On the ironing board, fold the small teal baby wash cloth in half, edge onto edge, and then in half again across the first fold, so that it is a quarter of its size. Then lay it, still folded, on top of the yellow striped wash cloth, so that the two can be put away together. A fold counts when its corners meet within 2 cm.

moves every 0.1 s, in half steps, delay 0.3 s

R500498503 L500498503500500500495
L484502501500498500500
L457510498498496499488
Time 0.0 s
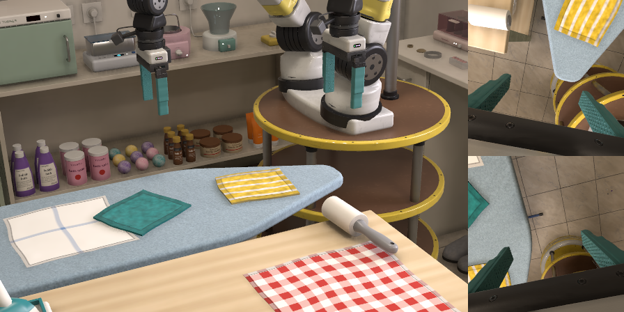C523 R447665713500600500460500592110e499579782 L559650674500600500460500592110e602555746

L434518496497492500500
L419520493497490500493
L411522493499490502500
L404524492499490502492
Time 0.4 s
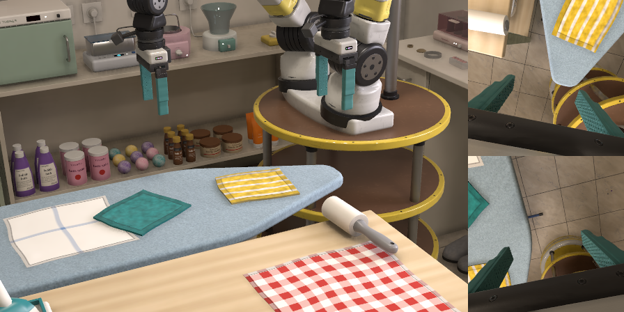C523 R447665713500600500460500592110e499579782 L552652673501600500458501591098e599555744

L403524491497490500500
L401524493497490500493
L401524493496490502500
L401524493496490502492
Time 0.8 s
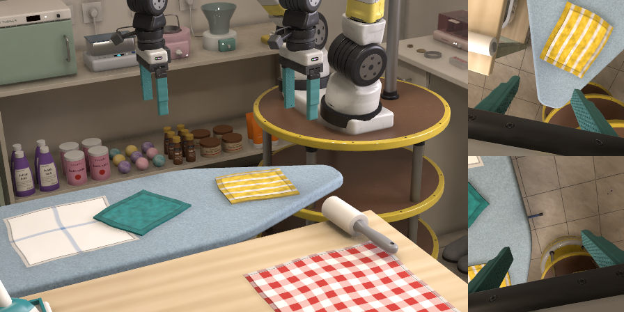C523 R447665713500600500460500592110e499579782 L532657671501600499451501587083e585554736

L404526492496488502500
L404526492497488500493
L401524493499490502500
L403524491498490503492
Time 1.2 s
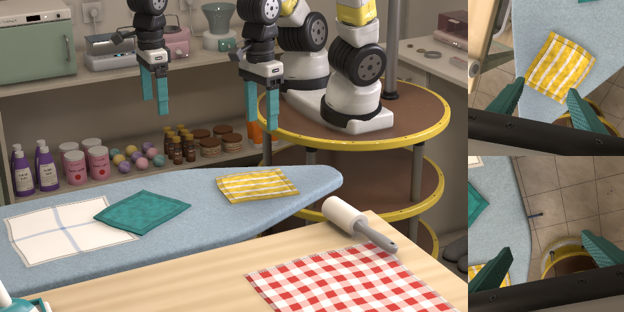C523 R447665713500600500460500592110e499579782 L510663668501600497444503583068e567557729

L404524492496490502500
L401524493497490500493
L403524491497488500500
L403524491496488502492
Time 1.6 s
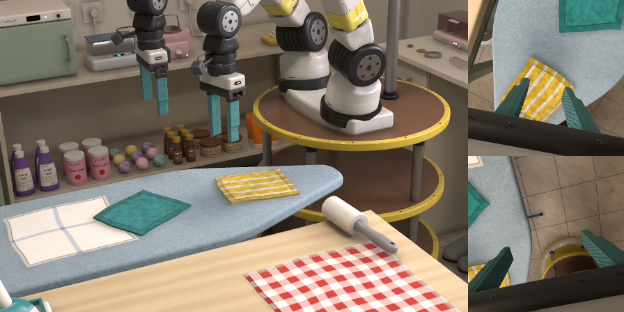C523 R447665713500600500460500592110e499579782 L488669666501600496437504577053e550563724

L403524491496490502500
L403524491497490500494
L404528492499490502500
L405530491498490503500
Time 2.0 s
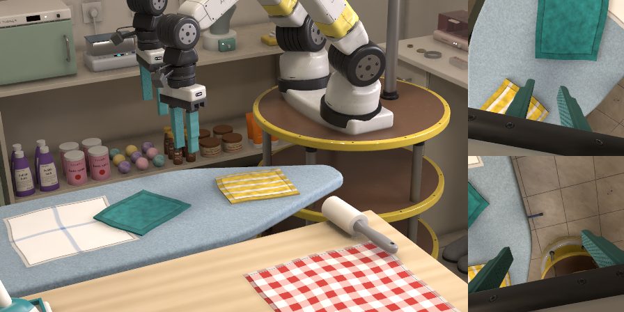C523 R447665713500600500460500592110e499579782 L466675664502600494431506572038e532573720

L413534491496490502500
L422538495496490502500
L438538497497492500500
L454532496499494502503
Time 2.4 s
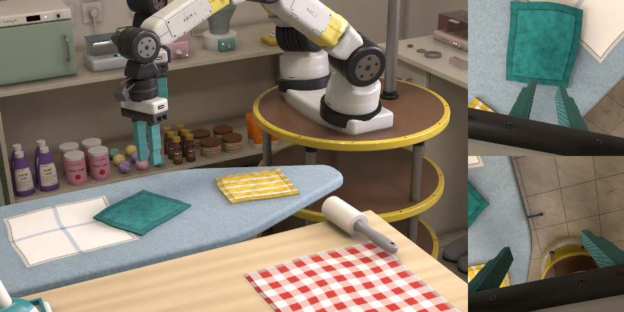C523 R447665713500600500460500592110e500579782 L445681661502600493425506566032e515589717

L472522497
R503498502
hold
L502496504499500502495
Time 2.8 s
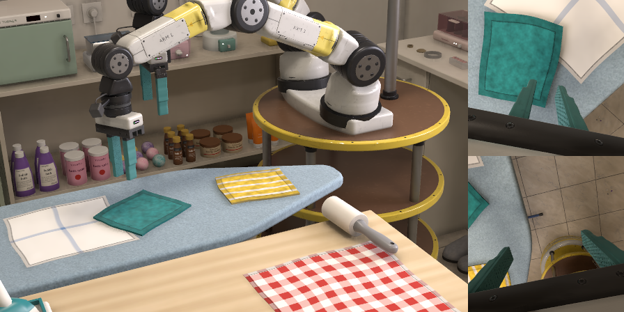C523 R447665713500600500460500592110e500579782 L432689660503600492421507561032e504605714

L500498503
hold
hold
hold
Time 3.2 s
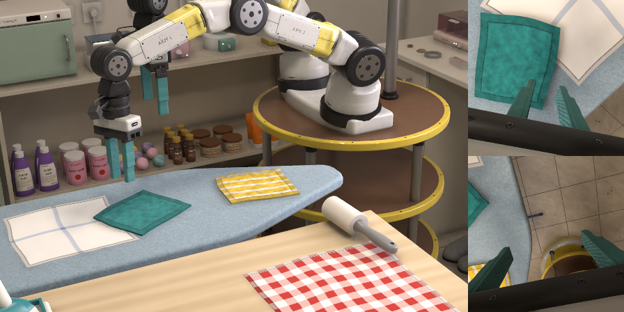C523 R447665713500600500460500592110e500579782 L431690660502600492421507561035e503607714

hold
hold
L504496505
hold
L503496502
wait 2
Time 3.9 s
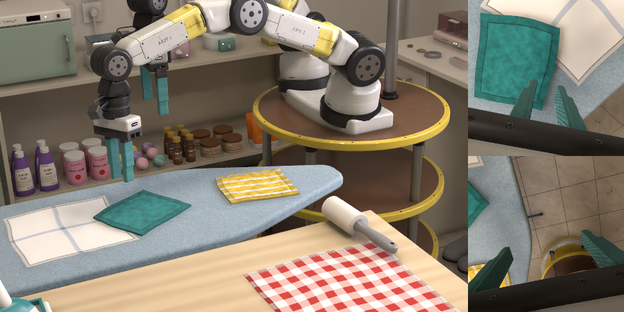C523 R447665713500600500460500592110e500579782 L431690660502600492421507561030e503606714

L498512499501498498500
L495528494
L493540490501498498500
L494542491501496498500
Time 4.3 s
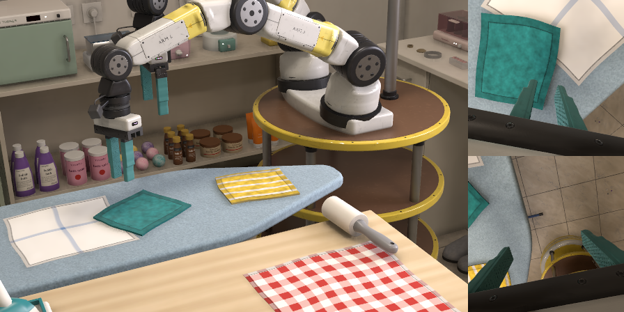C523 R447665713500600500460500592110e500579782 L432689660502600492421507561030e503606714

L497542493
L498536499
L502526501
L503516502
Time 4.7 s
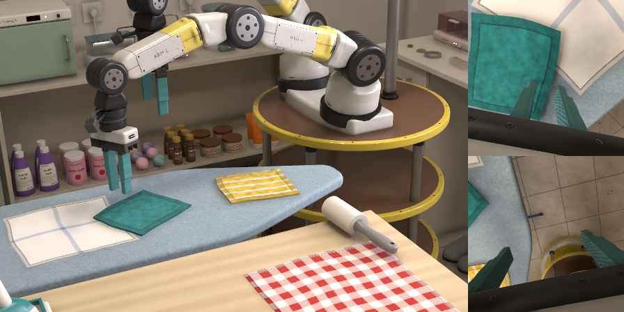C523 R447665713500600500460500592110e500579782 L430698657504600493420507560030e500615711

L503506502
L503502502
hold
hold
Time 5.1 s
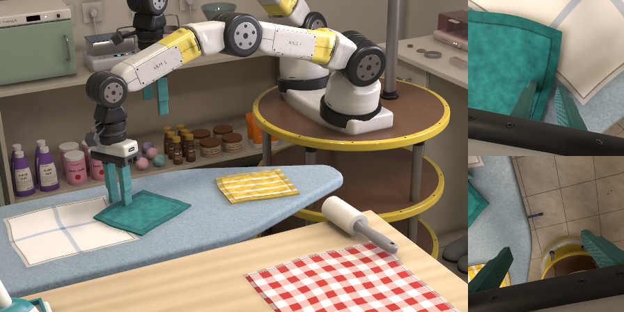C523 R447665713500600500460500592110e500579782 L429704657504600493420507559030e499619710

L506500499498500499491
L508502499497500498484
L510502497496500495500
L512502497496500495481
L512502497495500494500
L510500497495500494500
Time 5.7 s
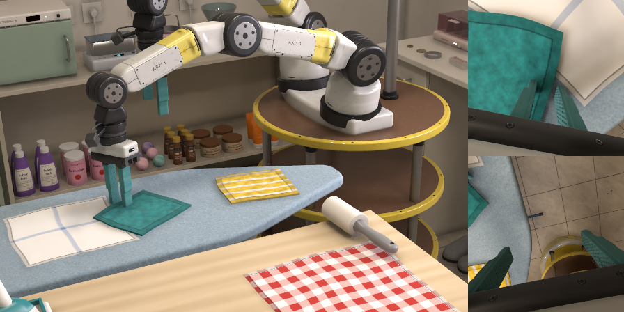C523 R447665713500600500460500592110e500579782 L430704657504600492420508559030e499619711

L507502500496500495500
hold
hold
L504502501498500499494
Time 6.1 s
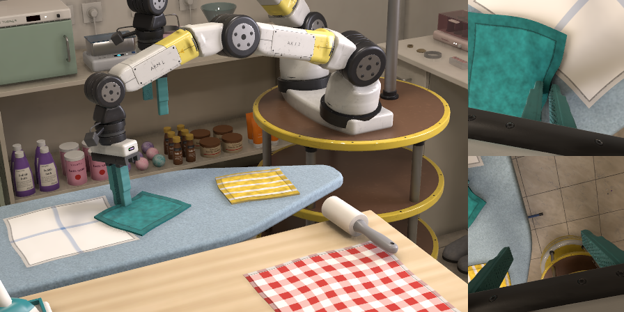C523 R447665713500600500460500592110e500579782 L431704656509599489420514559013e498620711

L504502501500500500494
L503502502500500500494
hold
hold
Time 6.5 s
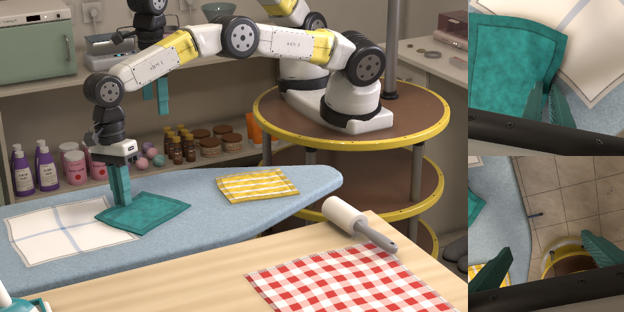C523 R447665713500600500460500592110e500579782 L431704655510599488421515559013e498621712

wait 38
L506504502
hold
hold
hold
hold
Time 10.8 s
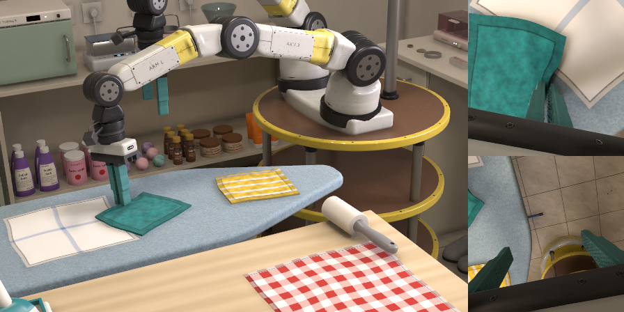C523 R447665713500600500460500592110e500579782 L431704655510599488421515559007e498621712

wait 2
L506502502
L507490500503500502500
L511474498505502506500
L519460491507504507500
L523452485509504509500
L531454478507504510495
L538460475507504510500
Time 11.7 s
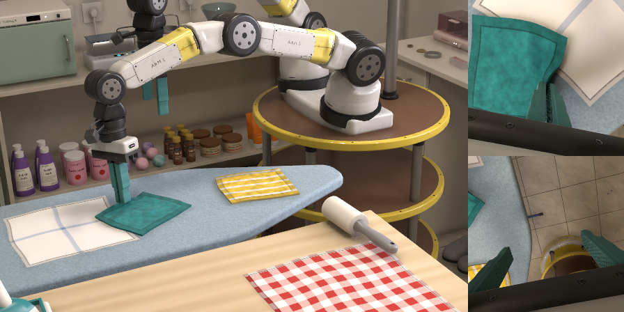C523 R447665713500600500460500592110e500579782 L432701655507599490421512560004e499618711

L541468471509504509500
L543478467509504509500
L545490466509504509500
L545498466507504510500
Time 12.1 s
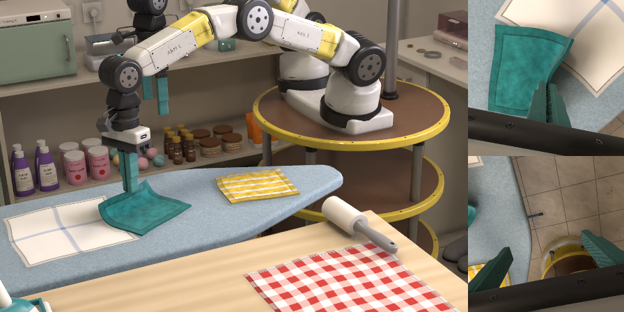C523 R447665713500600500460500592110e500579782 L438692650500600495422503563004e507607707

L543508467507504510500
L541520471509504511500
L535532476509504511500
L527538483509504511500
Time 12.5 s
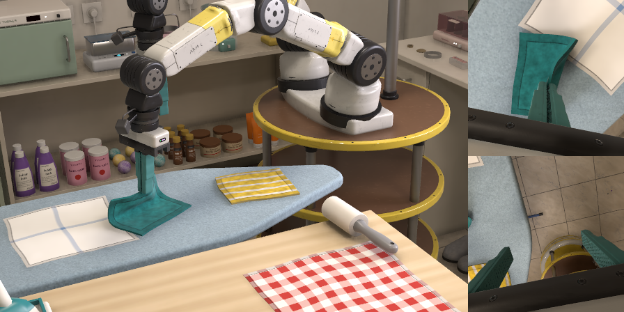C523 R447665713500600500460500592110e500579782 L447690642493600502424494565003e515602700

L516536492507504507500
L508528496505502506500
L504514501
L503504502
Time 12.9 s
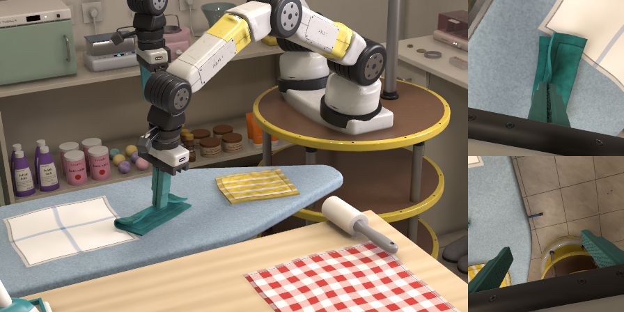C523 R447665713500600500460500592110e500579782 L455697636485599509427483566003e522603693

hold
hold
hold
L504496505500498500500
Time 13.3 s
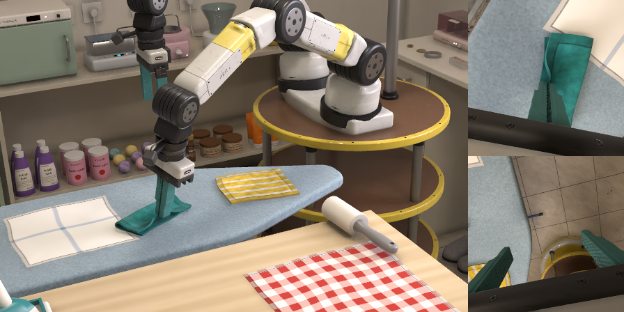C523 R447665713500600500460500592110e500579782 L456700635482598511428479566003e524605690

L504494508500494500500
L506498509500492500500
L504502508500492500500
L503502507
hold
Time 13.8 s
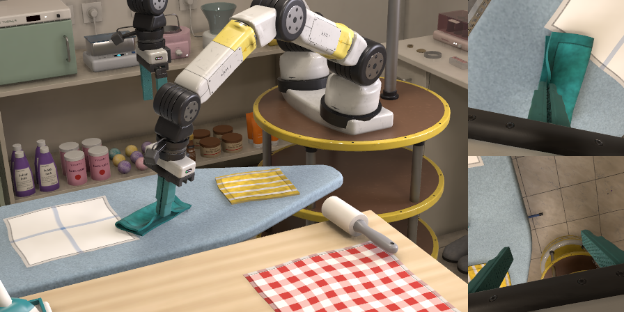C523 R447665713500600500460500592110e500579782 L456700636482598511426479564003e524604691

L502502504
hold
L502500504500500500517
hold
hold
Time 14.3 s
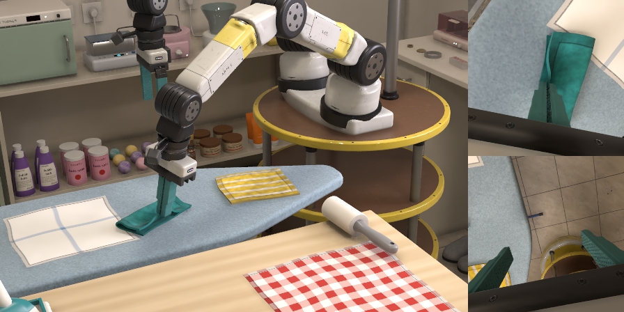C523 R447665713500600500460500592110e500579782 L456700636482598510425479562003e524603691

hold
hold
hold
L503496502
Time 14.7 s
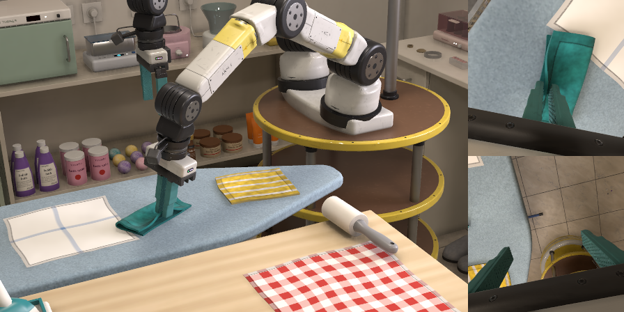C523 R447665713500600500460500592110e500579782 L456701636482598510425479562020e524602691

L504480501
L508464499500504500504
L512460504496518499500
L513464512491534499508e499482514
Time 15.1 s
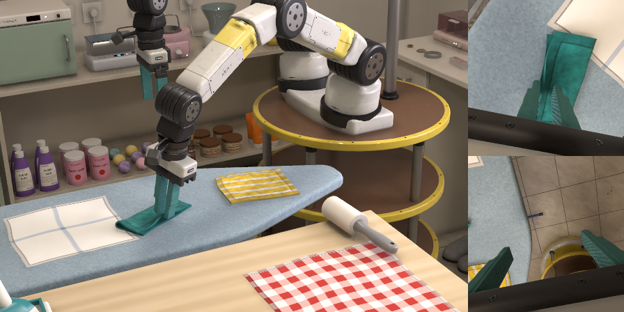C523 R447665713500600500460500592110e500579782 L456700636482598510425479562020e524602691

L514470522487550498500
L514476525485558497505
L513480529484564495500
L513484529484568495500
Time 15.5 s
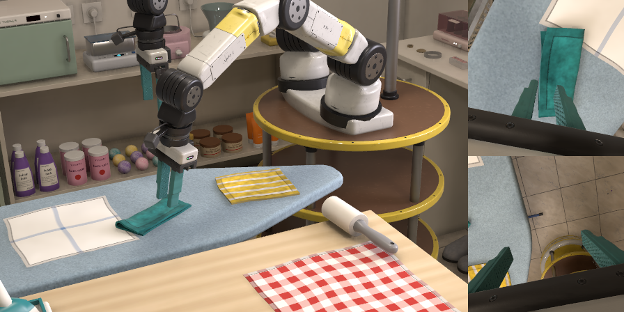C523 R447665713500600500460500592110e500579782 L459693637484598509437483576028e526598693

L513488529484568495500
L513492529484568495500
L512494531484568495500
L513498529484568495505
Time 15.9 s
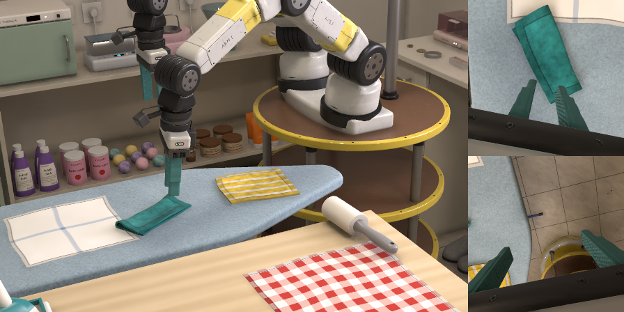C523 R447665713500600500460500592110e500579782 L462689643490599503482495598033e528591698

L511500525484562495500
L509500521485554497500
L509500519490542497500
L507500515494530498497
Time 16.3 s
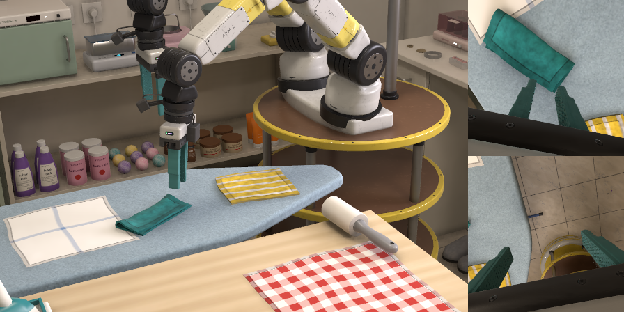C523 R447665713500600500460500592110e500579782 L464689649493600495533507594033e532584702

L503498510496516499500
hold
hold
hold
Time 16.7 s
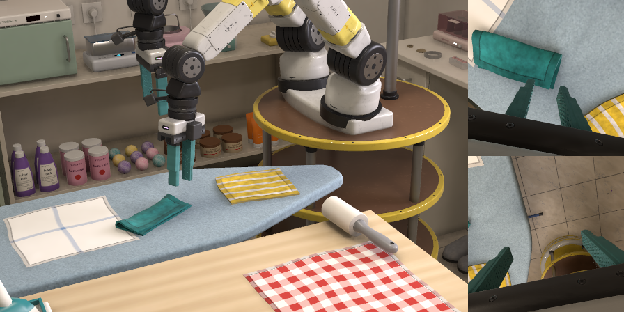C523 R447665713500600500460500592110e500579782 L465689652492599490559513580038e535581704

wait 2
L503520502500502500500
L506544502500504500500
L508554503500504500500
L505550504
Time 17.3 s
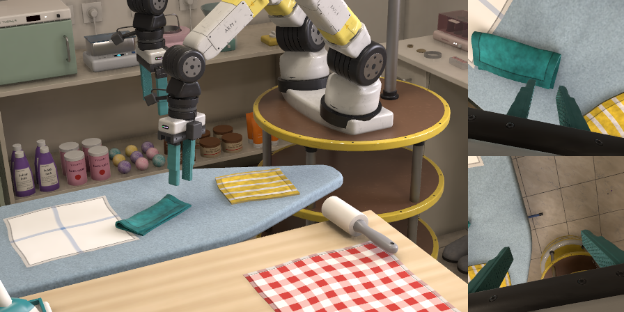C523 R447665713500600500460500592110e500579782 L465689652492599489559513580035e535580705

L502540504
L500528503
L503514502
hold
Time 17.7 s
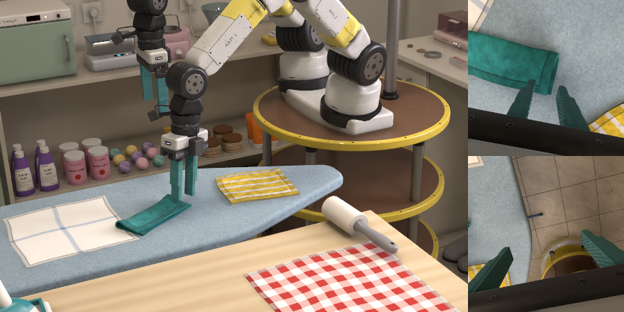C523 R447665713500600500460500592110e500579782 L466700652492599490561513578035e532584702

hold
L502502501
L502502501500500500490
L498500499496500502500
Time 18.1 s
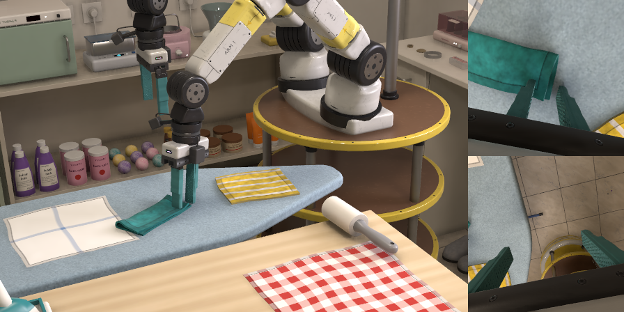C523 R447665713500600500460500592110e500579782 L466704652492599490561513578035e531585701

L496500495495500504481
L493502493491500506500
L493502493489500509480
L495500496486500512500
L498502496486500512493
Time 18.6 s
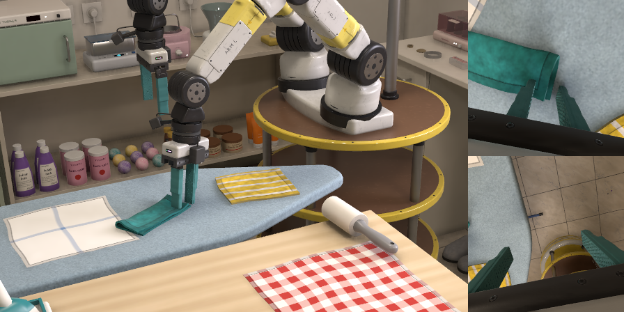C523 R447665713500600500460500592110e499579782 L466704652490599488561516578032e531585702

L498500499490500507493
hold
hold
hold
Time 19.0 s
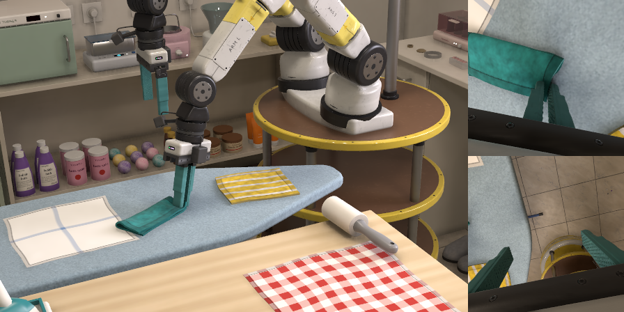C523 R447665713500600500460500592110e499579782 L464703650482596478559528576009e532582705

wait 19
L500504500
hold
L500504500500500500495
L500504500500500500495
L500504500500500500495
hold
L504506501
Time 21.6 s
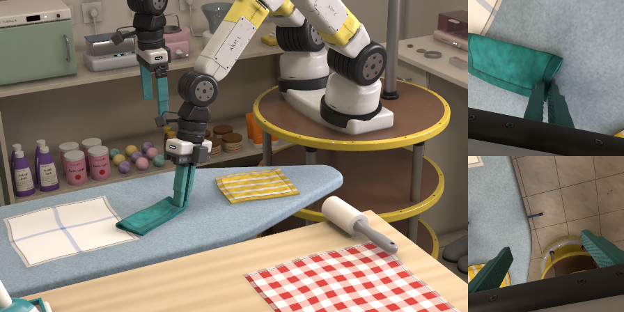C523 R447665713500600500460500592110e499579782 L464703650482596477559530575009e532581706

L509502504
L516496509
L523494516
L526492522
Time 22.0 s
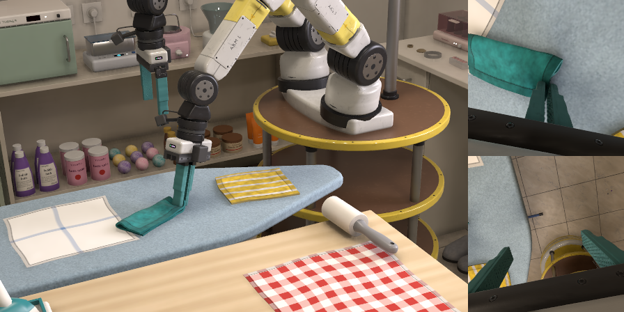C523 R447665713500600500460500592110e499579782 L464703650481595477559530575007e532581706

L527492524
L524492522
hold
L506498505
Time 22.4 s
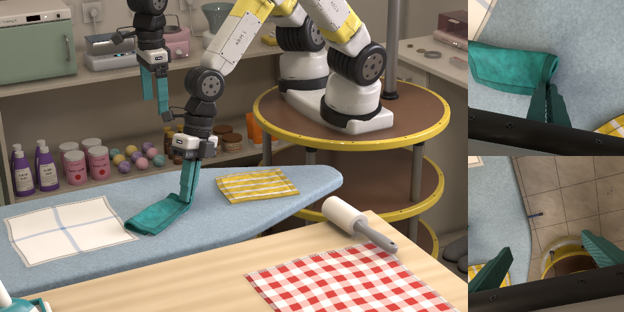C523 R447665713500600500460500592110e500579782 L468701653481595476559530575005e535578708

hold
hold
hold
L500500503
L500504503
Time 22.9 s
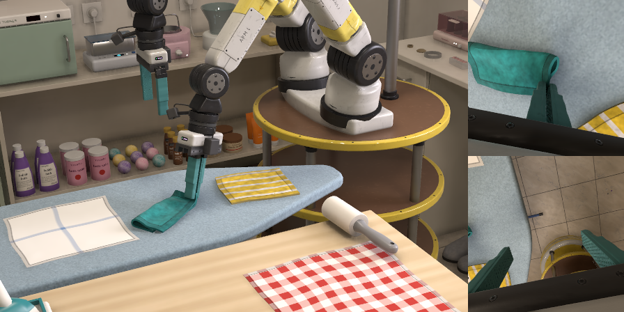C523 R447665713500600500460500592110e499579782 L471701655482596477559530575005e537576709

L502506501
L502508501500500500515
L502508501500500500506
hold
hold
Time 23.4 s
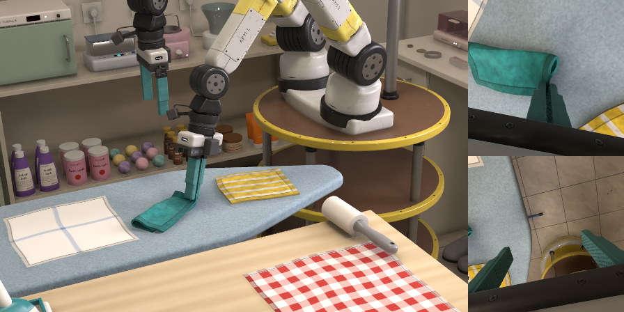C523 R447665713500600500460500592110e500579782 L471701655482596477559530575005e537576709

hold
hold
R502498504
hold
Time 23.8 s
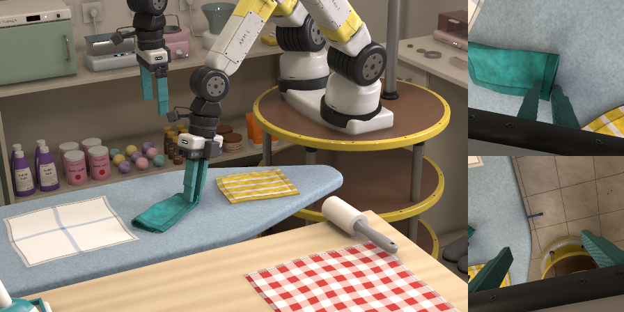C523 R447665713500600500460500592110e499579782 L471703655482596477559529575011e536577709

hold
L500496500
L498496499
L498498499
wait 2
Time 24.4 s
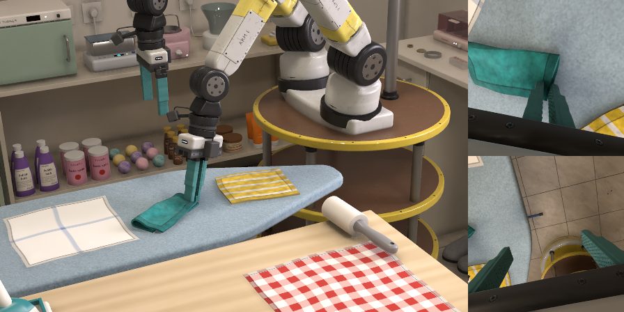C523 R447665713500600500460500592110e500579782 L471702655482596477559529575011e536577709

hold
L502480504500500500507
L501464506501500498515
L492458497502498497500
L481462486507496493520
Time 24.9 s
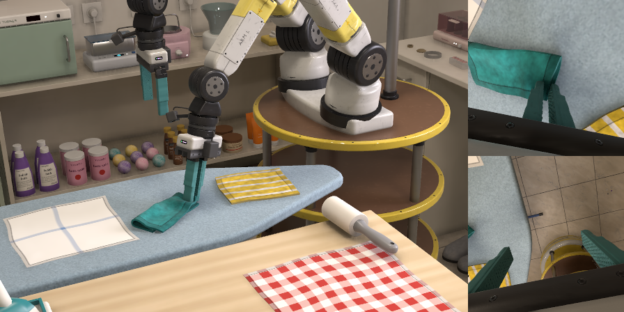C523 R447665713500600500460500592110e500579782 L470702654482596477559529575011e536577708

L460474466515494489500
L448488450521492485507
L443494446521492485500
L444494452519492487500
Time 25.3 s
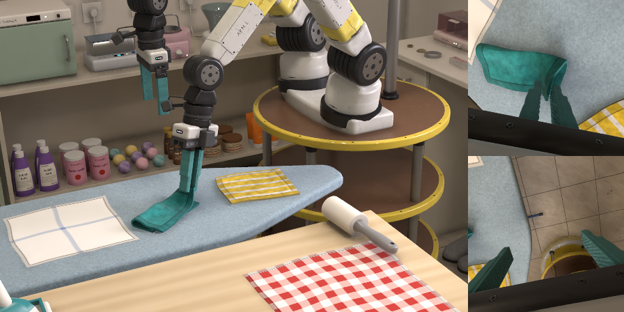C523 R447665713500600500460500592110e499579782 L468694653485597479559526577027e537576708

L454492462515494489500
L467494471510496493500
L483496485505498496500
L497498498500498500505
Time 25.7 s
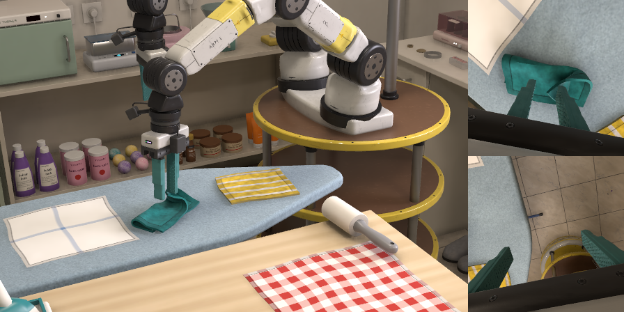C523 R447665713500600500460500592110e500579782 L456692641496600495556507583034e525595697

hold
hold
L500498503500500500496
hold
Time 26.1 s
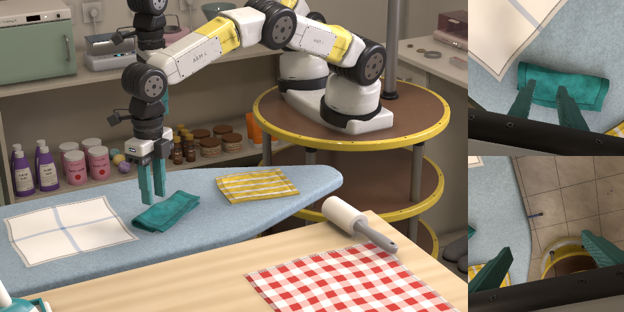C523 R447665713500600500460500592110e500579782 L451692637500600500554500584034e519607693

hold
L503498502500500500507
hold
hold
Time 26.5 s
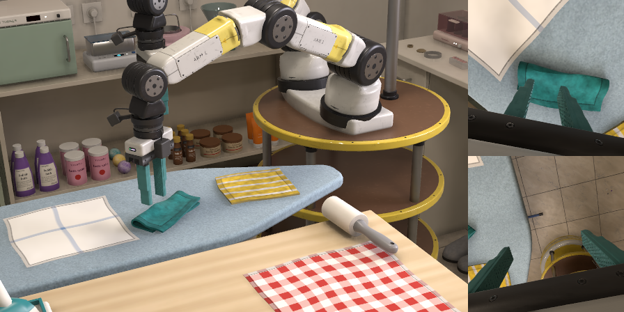C523 R447665713500600500460500592110e500579782 L451692637500600500554500584039e519607693

L499512504
L499524504
L499530504
L499530504
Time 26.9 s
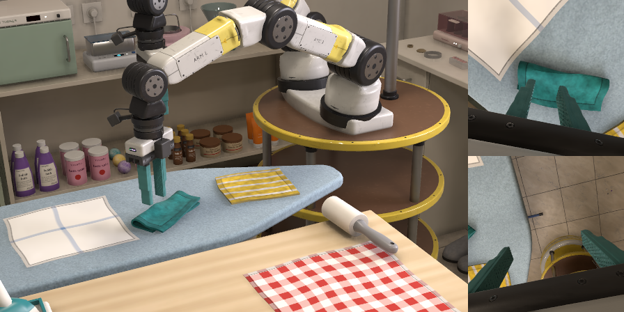C523 R447665713500600500460500592110e500579782 L451692637500600500554500584036e519607693

L501526506
L500518503
L498508503500506500500
L494502505500510500500
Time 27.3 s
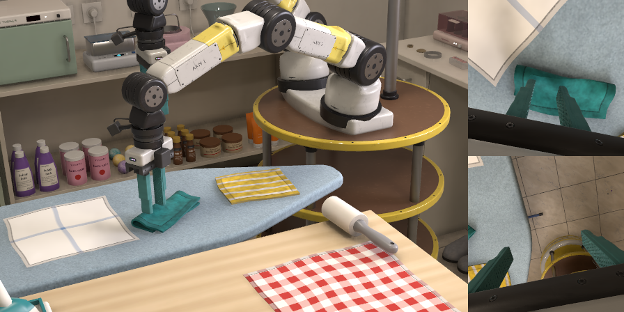C523 R447665713500600500460500592110e500579782 L451699637500600500554500584036e518610692

L491500509500512500500
L493500510500512500500
L494502508500512500500
L494502508500512500500
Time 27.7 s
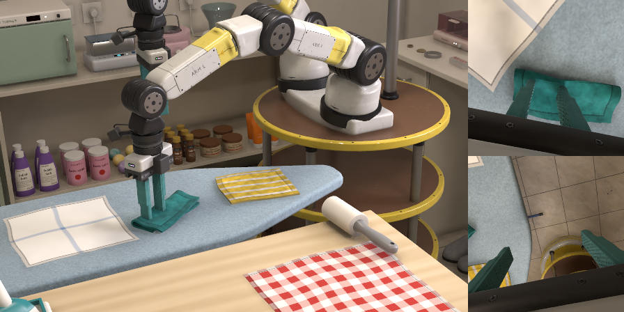C523 R447665713500600500460500592110e500579782 L450701637500600500557500582036e517612692

L494502508500512500500
L494500508500512500500
L493498507500510500500
L494496505500510500500
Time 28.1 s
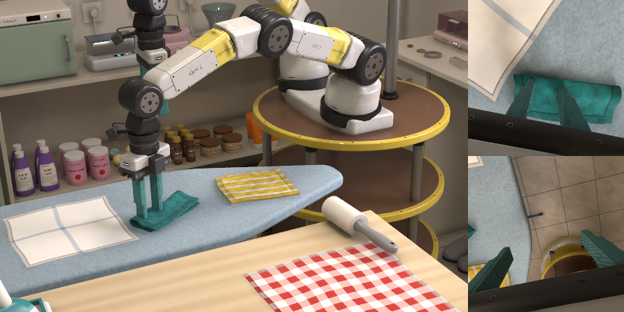C523 R447665713500600500460500592110e500579782 L448701639500600500564500577036e516613692

L498484506
L502468504
L502458504
L500460503
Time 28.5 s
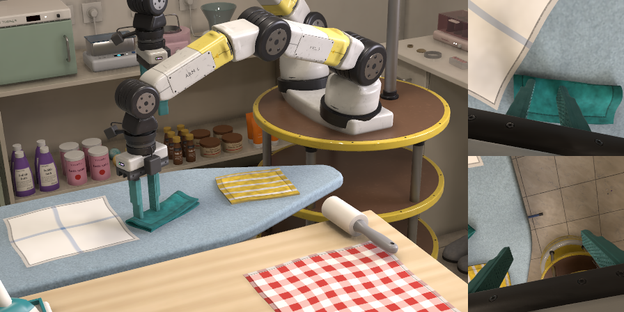C523 R447665713500600500460500592110e500579782 L446702639500600500570500571036e515614692

L502474504
hold
hold
hold
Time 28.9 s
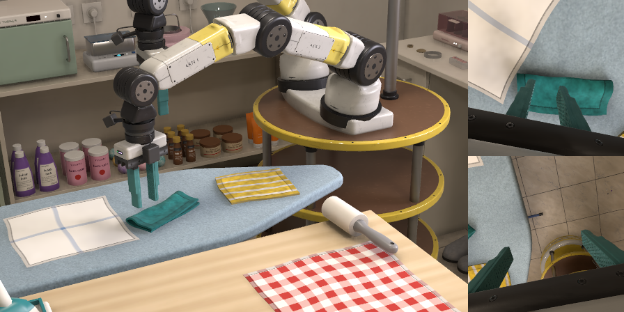C523 R447665713500600500460500592110e500579782 L446694640500600500571500571036e516612693

hold
L507498507500496500511
L513500512500490500529
L520500517497486500500
L524504522498482499540
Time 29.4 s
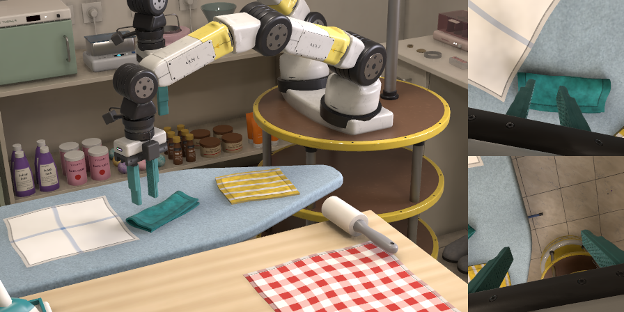C523 R447665713500600500460500592110e500579782 L446693640500600500570500571036e516612693

L525504523500480500523
L524510522500482500510
L518520516500486500500
L511528513500492500500
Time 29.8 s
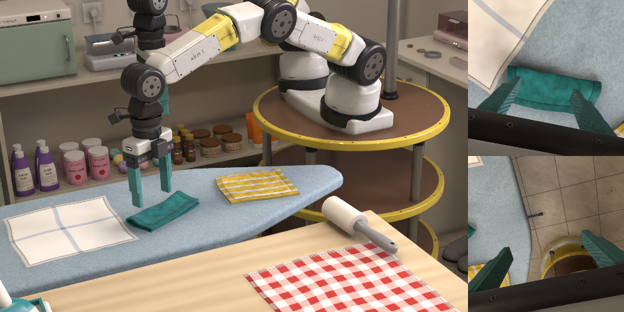C523 R447665713500600500460500592110e500579782 L450694643500600500561500579085e519605695

L505526506
L502518504
L500510500500506500500
L500502500500514500500
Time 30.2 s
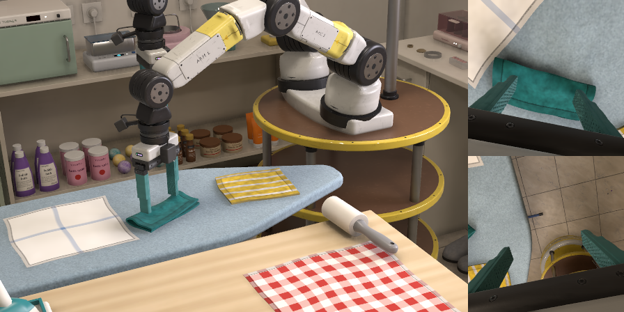C523 R447665713500600500460500592110e500579782 L454700646500600500554500584090e521601696

L500498500500516500500
L500498500500516500500
L500500500500516500500
L499496502499514502500
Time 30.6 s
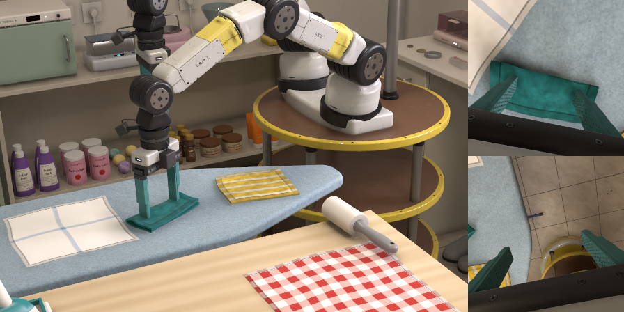C523 R447665713500600500460500592110e500579782 L453702646500600500560500580090e520602695

L500486503499508502500
L502474504500504500496
L506462505500500500500
L515458511499498502475
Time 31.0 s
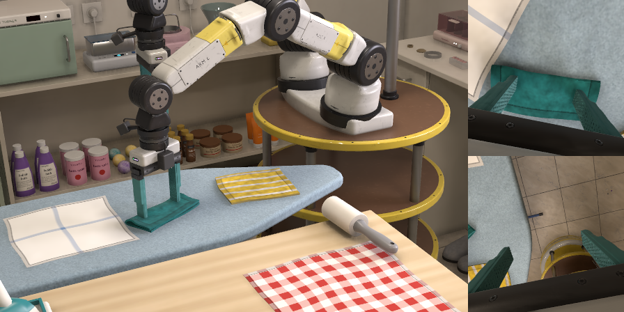C523 R447665713500600500460500592110e500579782 L453701645500600500568500573090e520603694

L534468522494494505500
L553482533490490507475
L560490536490488507500
L557492534493490507489
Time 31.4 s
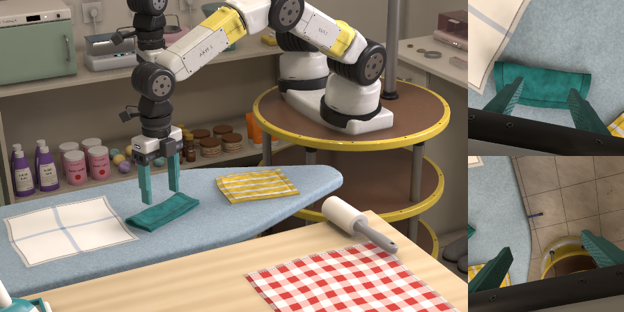C523 R447665713500600500460500592110e500579782 L455694646499600499568502574065e523598696

L547494527494492505500
L535496520495494504500
L518496513
L505496506
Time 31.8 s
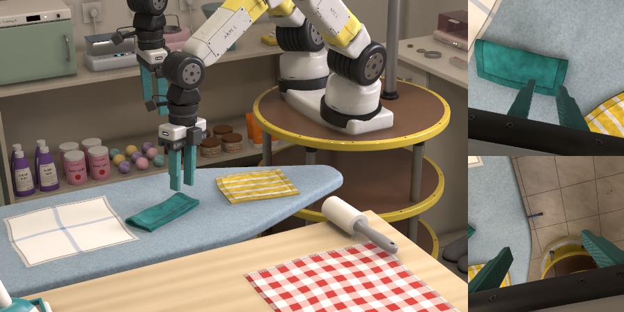C523 R447665713500600500460500592110e499579782 L467692653493599491561511578035e534582703

L502498504500500500500
hold
hold
L505516506499500502500
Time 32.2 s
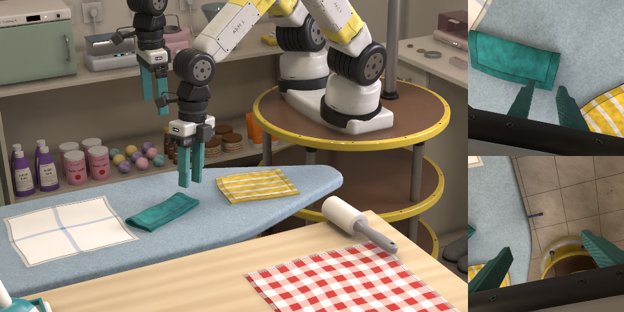C523 R447665713500600500460500592110e499579782 L470692655492599490559513579035e538578706

L507534510496500502500
L506542509496500502500
L504540508
L504532505499500502500
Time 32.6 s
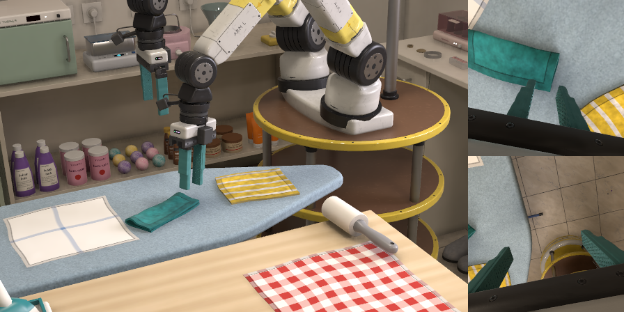C523 R447665713500600500460500592110e500579782 L471695656491599489559514579035e538578706

L500520503
L499510502
L497504498
L496500495
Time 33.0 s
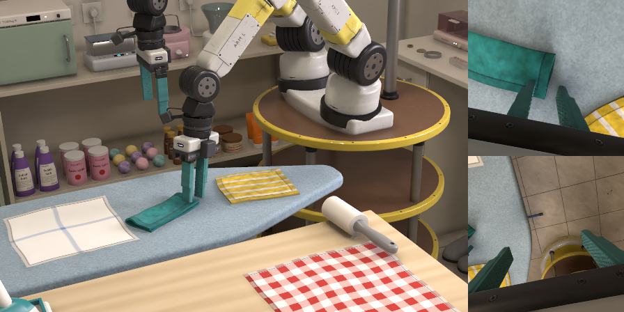C523 R447665713500600500460500592110e499579782 L472703657490599487559516579035e535580705

L495500494
hold
hold
hold
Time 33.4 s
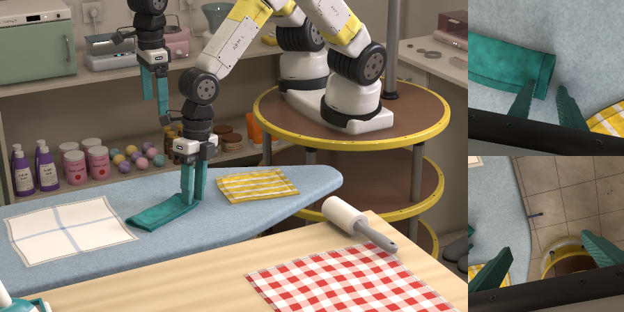C523 R447665713500600500460500592110e499579782 L471704656491599488559516579035e535581704

L500504500500500500496
L500506503501500498492
L500508500
L500510500499500502494
L500510500
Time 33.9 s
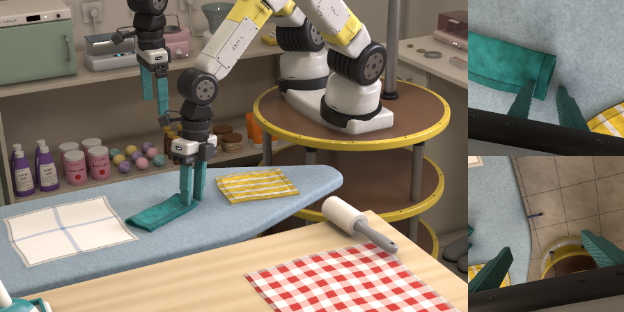C523 R447665713500600500460500592110e499579782 L471704655491599488559515579035e534582703

L502510501497500500496
L500510500497500500500
L502510501497500500496
L500510500498500503500
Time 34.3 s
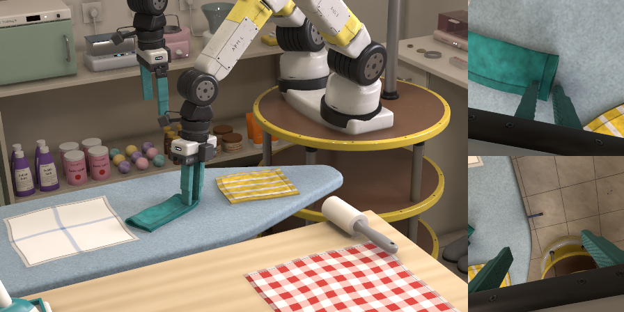C523 R447665713500600500460500592110e499579782 L470704655490599487559517579020e534582703

L500510500498500503496
L498510499495500504500
L498510496495500504494
L496510495494500505500
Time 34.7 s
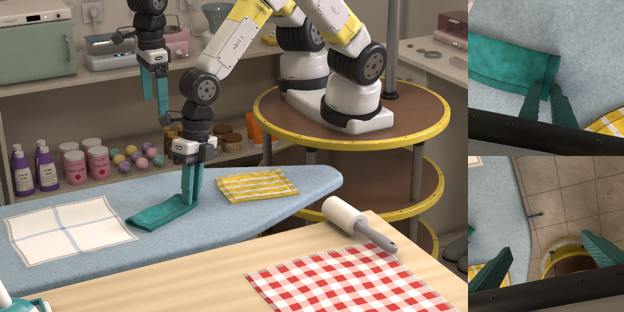C523 R447665713500600500460500592110e499579782 L470704655488598484559520579016e534581704

L496510495491500506495
L495510494491500506500
L497510493491500506494
L497510493490500507495
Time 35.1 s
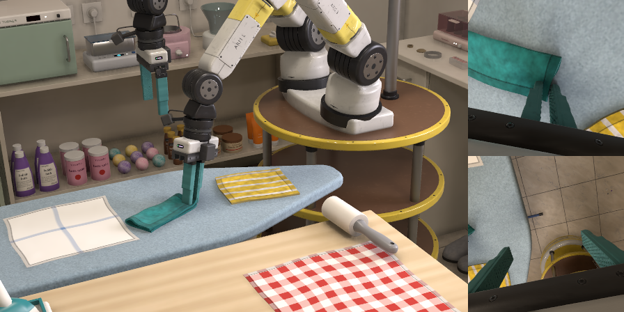C523 R447665713500600500460500592110e499579782 L469704654485597480558525578011e534580706

L499508494491500509500
L497506493
L497506493497498500500
hold
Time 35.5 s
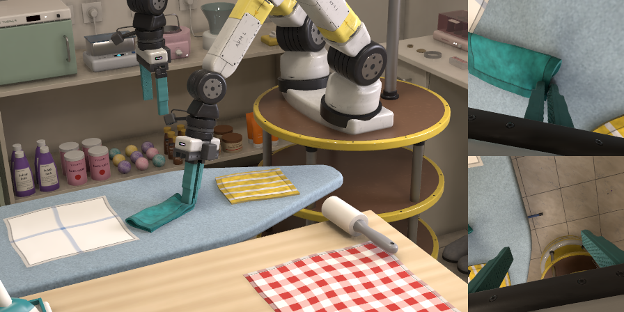C523 R447665713500600500460500592110e499579782 L469704654481595474557532576008e534578709

hold
hold
hold
hold
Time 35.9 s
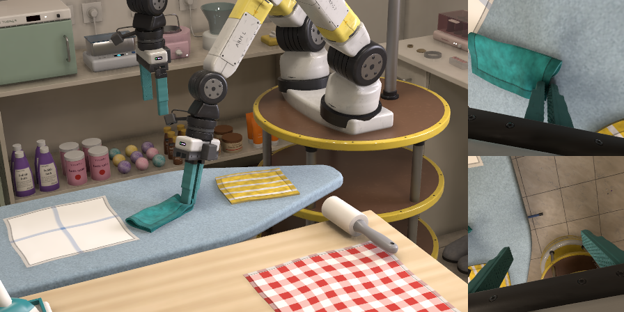C523 R447665713500600500460500592110e499579782 L468704653480594472556534576008e533578710

L501502498
L501498498
L501486498501502498500
L498472496505502496500
L493462490506502495500
L488456486506502495500
L482456480506502495500
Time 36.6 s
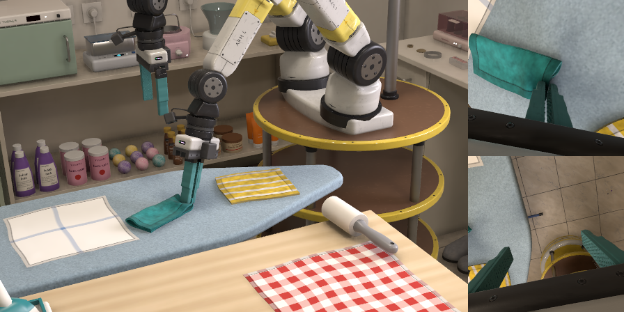C523 R447665713500600500460500592110e499579782 L468702653480594473557534575006e534577710

L476462475506502495500
L474470471506502495500
L472474470506502495500
L471480469506502495500
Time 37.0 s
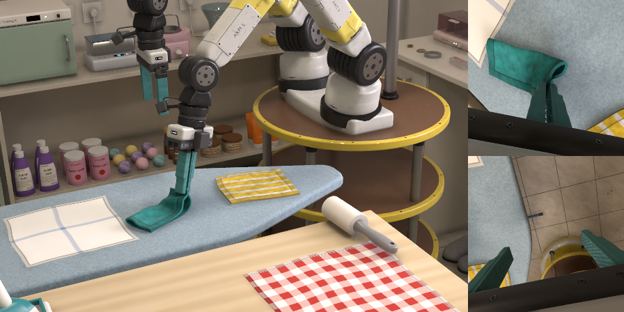C523 R447665713500600500460500592110e500579782 L465694649483596478559528576005e536578707

L467486466506502495500
L469494465506502495500
L469500465506502495500
L469510468506502495500
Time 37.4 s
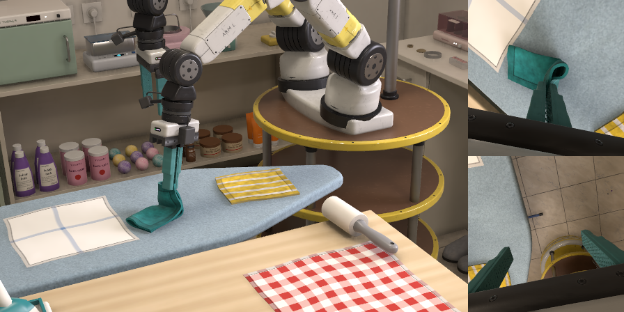C523 R447665713500600500460500592110e500579782 L459688642487598483561521576005e533584701

L471520469506502495500
L477528474506502495500
L482534480506502495500
L490534490506502495500
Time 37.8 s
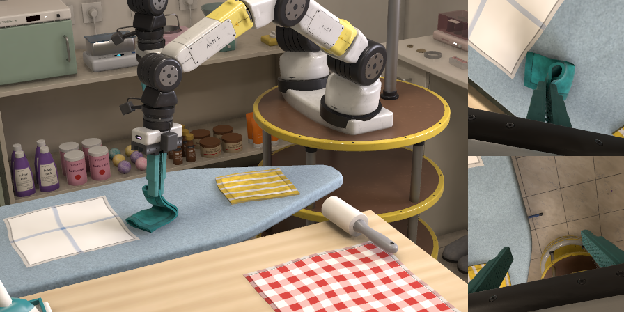C523 R447665713500600500460500592110e500579782 L452689634492599489563514576005e525598695

L495530496505502496500
L500516500
hold
hold
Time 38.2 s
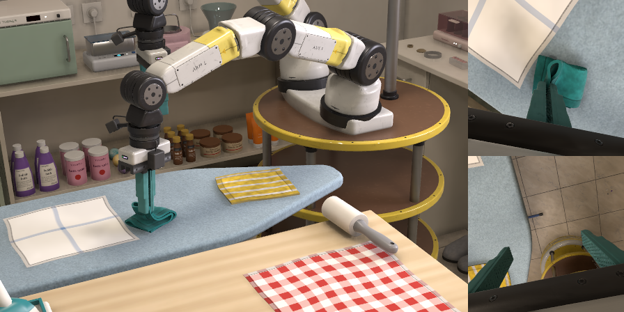C523 R447665713500600500460500592110e500579782 L447696629496600495565507576005e517615690

hold
L502498504500500500516
hold
hold
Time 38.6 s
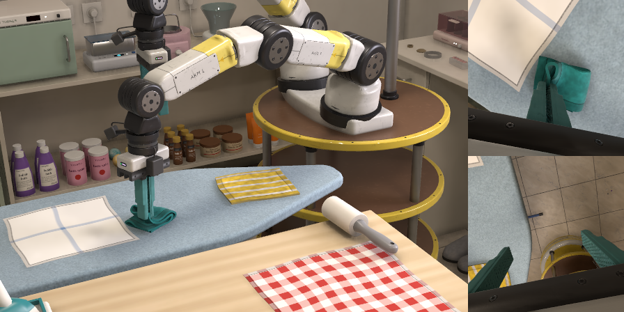C523 R447665713500600500460500592110e500579782 L447698629496600496565505576005e516618689

hold
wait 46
L502494504500500500503
L498482499
L498468496500500500510
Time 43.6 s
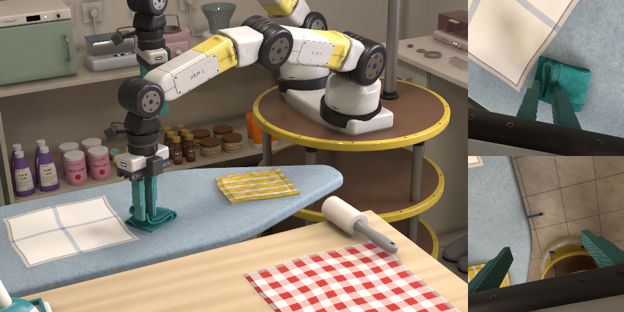C523 R447665713500600500460500592110e500579782 L447698629497600496565505576021e516618689

L500460500
L502460504
L504474505
hold
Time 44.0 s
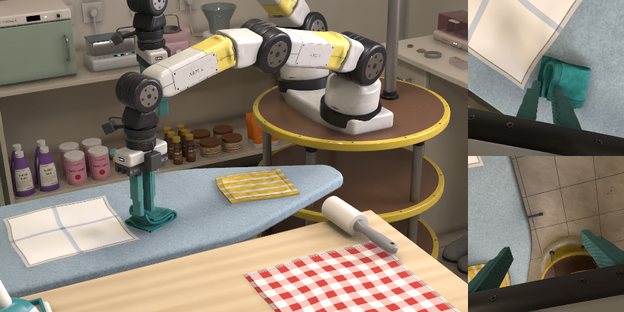C523 R447665713500600500460500592110e500579782 L446694628497600496565505576022e515620689

hold
hold
hold
hold
hold
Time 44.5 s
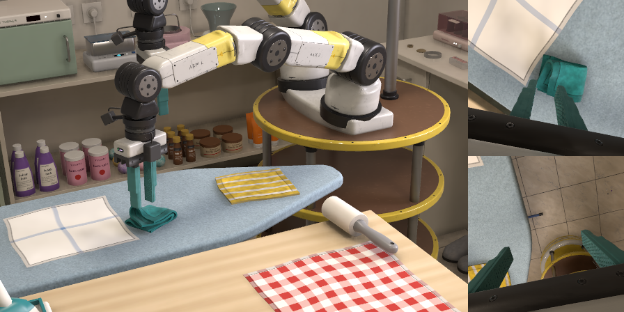C523 R447665713500600500460500592110e500579782 L446690628497600496565505576031e515620689

hold
L503498507
hold
L504498505
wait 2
L513504512502498497539
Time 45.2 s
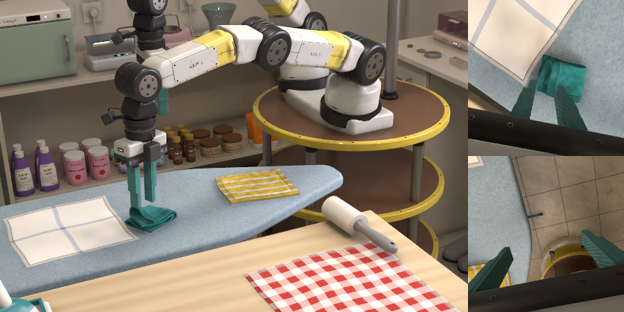C523 R447665713500600500460500592110e500579782 L446690628497600496565505576031e515619689

L523510519506498495540
L528518520507498493540
L526526519506498495540
L517532515504498498540
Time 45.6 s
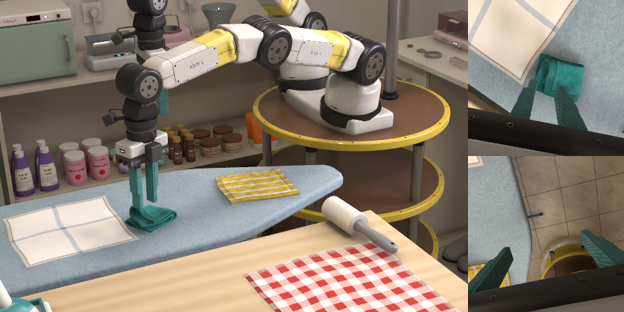C523 R447665713500600500460500592110e500579782 L448691629498600498564503576031e516618689

L509530509501500498540
L502530504501500498535
L502524504500500500500
L502512504
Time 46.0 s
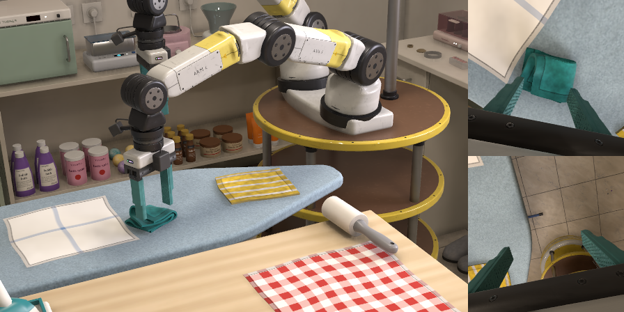C523 R447665713500600500460500592110e500579782 L452697632501600502564498577071e517616689

hold
hold
L503498502500500500490
hold
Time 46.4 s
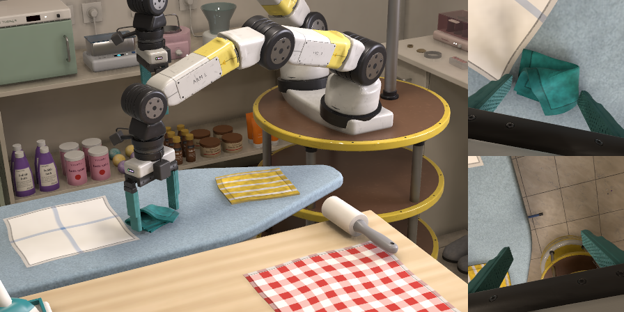C523 R447665713500600500460500592110e500579782 L452702632502600502564497577106e517618688

L502498504
hold
L502498504499500502492
hold
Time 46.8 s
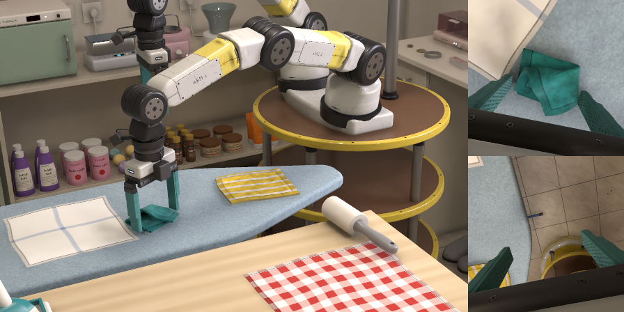C523 R447665713500600500460500592110e500579782 L452702632502600502564497577098e517619688

L502496504500498500493
L502496504500496500500
L502496504498496499494
L503494502498494499500
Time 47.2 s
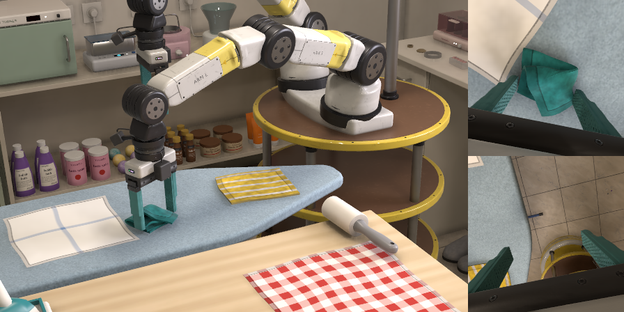C523 R447665713500600500460500592110e500579782 L452702632501600502564497577081e517618688

L503494502500494500500
L505492504500494500500
L505492504500494500517
L503492502
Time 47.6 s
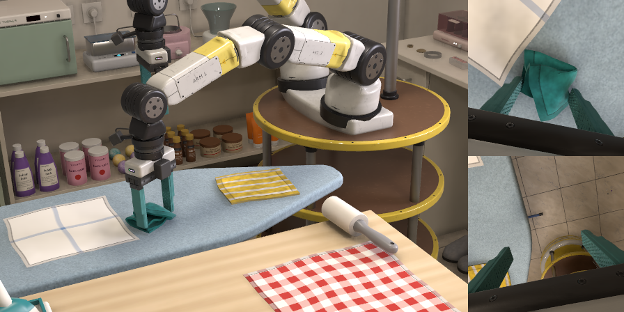C523 R447665713500600500460500592110e500579782 L452701632502600502560497580075e517618688

L502494501500498500529
L502492504
L502488504
L502476504
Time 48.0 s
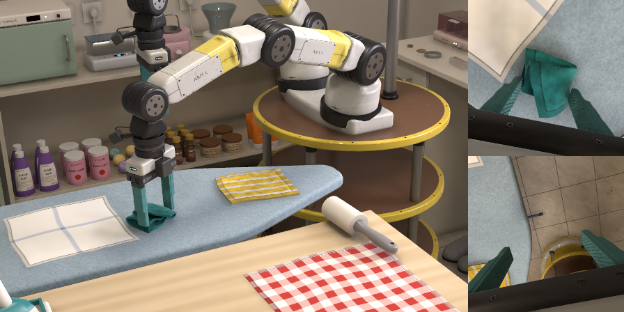C523 R447665713500600500460500592110e500579782 L453700632502600502558497582075e517617688

L502468504
L502462504
L502464504
L502476504
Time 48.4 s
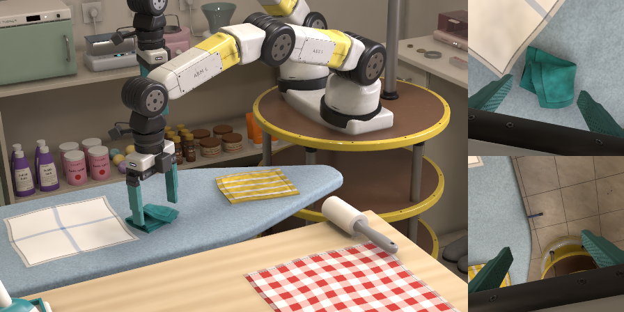C523 R447665713500600500460500592110e500579782 L453696632502600502557497582104e517617689

L502490504
hold
hold
L502498504498492503460
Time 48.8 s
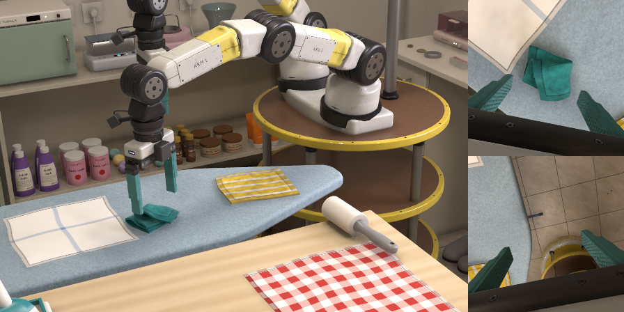C523 R447665713500600500460500592110e500579782 L453691632502600502557497582104e518615689

L499498504495482504460
L498496506495478504460
L497498508495480504500
L498498506494480505500
L498500506494478505460
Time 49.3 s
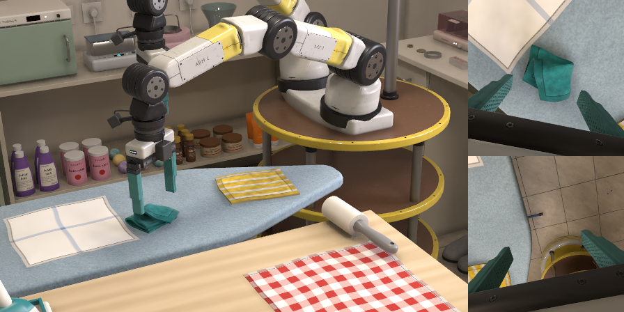C523 R447665713500600500460500592110e500579782 L453691632500600501552499585104e519612690

L498498506496478505460
L498500506496480505460
L499506504496488502460
L500516503497498500460
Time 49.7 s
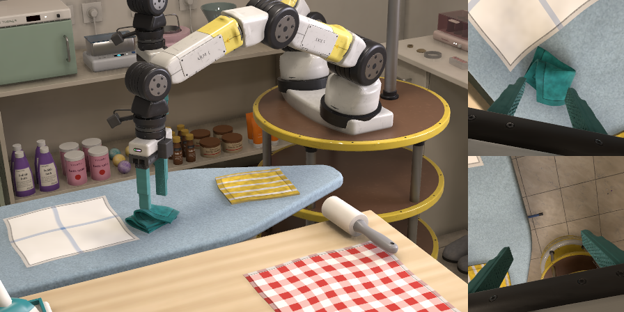C523 R447665713500600500460500592110e500579782 L452691633497600496537504593064e520607692

L500524503500500500465
L503524502
L502518504
L502514504
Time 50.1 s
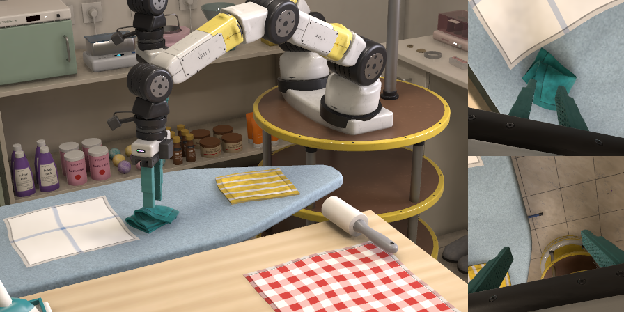C523 R447665713500600500460500592110e500579782 L451693633496600494528507596024e520605693

L500508503
L500504503500502500500
L496500502498512499500
L492498501498522499500
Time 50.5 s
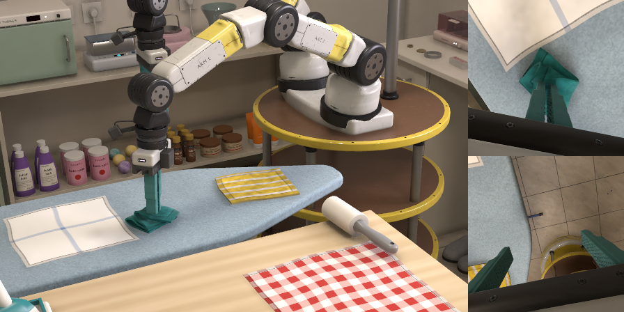C523 R447665713500600500460500592110e500579782 L451698633496600494528507596006e519607693

L488496503498526499500
L488496503498526499500
L486496505498526499500
L488496503498526499500
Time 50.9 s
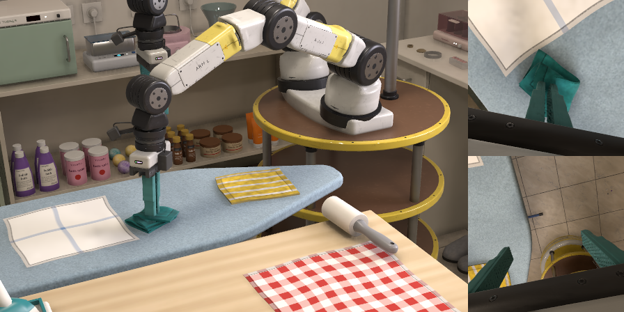C523 R447665713500600500460500592110e500579782 L450699633496600494536507593006e519608692

L488496506498526499500
L488494506498526499500
L488496506498526499500
L488496506498528499500
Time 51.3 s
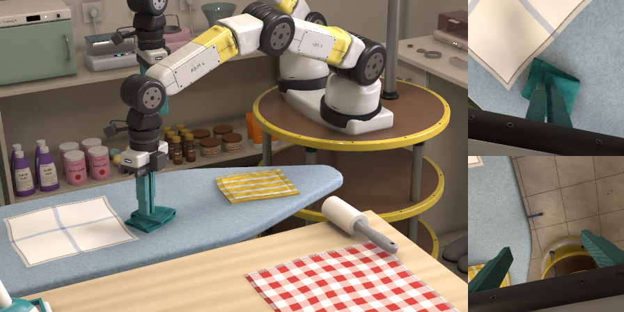C523 R447665713500600500460500592110e500579782 L447698633496600494554507584006e517612692

L489496509498528499500
L490494510498524499500
L494492508500514500500
L499488504
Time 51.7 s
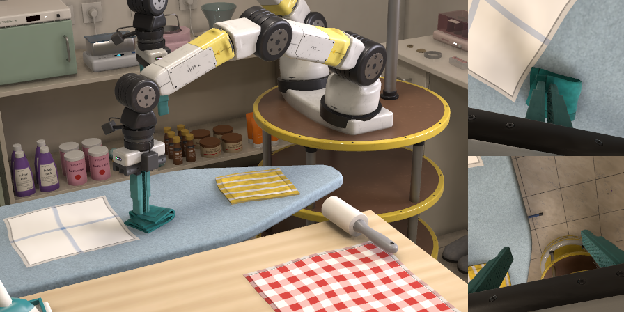C523 R447665713500600500460500592110e500579782 L444698634496600494571507571006e516614692

L503480502
L502472504
L502466504
L502466504
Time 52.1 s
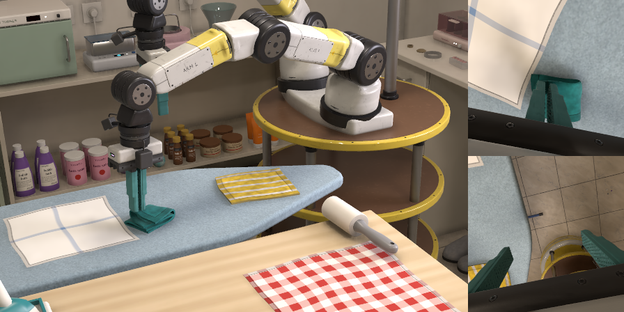C523 R447665713500600500460500592110e500579782 L442696635496600495578507562006e515615692

L503478502
L502492504
hold
hold
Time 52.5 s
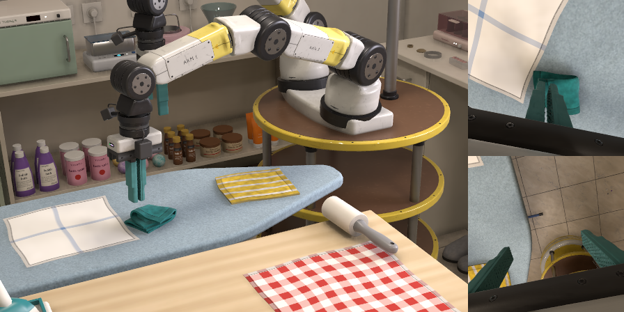C523 R447665713500600500460500592110e500579782 L442690635496600495578507562006e515613693

L507498500500484500522
L511500498503468500500
L514500498504454501500
L518502496506444502500
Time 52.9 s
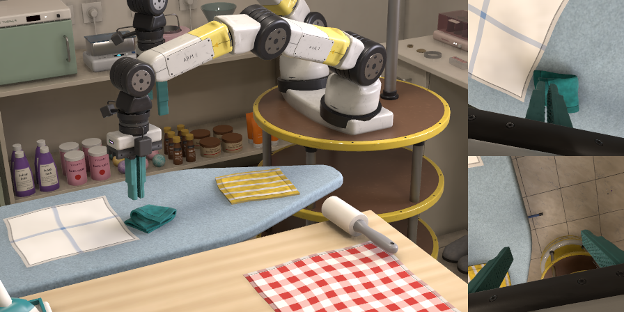C523 R447665713500600500460500592110e500579782 L442689635496600495577507563006e515613693

L521500495506436502500
L521502495507432500500
L520502497507430500500
L521502495507428500500
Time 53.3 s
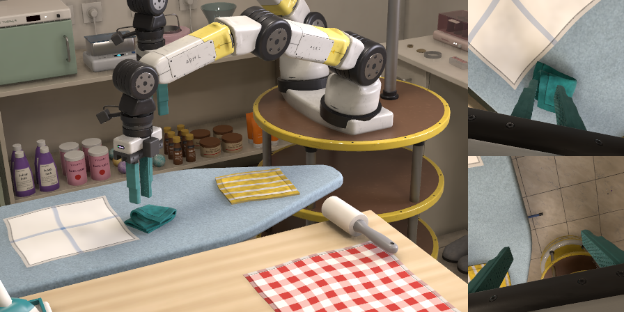C523 R447665713500600500460500592110e500579782 L445690633497600497548504587028e515614692

L521500495507428500500
L519502494507430500500
L519504494508430503500
L521502495508430503500
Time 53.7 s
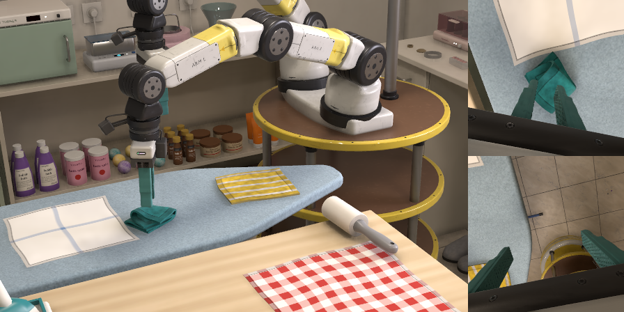C523 R447665713500600500460500592110e500579782 L449691631497600501496499600028e516614691

L518500496507434500500
L515502496506440499500
L514502498504450501500
L511500498503462502500
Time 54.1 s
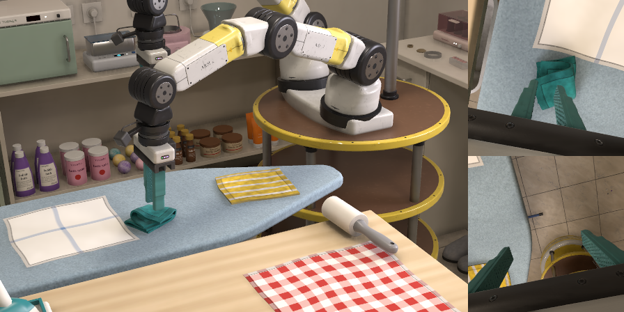C523 R447665713500600500460500592110e500579782 L453692630494600504446493584028e519613689

L507510500502480501500
L503524502500494500500
L502530504
L502526504
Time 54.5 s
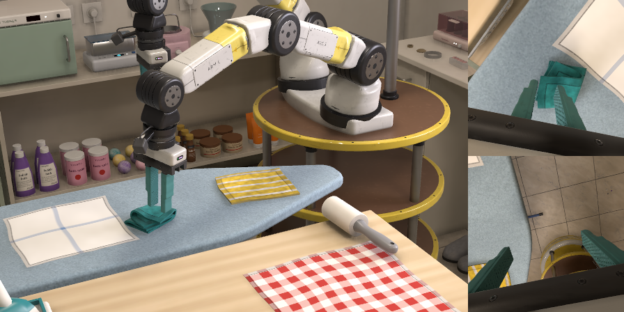C523 R447665713500600500460500592110e500579782 L455693628492600505421490560028e520611689

L502522504
L502520504
L500514503
L500508503
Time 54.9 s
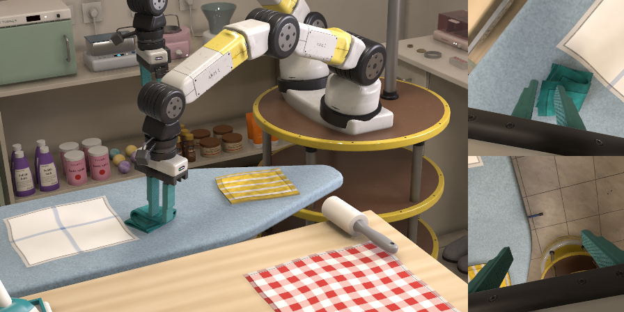C523 R447665713500600500460500592110e500579782 L455699628492600506420491559028e520613688

L502504504
hold
hold
L502504504507500507496
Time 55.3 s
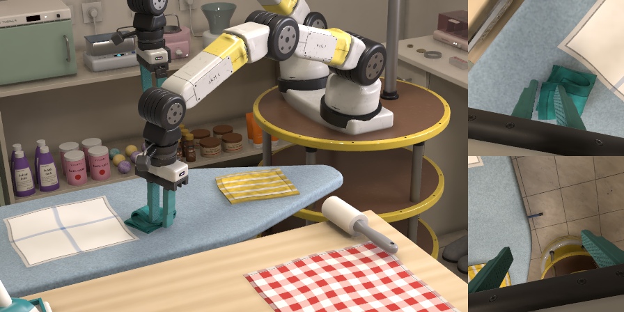C523 R447665713500600500460500592110e500579782 L455702628492600506420490559028e520614688

L501506506513500517492
L499504504514500518500
L498504506511500515488
L501504506507500510500
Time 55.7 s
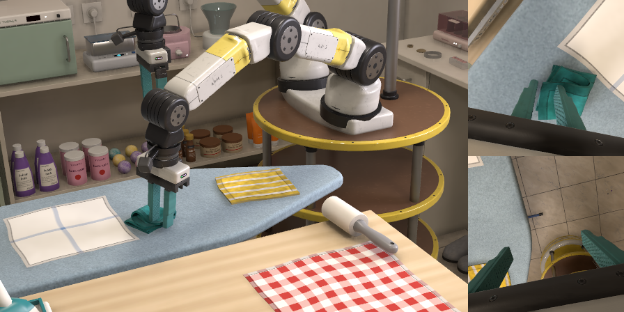C523 R447665713500600500460500592110e500579782 L455702628488599509421485559028e521614687

L500502507505500506500
L498502506
L498502506
hold
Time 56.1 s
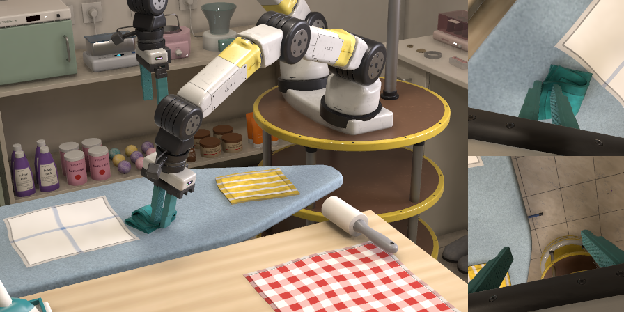C523 R447665713500600500460500592110e499579782 L455702629478596516423473557017e526614683

hold
L500502507491500489500
L501500506482500477496
L501498506477500471500
L501500506478500469493
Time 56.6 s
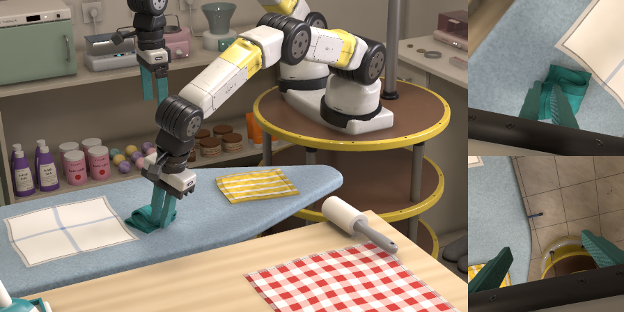C523 R447665713500600500460500592110e500579782 L455702629478596517423472557017e526615683

L500498507478500469500
L498498506480500473492
L497498508486502482500
L497500508493502490500
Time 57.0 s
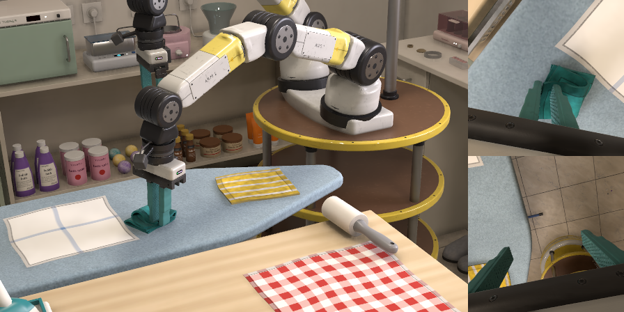C523 R447665713500600500460500592110e500579782 L454702629497600502420496559017e517615690

L502500504496500495495
L501500506
L501498506
L501498506
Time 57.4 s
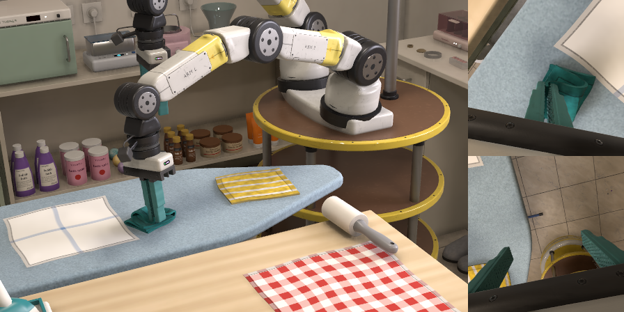C523 R447665713500600500460500592110e500579782 L454701629511599492421513559007e510619695

L500496507502500504500
L500492507505500506500
L501490506507500507500
L502490504505500506500
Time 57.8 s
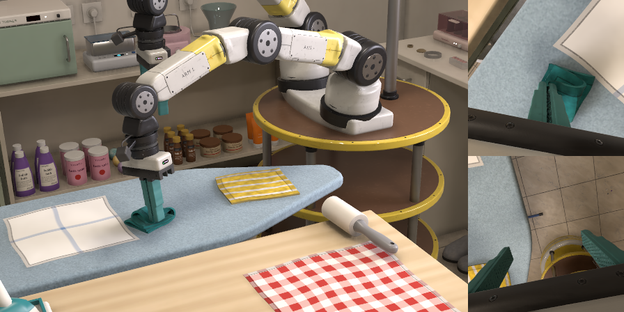C523 R447665713500600500460500592110e500579782 L453701630511599491421514559003e510619695

L503492502502500504500
L502496504500500503500
hold
hold
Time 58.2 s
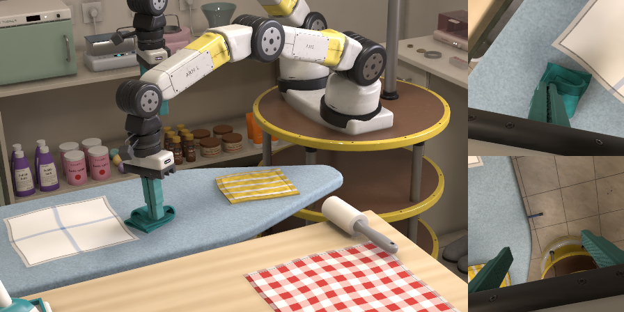C523 R447665713500600500460500592110e500579782 L453699630507600495420508560003e512617694

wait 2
L499496502502506501500
L494496501502512504500
L492498501504514505500
L492498501505516506500
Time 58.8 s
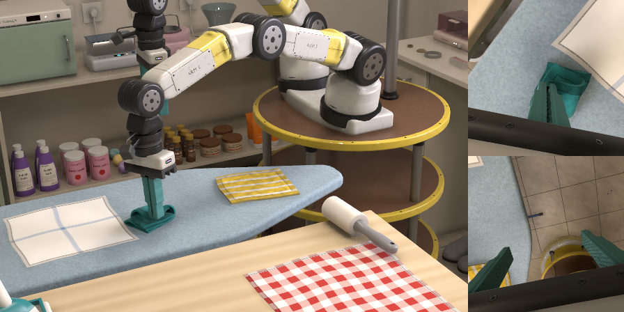C523 R447665713500600500460500592110e500579782 L453699630506600496420507560003e512616694

L490500500506516509500
L490500500505516511500
L492500501503514510500
L493500503503514510500
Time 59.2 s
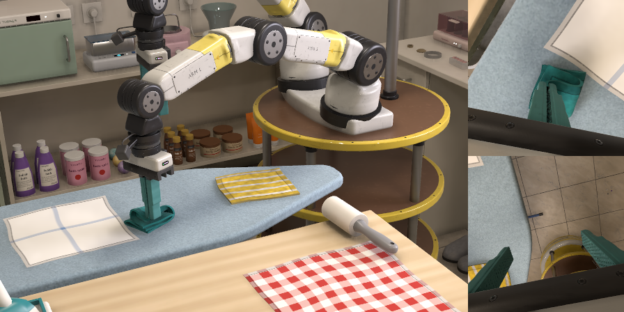C523 R447665713500600500460500592110e500579782 L451699630502600498426503568003e513619692

L496502502503510507500
L499504502504506505500
hold
L500498503
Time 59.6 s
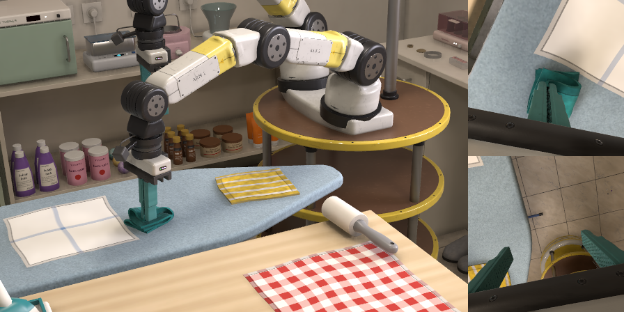C523 R447665713500600500460500592110e500579782 L449699629495600501434496575003e515619690

hold
hold
L502494504497502498500
L499488504494506495500
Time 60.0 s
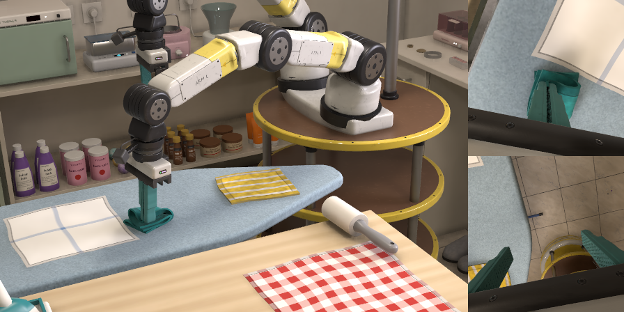C523 R447665713500600500460500592110e500579782 L448700629493600503437493577003e515620689

L494486505492512494500
L493490507494516495500
L493494507494518498500
L494496505496518502500
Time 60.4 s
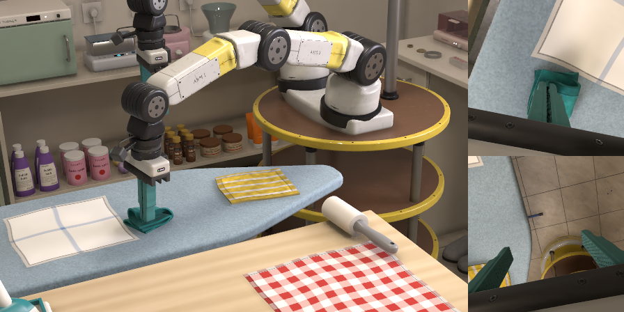C523 R447665713500600500460500592110e500579782 L448699629495600501438496578003e514620690

L494498505498514503500
L496502505499510502500
hold
L499498504
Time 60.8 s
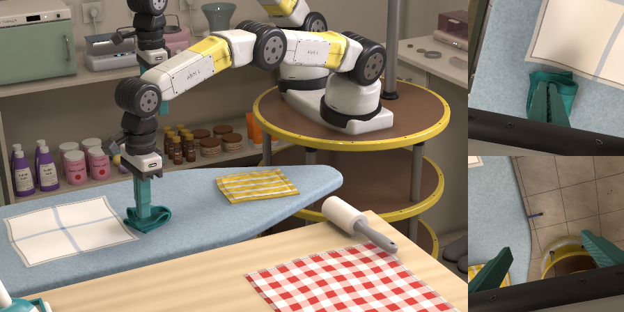C523 R447665713500600500460500592110e500579782 L446698629496600498448500586003e513620691

hold
L502498504
hold
L505504504500498500500
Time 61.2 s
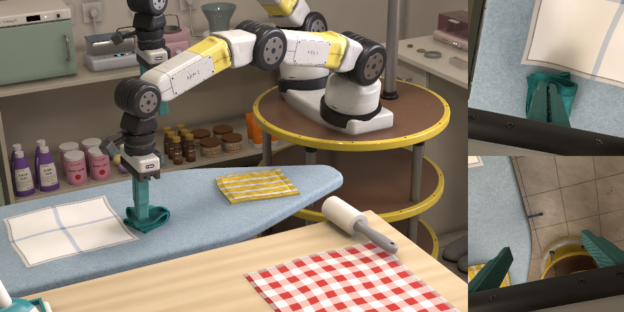C523 R447665713500600500460500592110e500579782 L445698630496600497452500588003e513621691

L505510504500494500500
L505510504497492498500
L505508504495492494514
L505508504495494494507
L505508504495498496514
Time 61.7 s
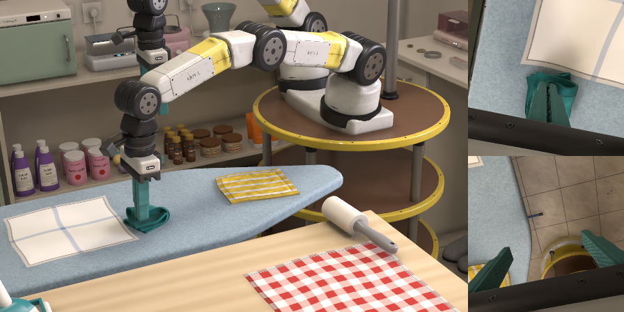C523 R447665713500600500460500592110e500579782 L445700630496600497450500587003e513621691

hold
L504504505
hold
hold
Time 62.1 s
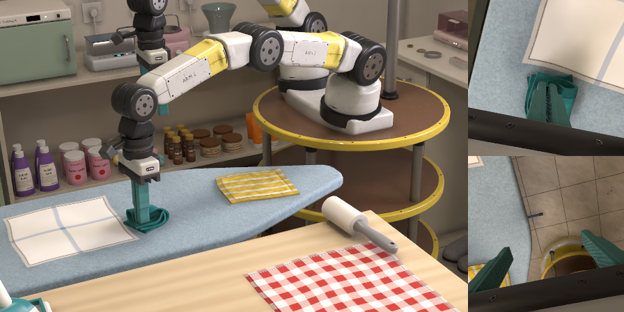C523 R447665713500600500460500592110e500579782 L445701629499600494446505584009e511621693

hold
L504504505501500498508
L505504504503500500500
L506504502503500502507
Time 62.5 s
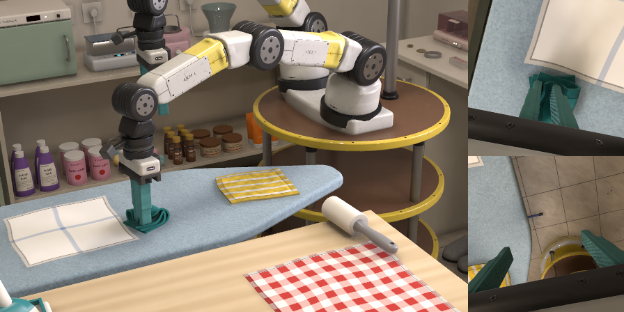C523 R447665713500600500460500592110e500579782 L445701629499600493446505584016e511621693

L507504497503500502500
L507504497505500504507
L508504496504500505500
L508504499505500506500
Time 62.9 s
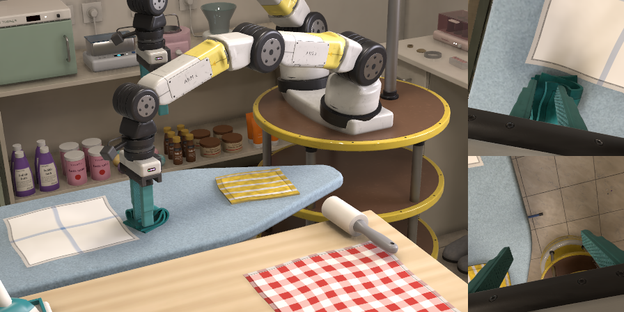C523 R447665713500600500460500592110e500579782 L446701629499600495446504584031e511622692

L508504496506500509500
L510506493509500511500
L510506493512502514500
L509508494517502515500
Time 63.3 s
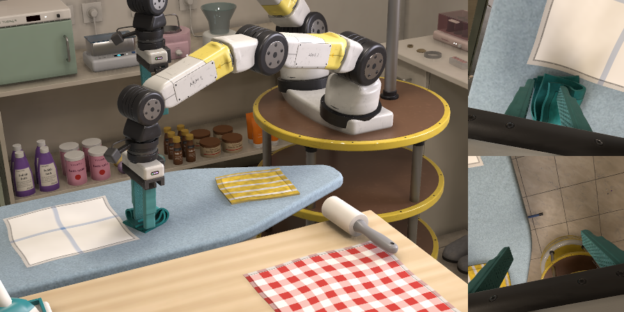C523 R447665713500600500460500592110e500579782 L446702628494600499446498584038e513623690

L508504496510500510500
hold
L506502502
L505504504500500500500
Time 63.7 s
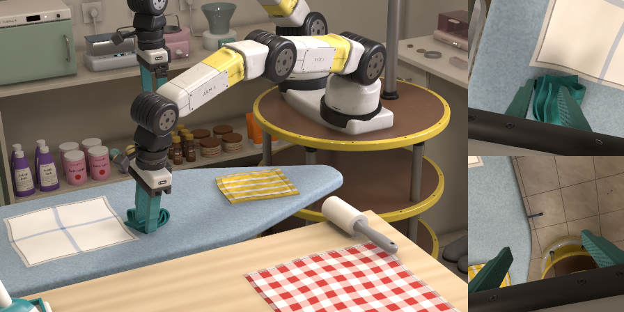C523 R447665713500600500460500592110e500579782 L447702626484598510448483584039e518625684

hold
hold
L506502502499500502495
L505502504499500504490
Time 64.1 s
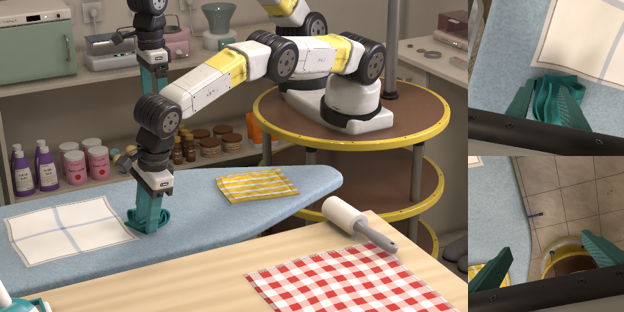C523 R447665713500600500460500592110e500579782 L447702626483598510448482583038e519625684

L505502504500500503500
L503504502503500502490
L502506504503500502500
L504504505503500502492
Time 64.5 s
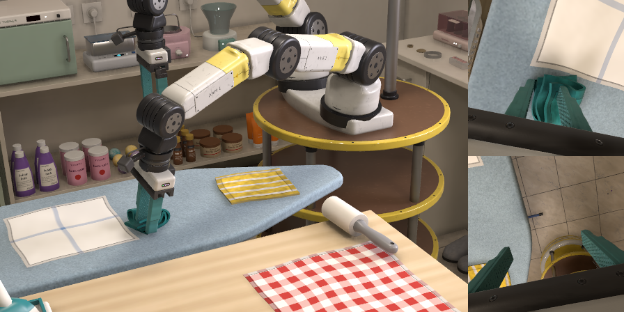C523 R447665713500600500460500592110e500579782 L447702626480597511448480583038e520623683

L503504507504500505500
L503504507505500506496
L503504507505502506500
L501504506505502504495
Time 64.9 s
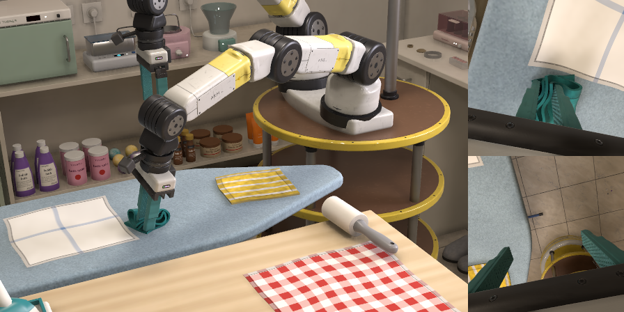C523 R447665713500600500460500592110e500579782 L447702627478597514449476583021e521625682

L501504508505500504500
L503504507503500502496
L501504508
L500504507500500500496
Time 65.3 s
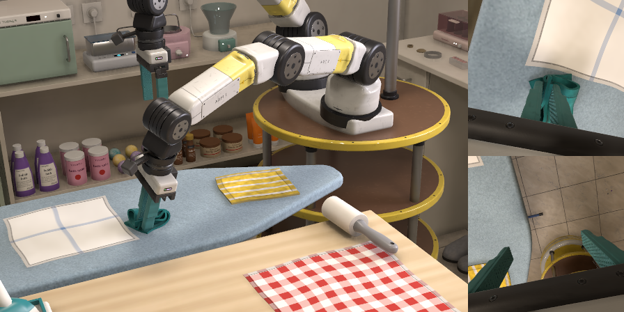C523 R447665713500600500460500592110e500579782 L446702628474595518450471582014e522626681

L499502509498500499500
L500502510497500498500
L500500510498500496500
L499500509498502496500
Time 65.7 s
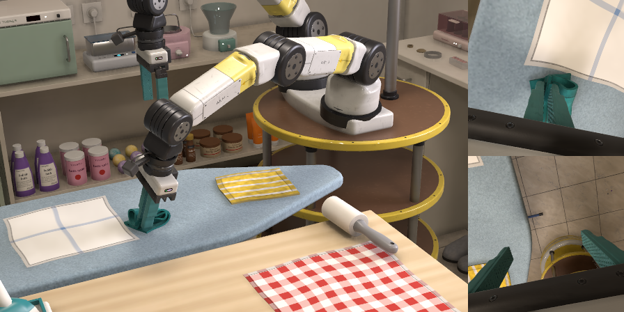C523 R447665713500600500460500592110e500579782 L446702628473594519450469581009e523626680

L500502507498502496500
hold
hold
hold
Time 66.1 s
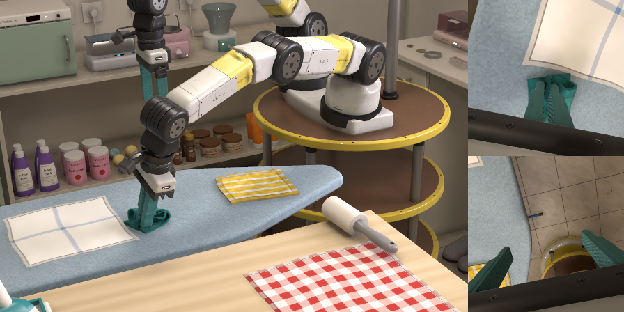C523 R447665713500600500460500592110e500579782 L446702629476596518450472582009e521625682

L501488508
L501474508
L502462511502500501500
L505456514503500502500
L507454517503500502500
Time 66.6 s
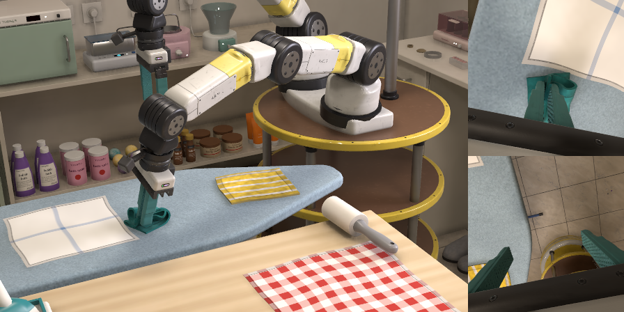C523 R447665713500600500460500592110e500579782 L446700629477596518450473582008e521625682

L505456516503500502500
L503472512503500502500
hold
hold
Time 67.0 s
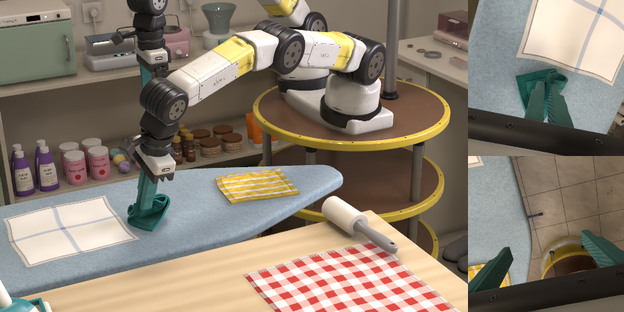C523 R447665713500600500460500592110e500579782 L446691631476595519450471581008e523620683

hold
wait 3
L510484510500504500500
L517468517500506500500
L526458526500510500500
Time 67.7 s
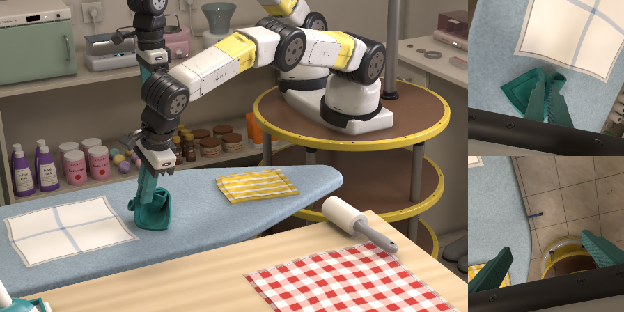C523 R447665713500600500460500592110e500579782 L446689632475595520450469581008e523618683

L536460536501516498500
L551472549500522497500
L561486562501526496500
L571492569501528496500
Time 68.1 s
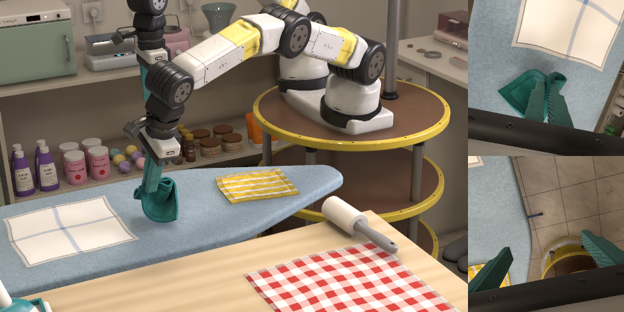C523 R447665713500600500460500592110e500579782 L450683636477595522455469584008e526611685

L576496572501530496500
L578498574502532494500
L576498575502534494500
L578498574502532494500
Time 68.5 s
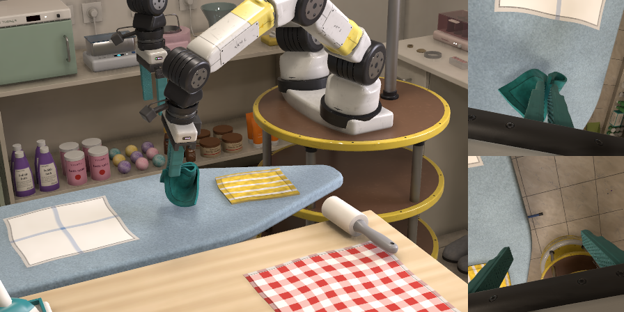C523 R447665713500600500460500592110e500579782 L464680649484595526472471591008e535594690

L579498572502532494500
L575498570501532496500
L571498569501530496500
L564504561501526496500
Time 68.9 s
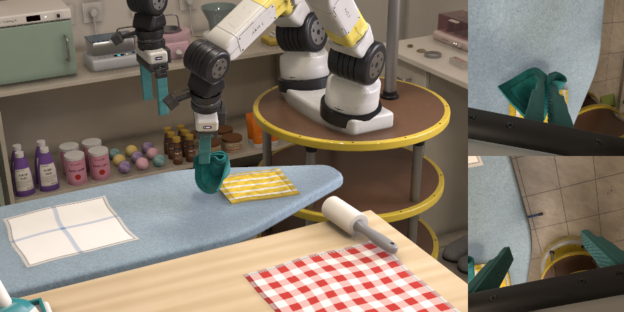C523 R447665713500600500460500592110e499579782 L481680665494595529493470595008e545581697

L556512553502522497500
L539522538502516497500
L524532525
L512534514
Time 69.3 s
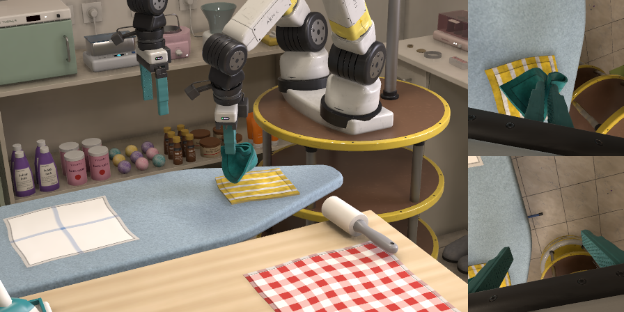C523 R447665713500600500460500592110e499579782 L496682678503595530513470595008e553572704

L509526509500502500500
L505512506
hold
hold
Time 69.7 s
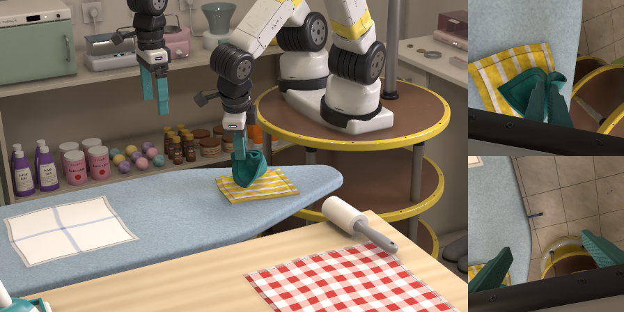C523 R447665713500600500460500592110e499579782 L500688683505595531517469594008e554571705

L500498500
hold
L504498495498494499500
L508500489498488499500
L510502483497484500500
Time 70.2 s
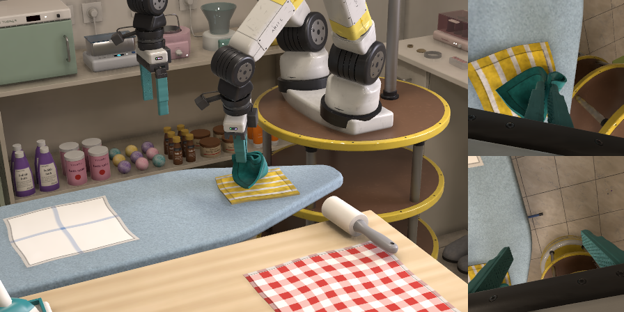C523 R447665713500600500460500592110e499579782 L501689683505595530518469593008e554571704

L511504478497480500500
L510506475497478500500
L510508475497478500500
L511512478496478502500
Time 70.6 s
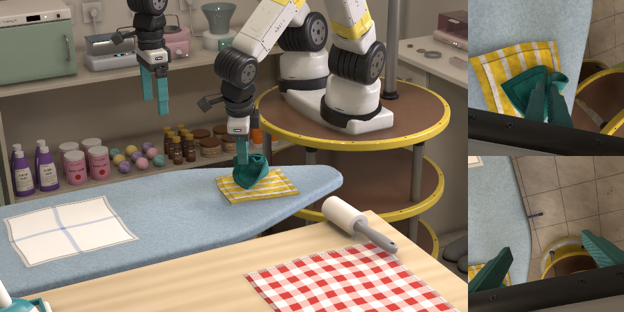C523 R447665713500600500460500592110e499579782 L502690680504595530510470595008e555571704

L510516480496480502500
L507516483496484499500
L507514487497488498500
L505512494497490500500
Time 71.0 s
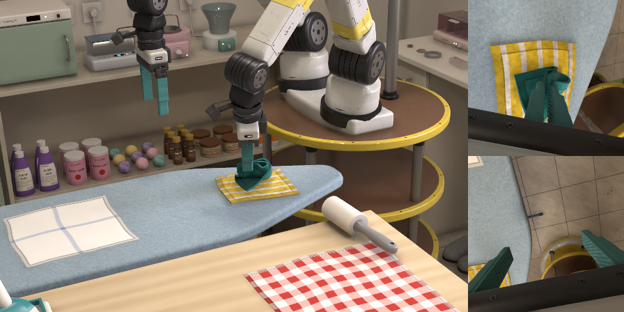C523 R447665713500600500460500592110e499579782 L504692675498596528494472596008e556572703

L504512495497494500500
hold
L502500501498498499500
hold
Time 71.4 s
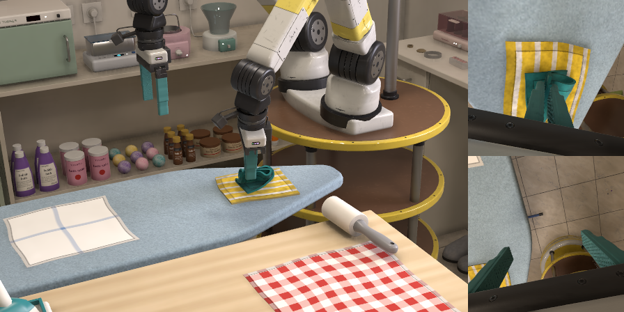C523 R447665713500600500460500592110e499579782 L505696671496597526484474595008e556573701

L502498504
hold
L503504500497498500500
L504508498493498500500
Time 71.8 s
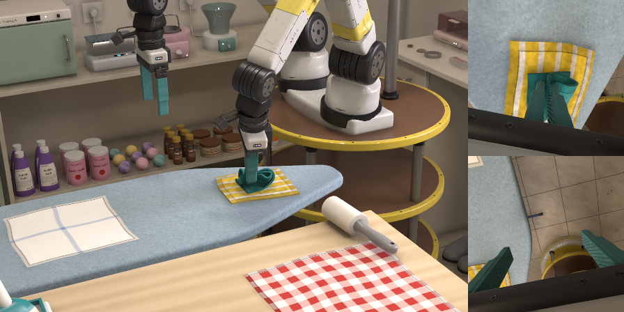C523 R447665713500600500460500592110e499579782 L505697671496597525483475595008e556573701

L505510496490498497500
L502510497487500498507
L501508498485500497500
L502506501485500497514
L502504501485500497500
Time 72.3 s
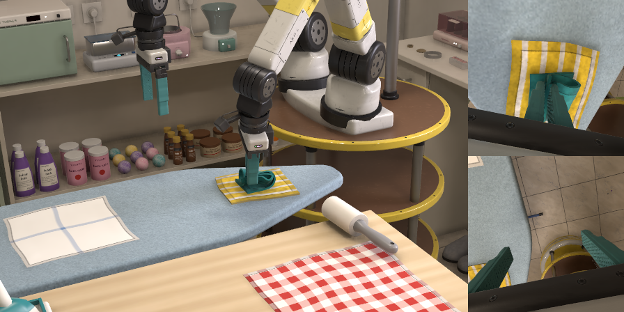C523 R447665713500600500460500592110e499579782 L506699670496598521482479596008e555572702

L502502501487500498511
L502500501488500499500
L501498498488500499508
L502498497491500499500
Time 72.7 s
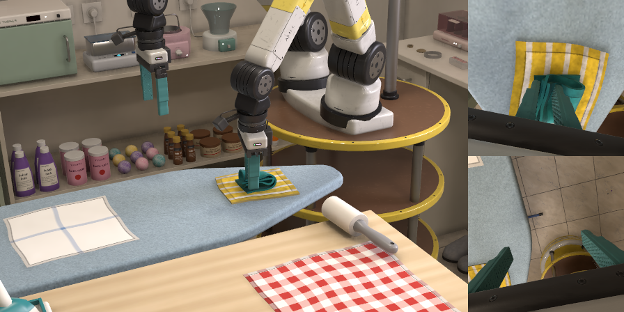C523 R447665713500600500460500592110e499579782 L506700669498599510481490598022e554571705

L504500495
L503500492
L503500492498500499500
L503500492
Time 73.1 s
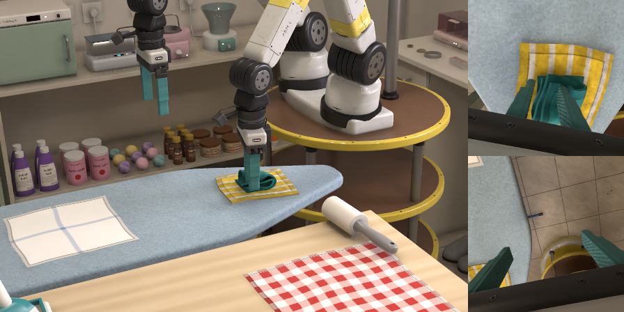C523 R447665713500600500460500592110e499579782 L506700668499600503481497598037e553569708

L503500492
L504496495
L503492500
L503484500
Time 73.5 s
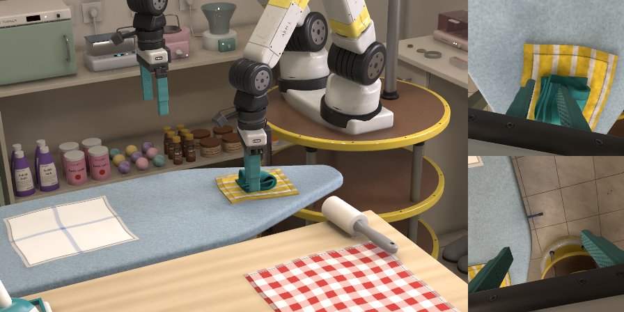C523 R447665713500600500460500592110e499579782 L506700667500600502481498598037e553570708

L502478501
L500468500
L500460503
L500454503
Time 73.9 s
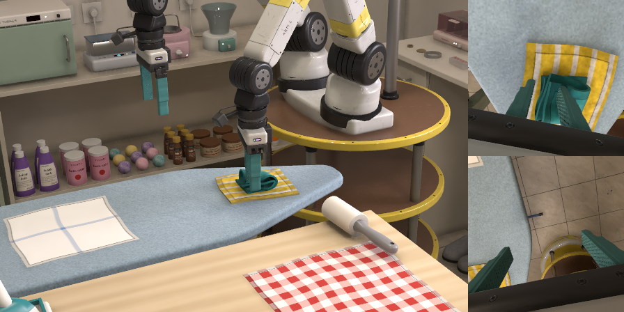C523 R447665713500600500460500592110e499579782 L507699666500600502481498598037e554569708

L500454503
L500470503
L500488503
hold
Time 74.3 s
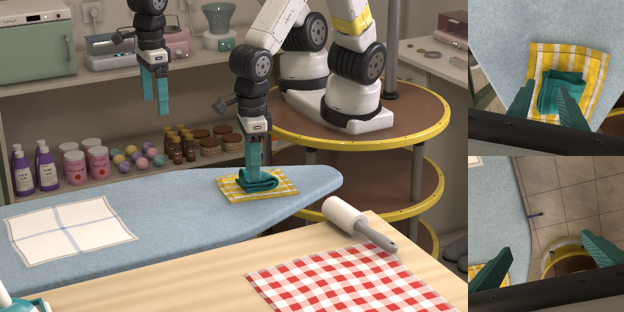C523 R447665713500600500460500592110e499579782 L507691666500600502481498598037e557566712

hold
hold
hold
L500498500
hold
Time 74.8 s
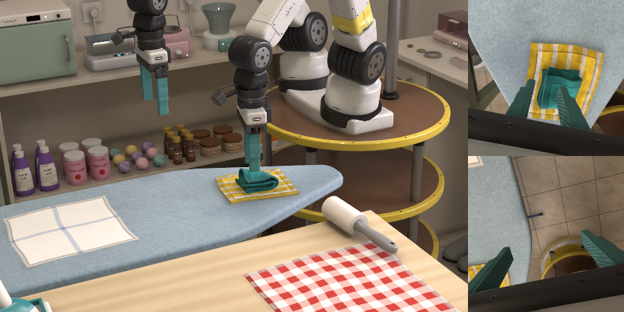C523 R447665713500600500460500592110e499579782 L507687666500600502481498598037e558565713

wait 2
L504500505499514502509
L505502506499532502500
L507502507500546500500
L507502507498554499500
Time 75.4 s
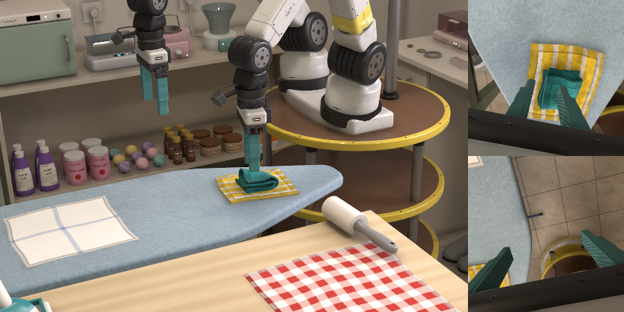C523 R447665713500600500460500592110e499579782 L506687666500600502481498598037e558565713

L509502509497562500500
L510502510499568502500
L509502511500570500500
L510502510500570500500
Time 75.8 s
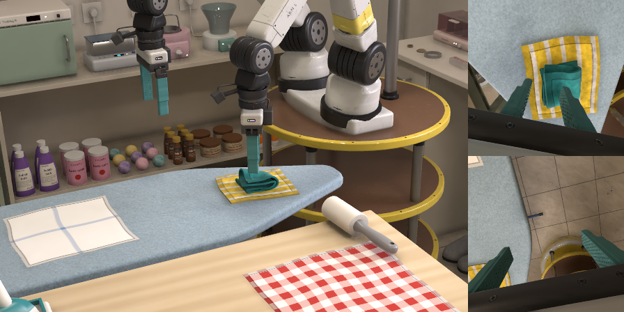C523 R447665713500600500460500592110e499579782 L508688667500600501513499599046e559565713

L510502510499570502500
L510502510499570502500
L509502509498566499500
L509504509498558499500
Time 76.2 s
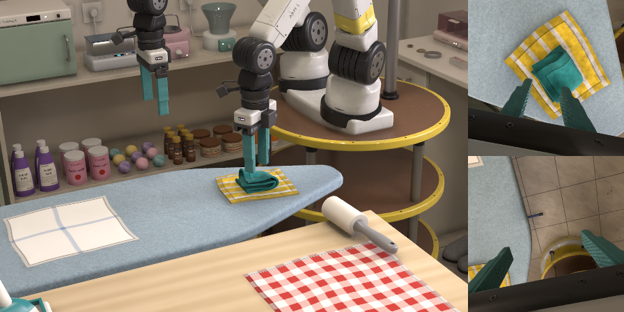C523 R447665713500600500460500592110e499579782 L509689668500600501562499579046e562565712

L507502507499548502500
L505502506499538502500
L504514505500522500500
L502528504
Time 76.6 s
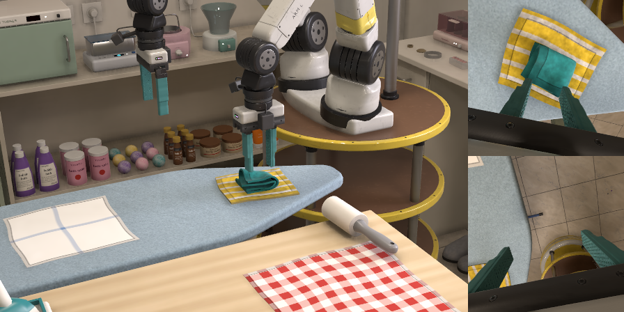C523 R447665713500600500460500592110e499579782 L511690670501600500592499539046e564565712

L500532503
L500526503
L502522501
L502518501
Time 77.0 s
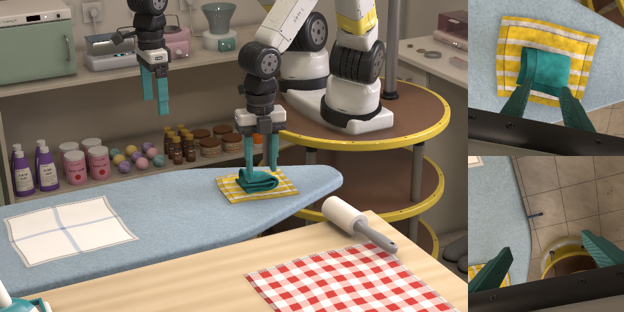C523 R447665713500600500460500592110e499579782 L512693670500600500598500522046e564566710

L500516503
L502512504
L502510504
L502508504
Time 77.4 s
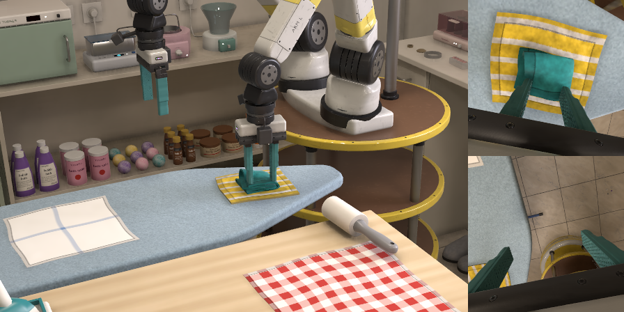C523 R447665713500600500460500592110e499579782 L512699670500600500597500522046e562568707

L502508504
hold
hold
L502504504
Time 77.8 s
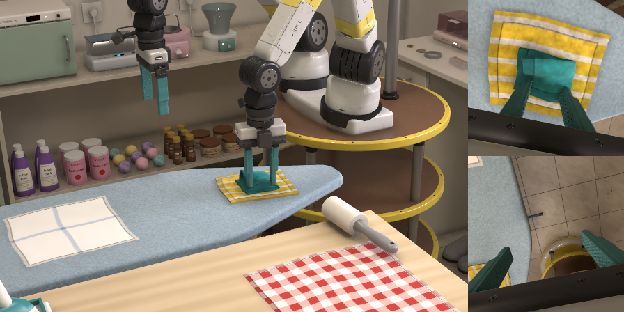C523 R447665713500600500460500592110e499579782 L512701670500600500597500522045e562568706

L502498504
L502490504
L502482504
L502474504
L500464503
L502458501
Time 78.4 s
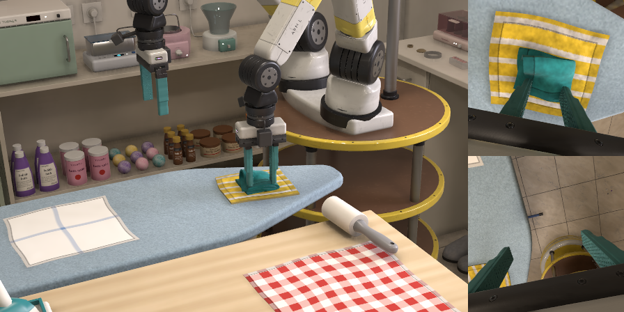C523 R447665713500600500460500592110e499579782 L512700670500600500597500522046e562568706

L502458501
L500460503
L500474503
hold
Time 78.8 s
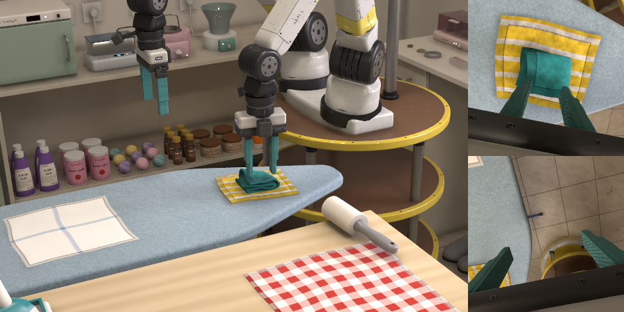C523 R447665713500600500460500592110e499579782 L512693670500600500597500522046e565565710

hold
hold
L495500511500496500463
L485504517500494500500
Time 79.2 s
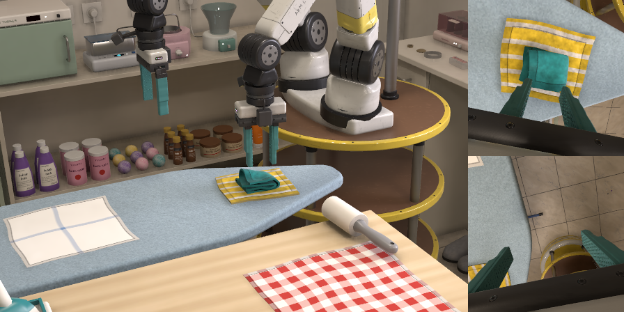C523 R447665713500600500460500592110e499579782 L512688670500600500597500522046e566564713

L479506522500492500500
L477508525500490500500
L477508525500488500500
L479508522500490500500
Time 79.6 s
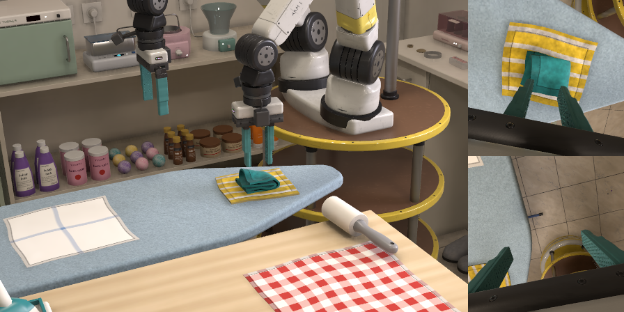C523 R447665713500600500460500592110e499579782 L510688672500600500597500526029e565564713

L488516513
L497524508499498502500
L502524504
L502522501
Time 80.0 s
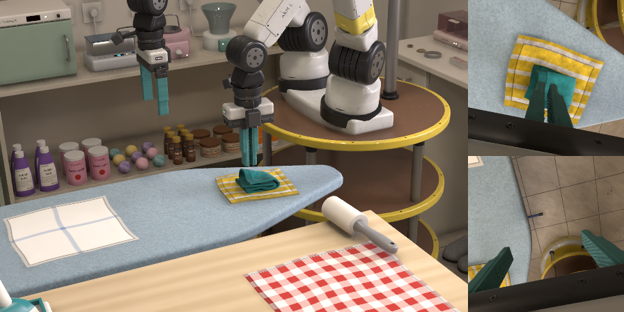C523 R447665713500600500460500592110e499579782 L504691677500600500595500533007e562565712

L502518501
L500512503500502500500
L498506506500510500500
L496500509500518500500
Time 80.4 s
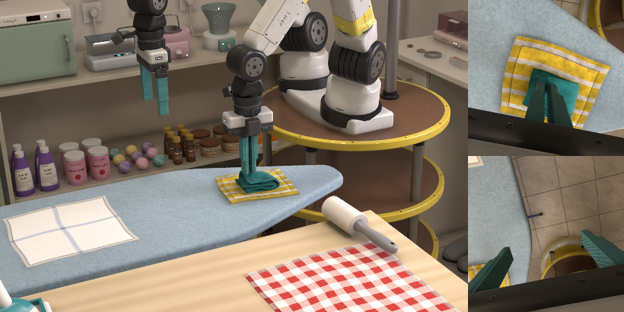C523 R447665713500600500460500592110e499579782 L504696677500600500594500533007e560566710

L496498512500520500500
L497498515500520500500
L498496513500522500500
L497496510500520500500
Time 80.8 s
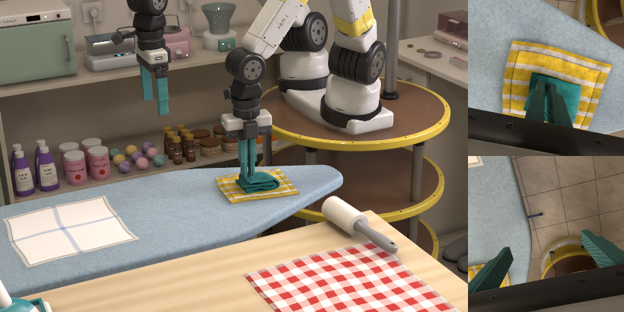C523 R447665713500600500460500592110e499579782 L504698678500600500597500524007e559567709

L499494509500512500500
L501490506
L500482503
L500474503
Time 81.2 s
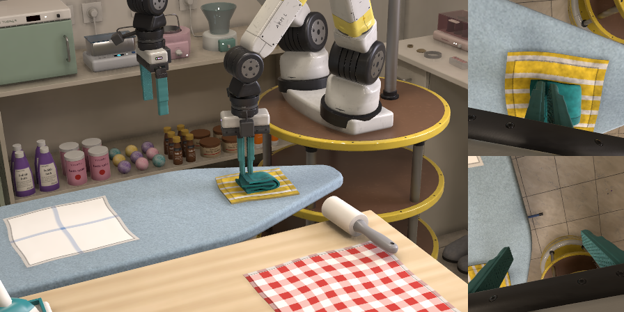C523 R447665713500600500460500592110e499579782 L503697680500600500599500510007e559567709

L500468503
L500462503
L500462503
L502464501
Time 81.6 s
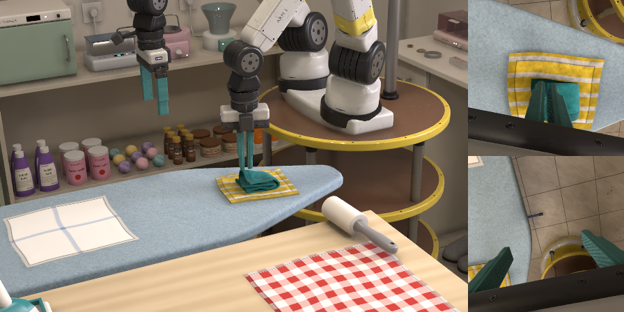C523 R447665713500600500460500592110e499579782 L503693680500600500600500509007e561566711

L502478501
hold
hold
L503504500500494500500
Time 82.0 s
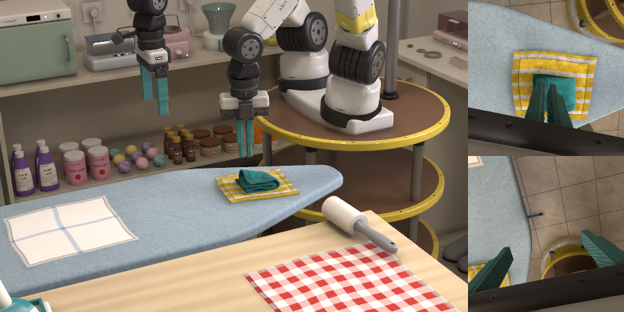C523 R447665713500600500460500592110e499579782 L503686680500600500600500509007e564563714

L504508498500486500500
L505512496500480500500
L505516494497478500500
L505518494497478500500
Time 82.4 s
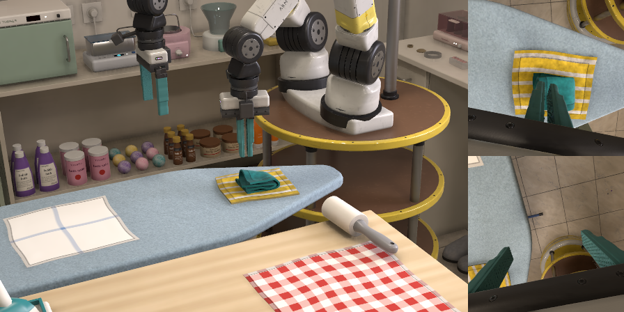C523 R447665713500600500460500592110e499579782 L503686680500600500599500513007e564563714

L505520496500478500500
L505526496500480500500
L502530497500484500500
L501530498500490500500
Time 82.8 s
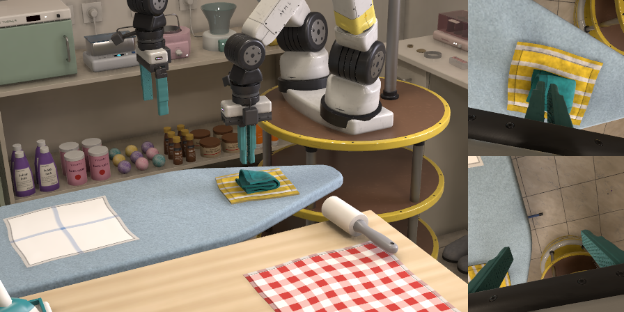C523 R447665713500600500460500592110e499579782 L504690678500600500596500529007e562564713

L502526501
L501514506499504502500
L499504509499512502500
L497498510500518500500
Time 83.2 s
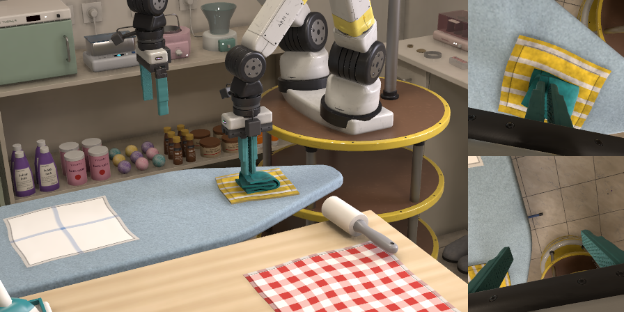C523 R447665713500600500460500592110e499579782 L504697677500600500592500539007e559567710

L496498512500520500500
L495498511500518500500
L497498510500518500500
L499500509500518500500
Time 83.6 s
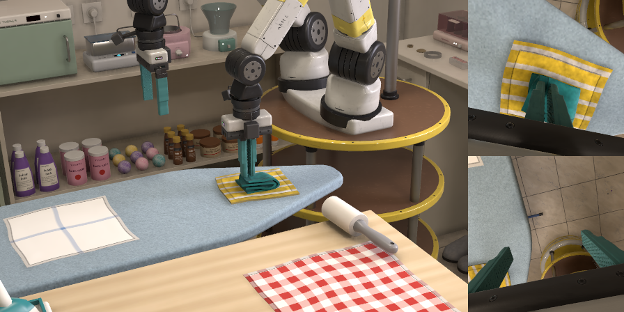C523 R447665713500600500460500592110e499579782 L504698679500600500596500529007e558567709

L499498509500516500500
L500498507500510500500
hold
L500498503
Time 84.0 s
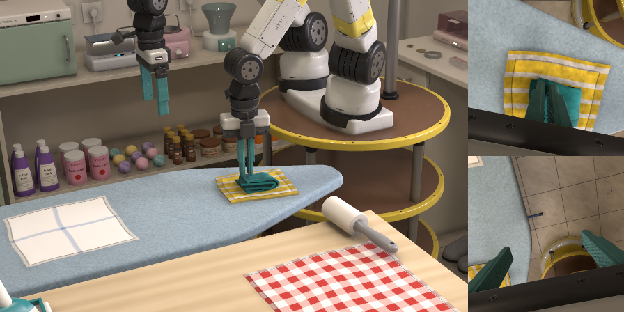C523 R447665713500600500460500592110e499579782 L503698680500600500599500516007e558567709

L500498503
hold
L500494503
L500492503
L502488504
L502484504
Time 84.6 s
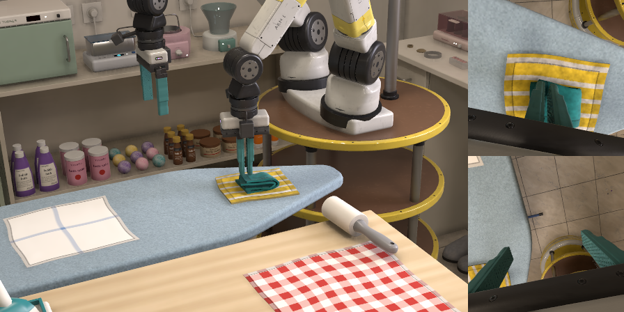C523 R447665713500600500460500592110e499579782 L503698681500600500599500513007e559567709

L500480503
L500476503
L500470503
L500466503
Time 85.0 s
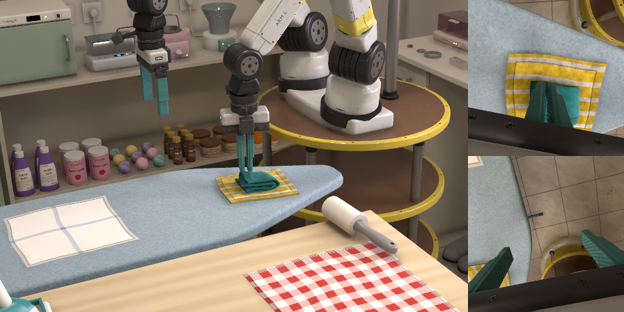C523 R447665713500600500460500592110e499579782 L503696681500600500599500513007e560566710

L500466503
L502470504
L500482503
hold
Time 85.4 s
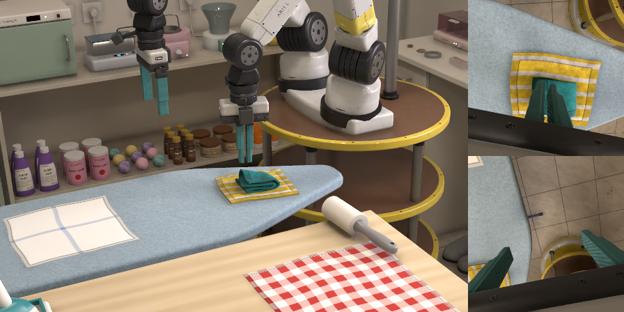C523 R447665713500600500460500592110e499579782 L502689681500600500599500513007e562564713

L502498501
hold
L502494504500500500540
L504480505500500500540
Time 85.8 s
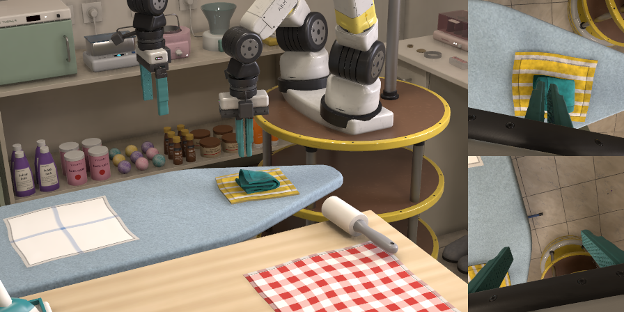C523 R447665713500600500460500592110e499579782 L502686681500600500599500513007e563563715

L505460504499500502540
L509442504500500500540
L514432508500500500540
L517432510500500500540
L521436512500500500540
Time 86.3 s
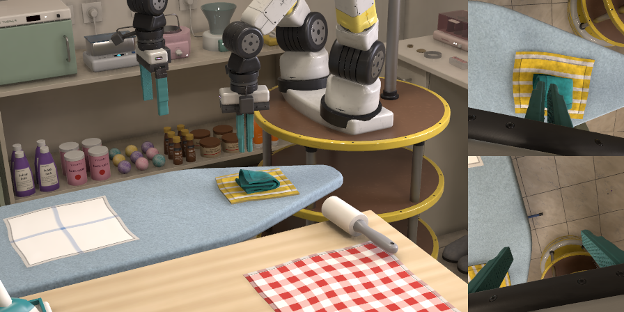C523 R447665713500600500460500592110e499579782 L503682681500600500599500513013e565562717

L519448511500502500536
L514462508
L508478506
hold
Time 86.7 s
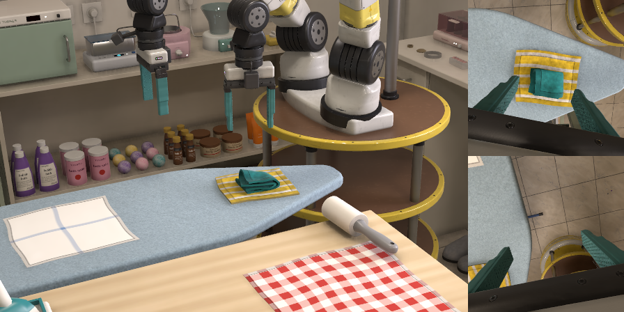C523 R447665713500600500460500592110e499579782 L507668683500600500599501513094e572557726

hold
L502500501
hold
hold
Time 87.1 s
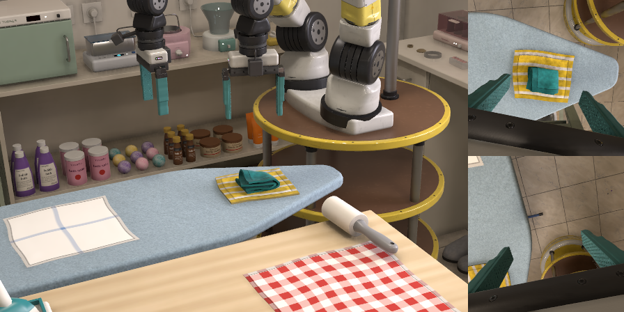C523 R447665713500600500460500592110e499579782 L508662684499600500599501512110e575556729

hold
hold
hold
hold
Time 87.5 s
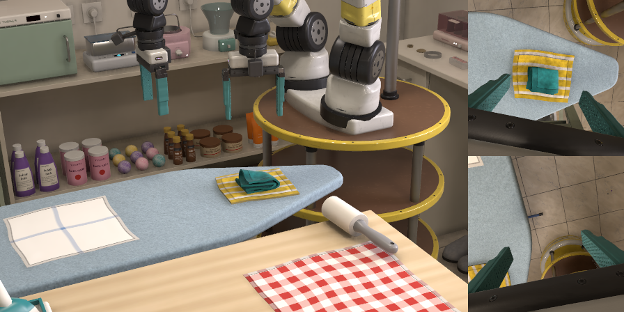C523 R447665713500600500460500592110e499579782 L508662684500600500599500512110e574556729

hold
hold
hold
hold
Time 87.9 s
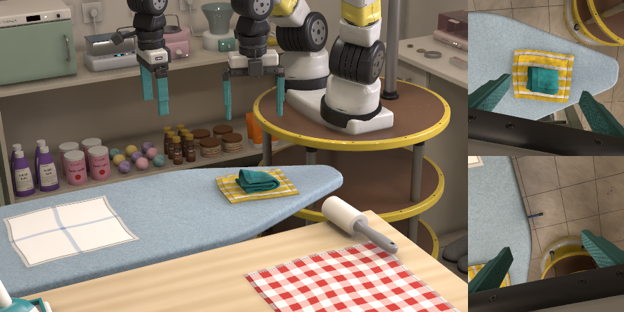C523 R447665713500600500460500592110e499579782 L508662684500600500599500512110e574556729

done
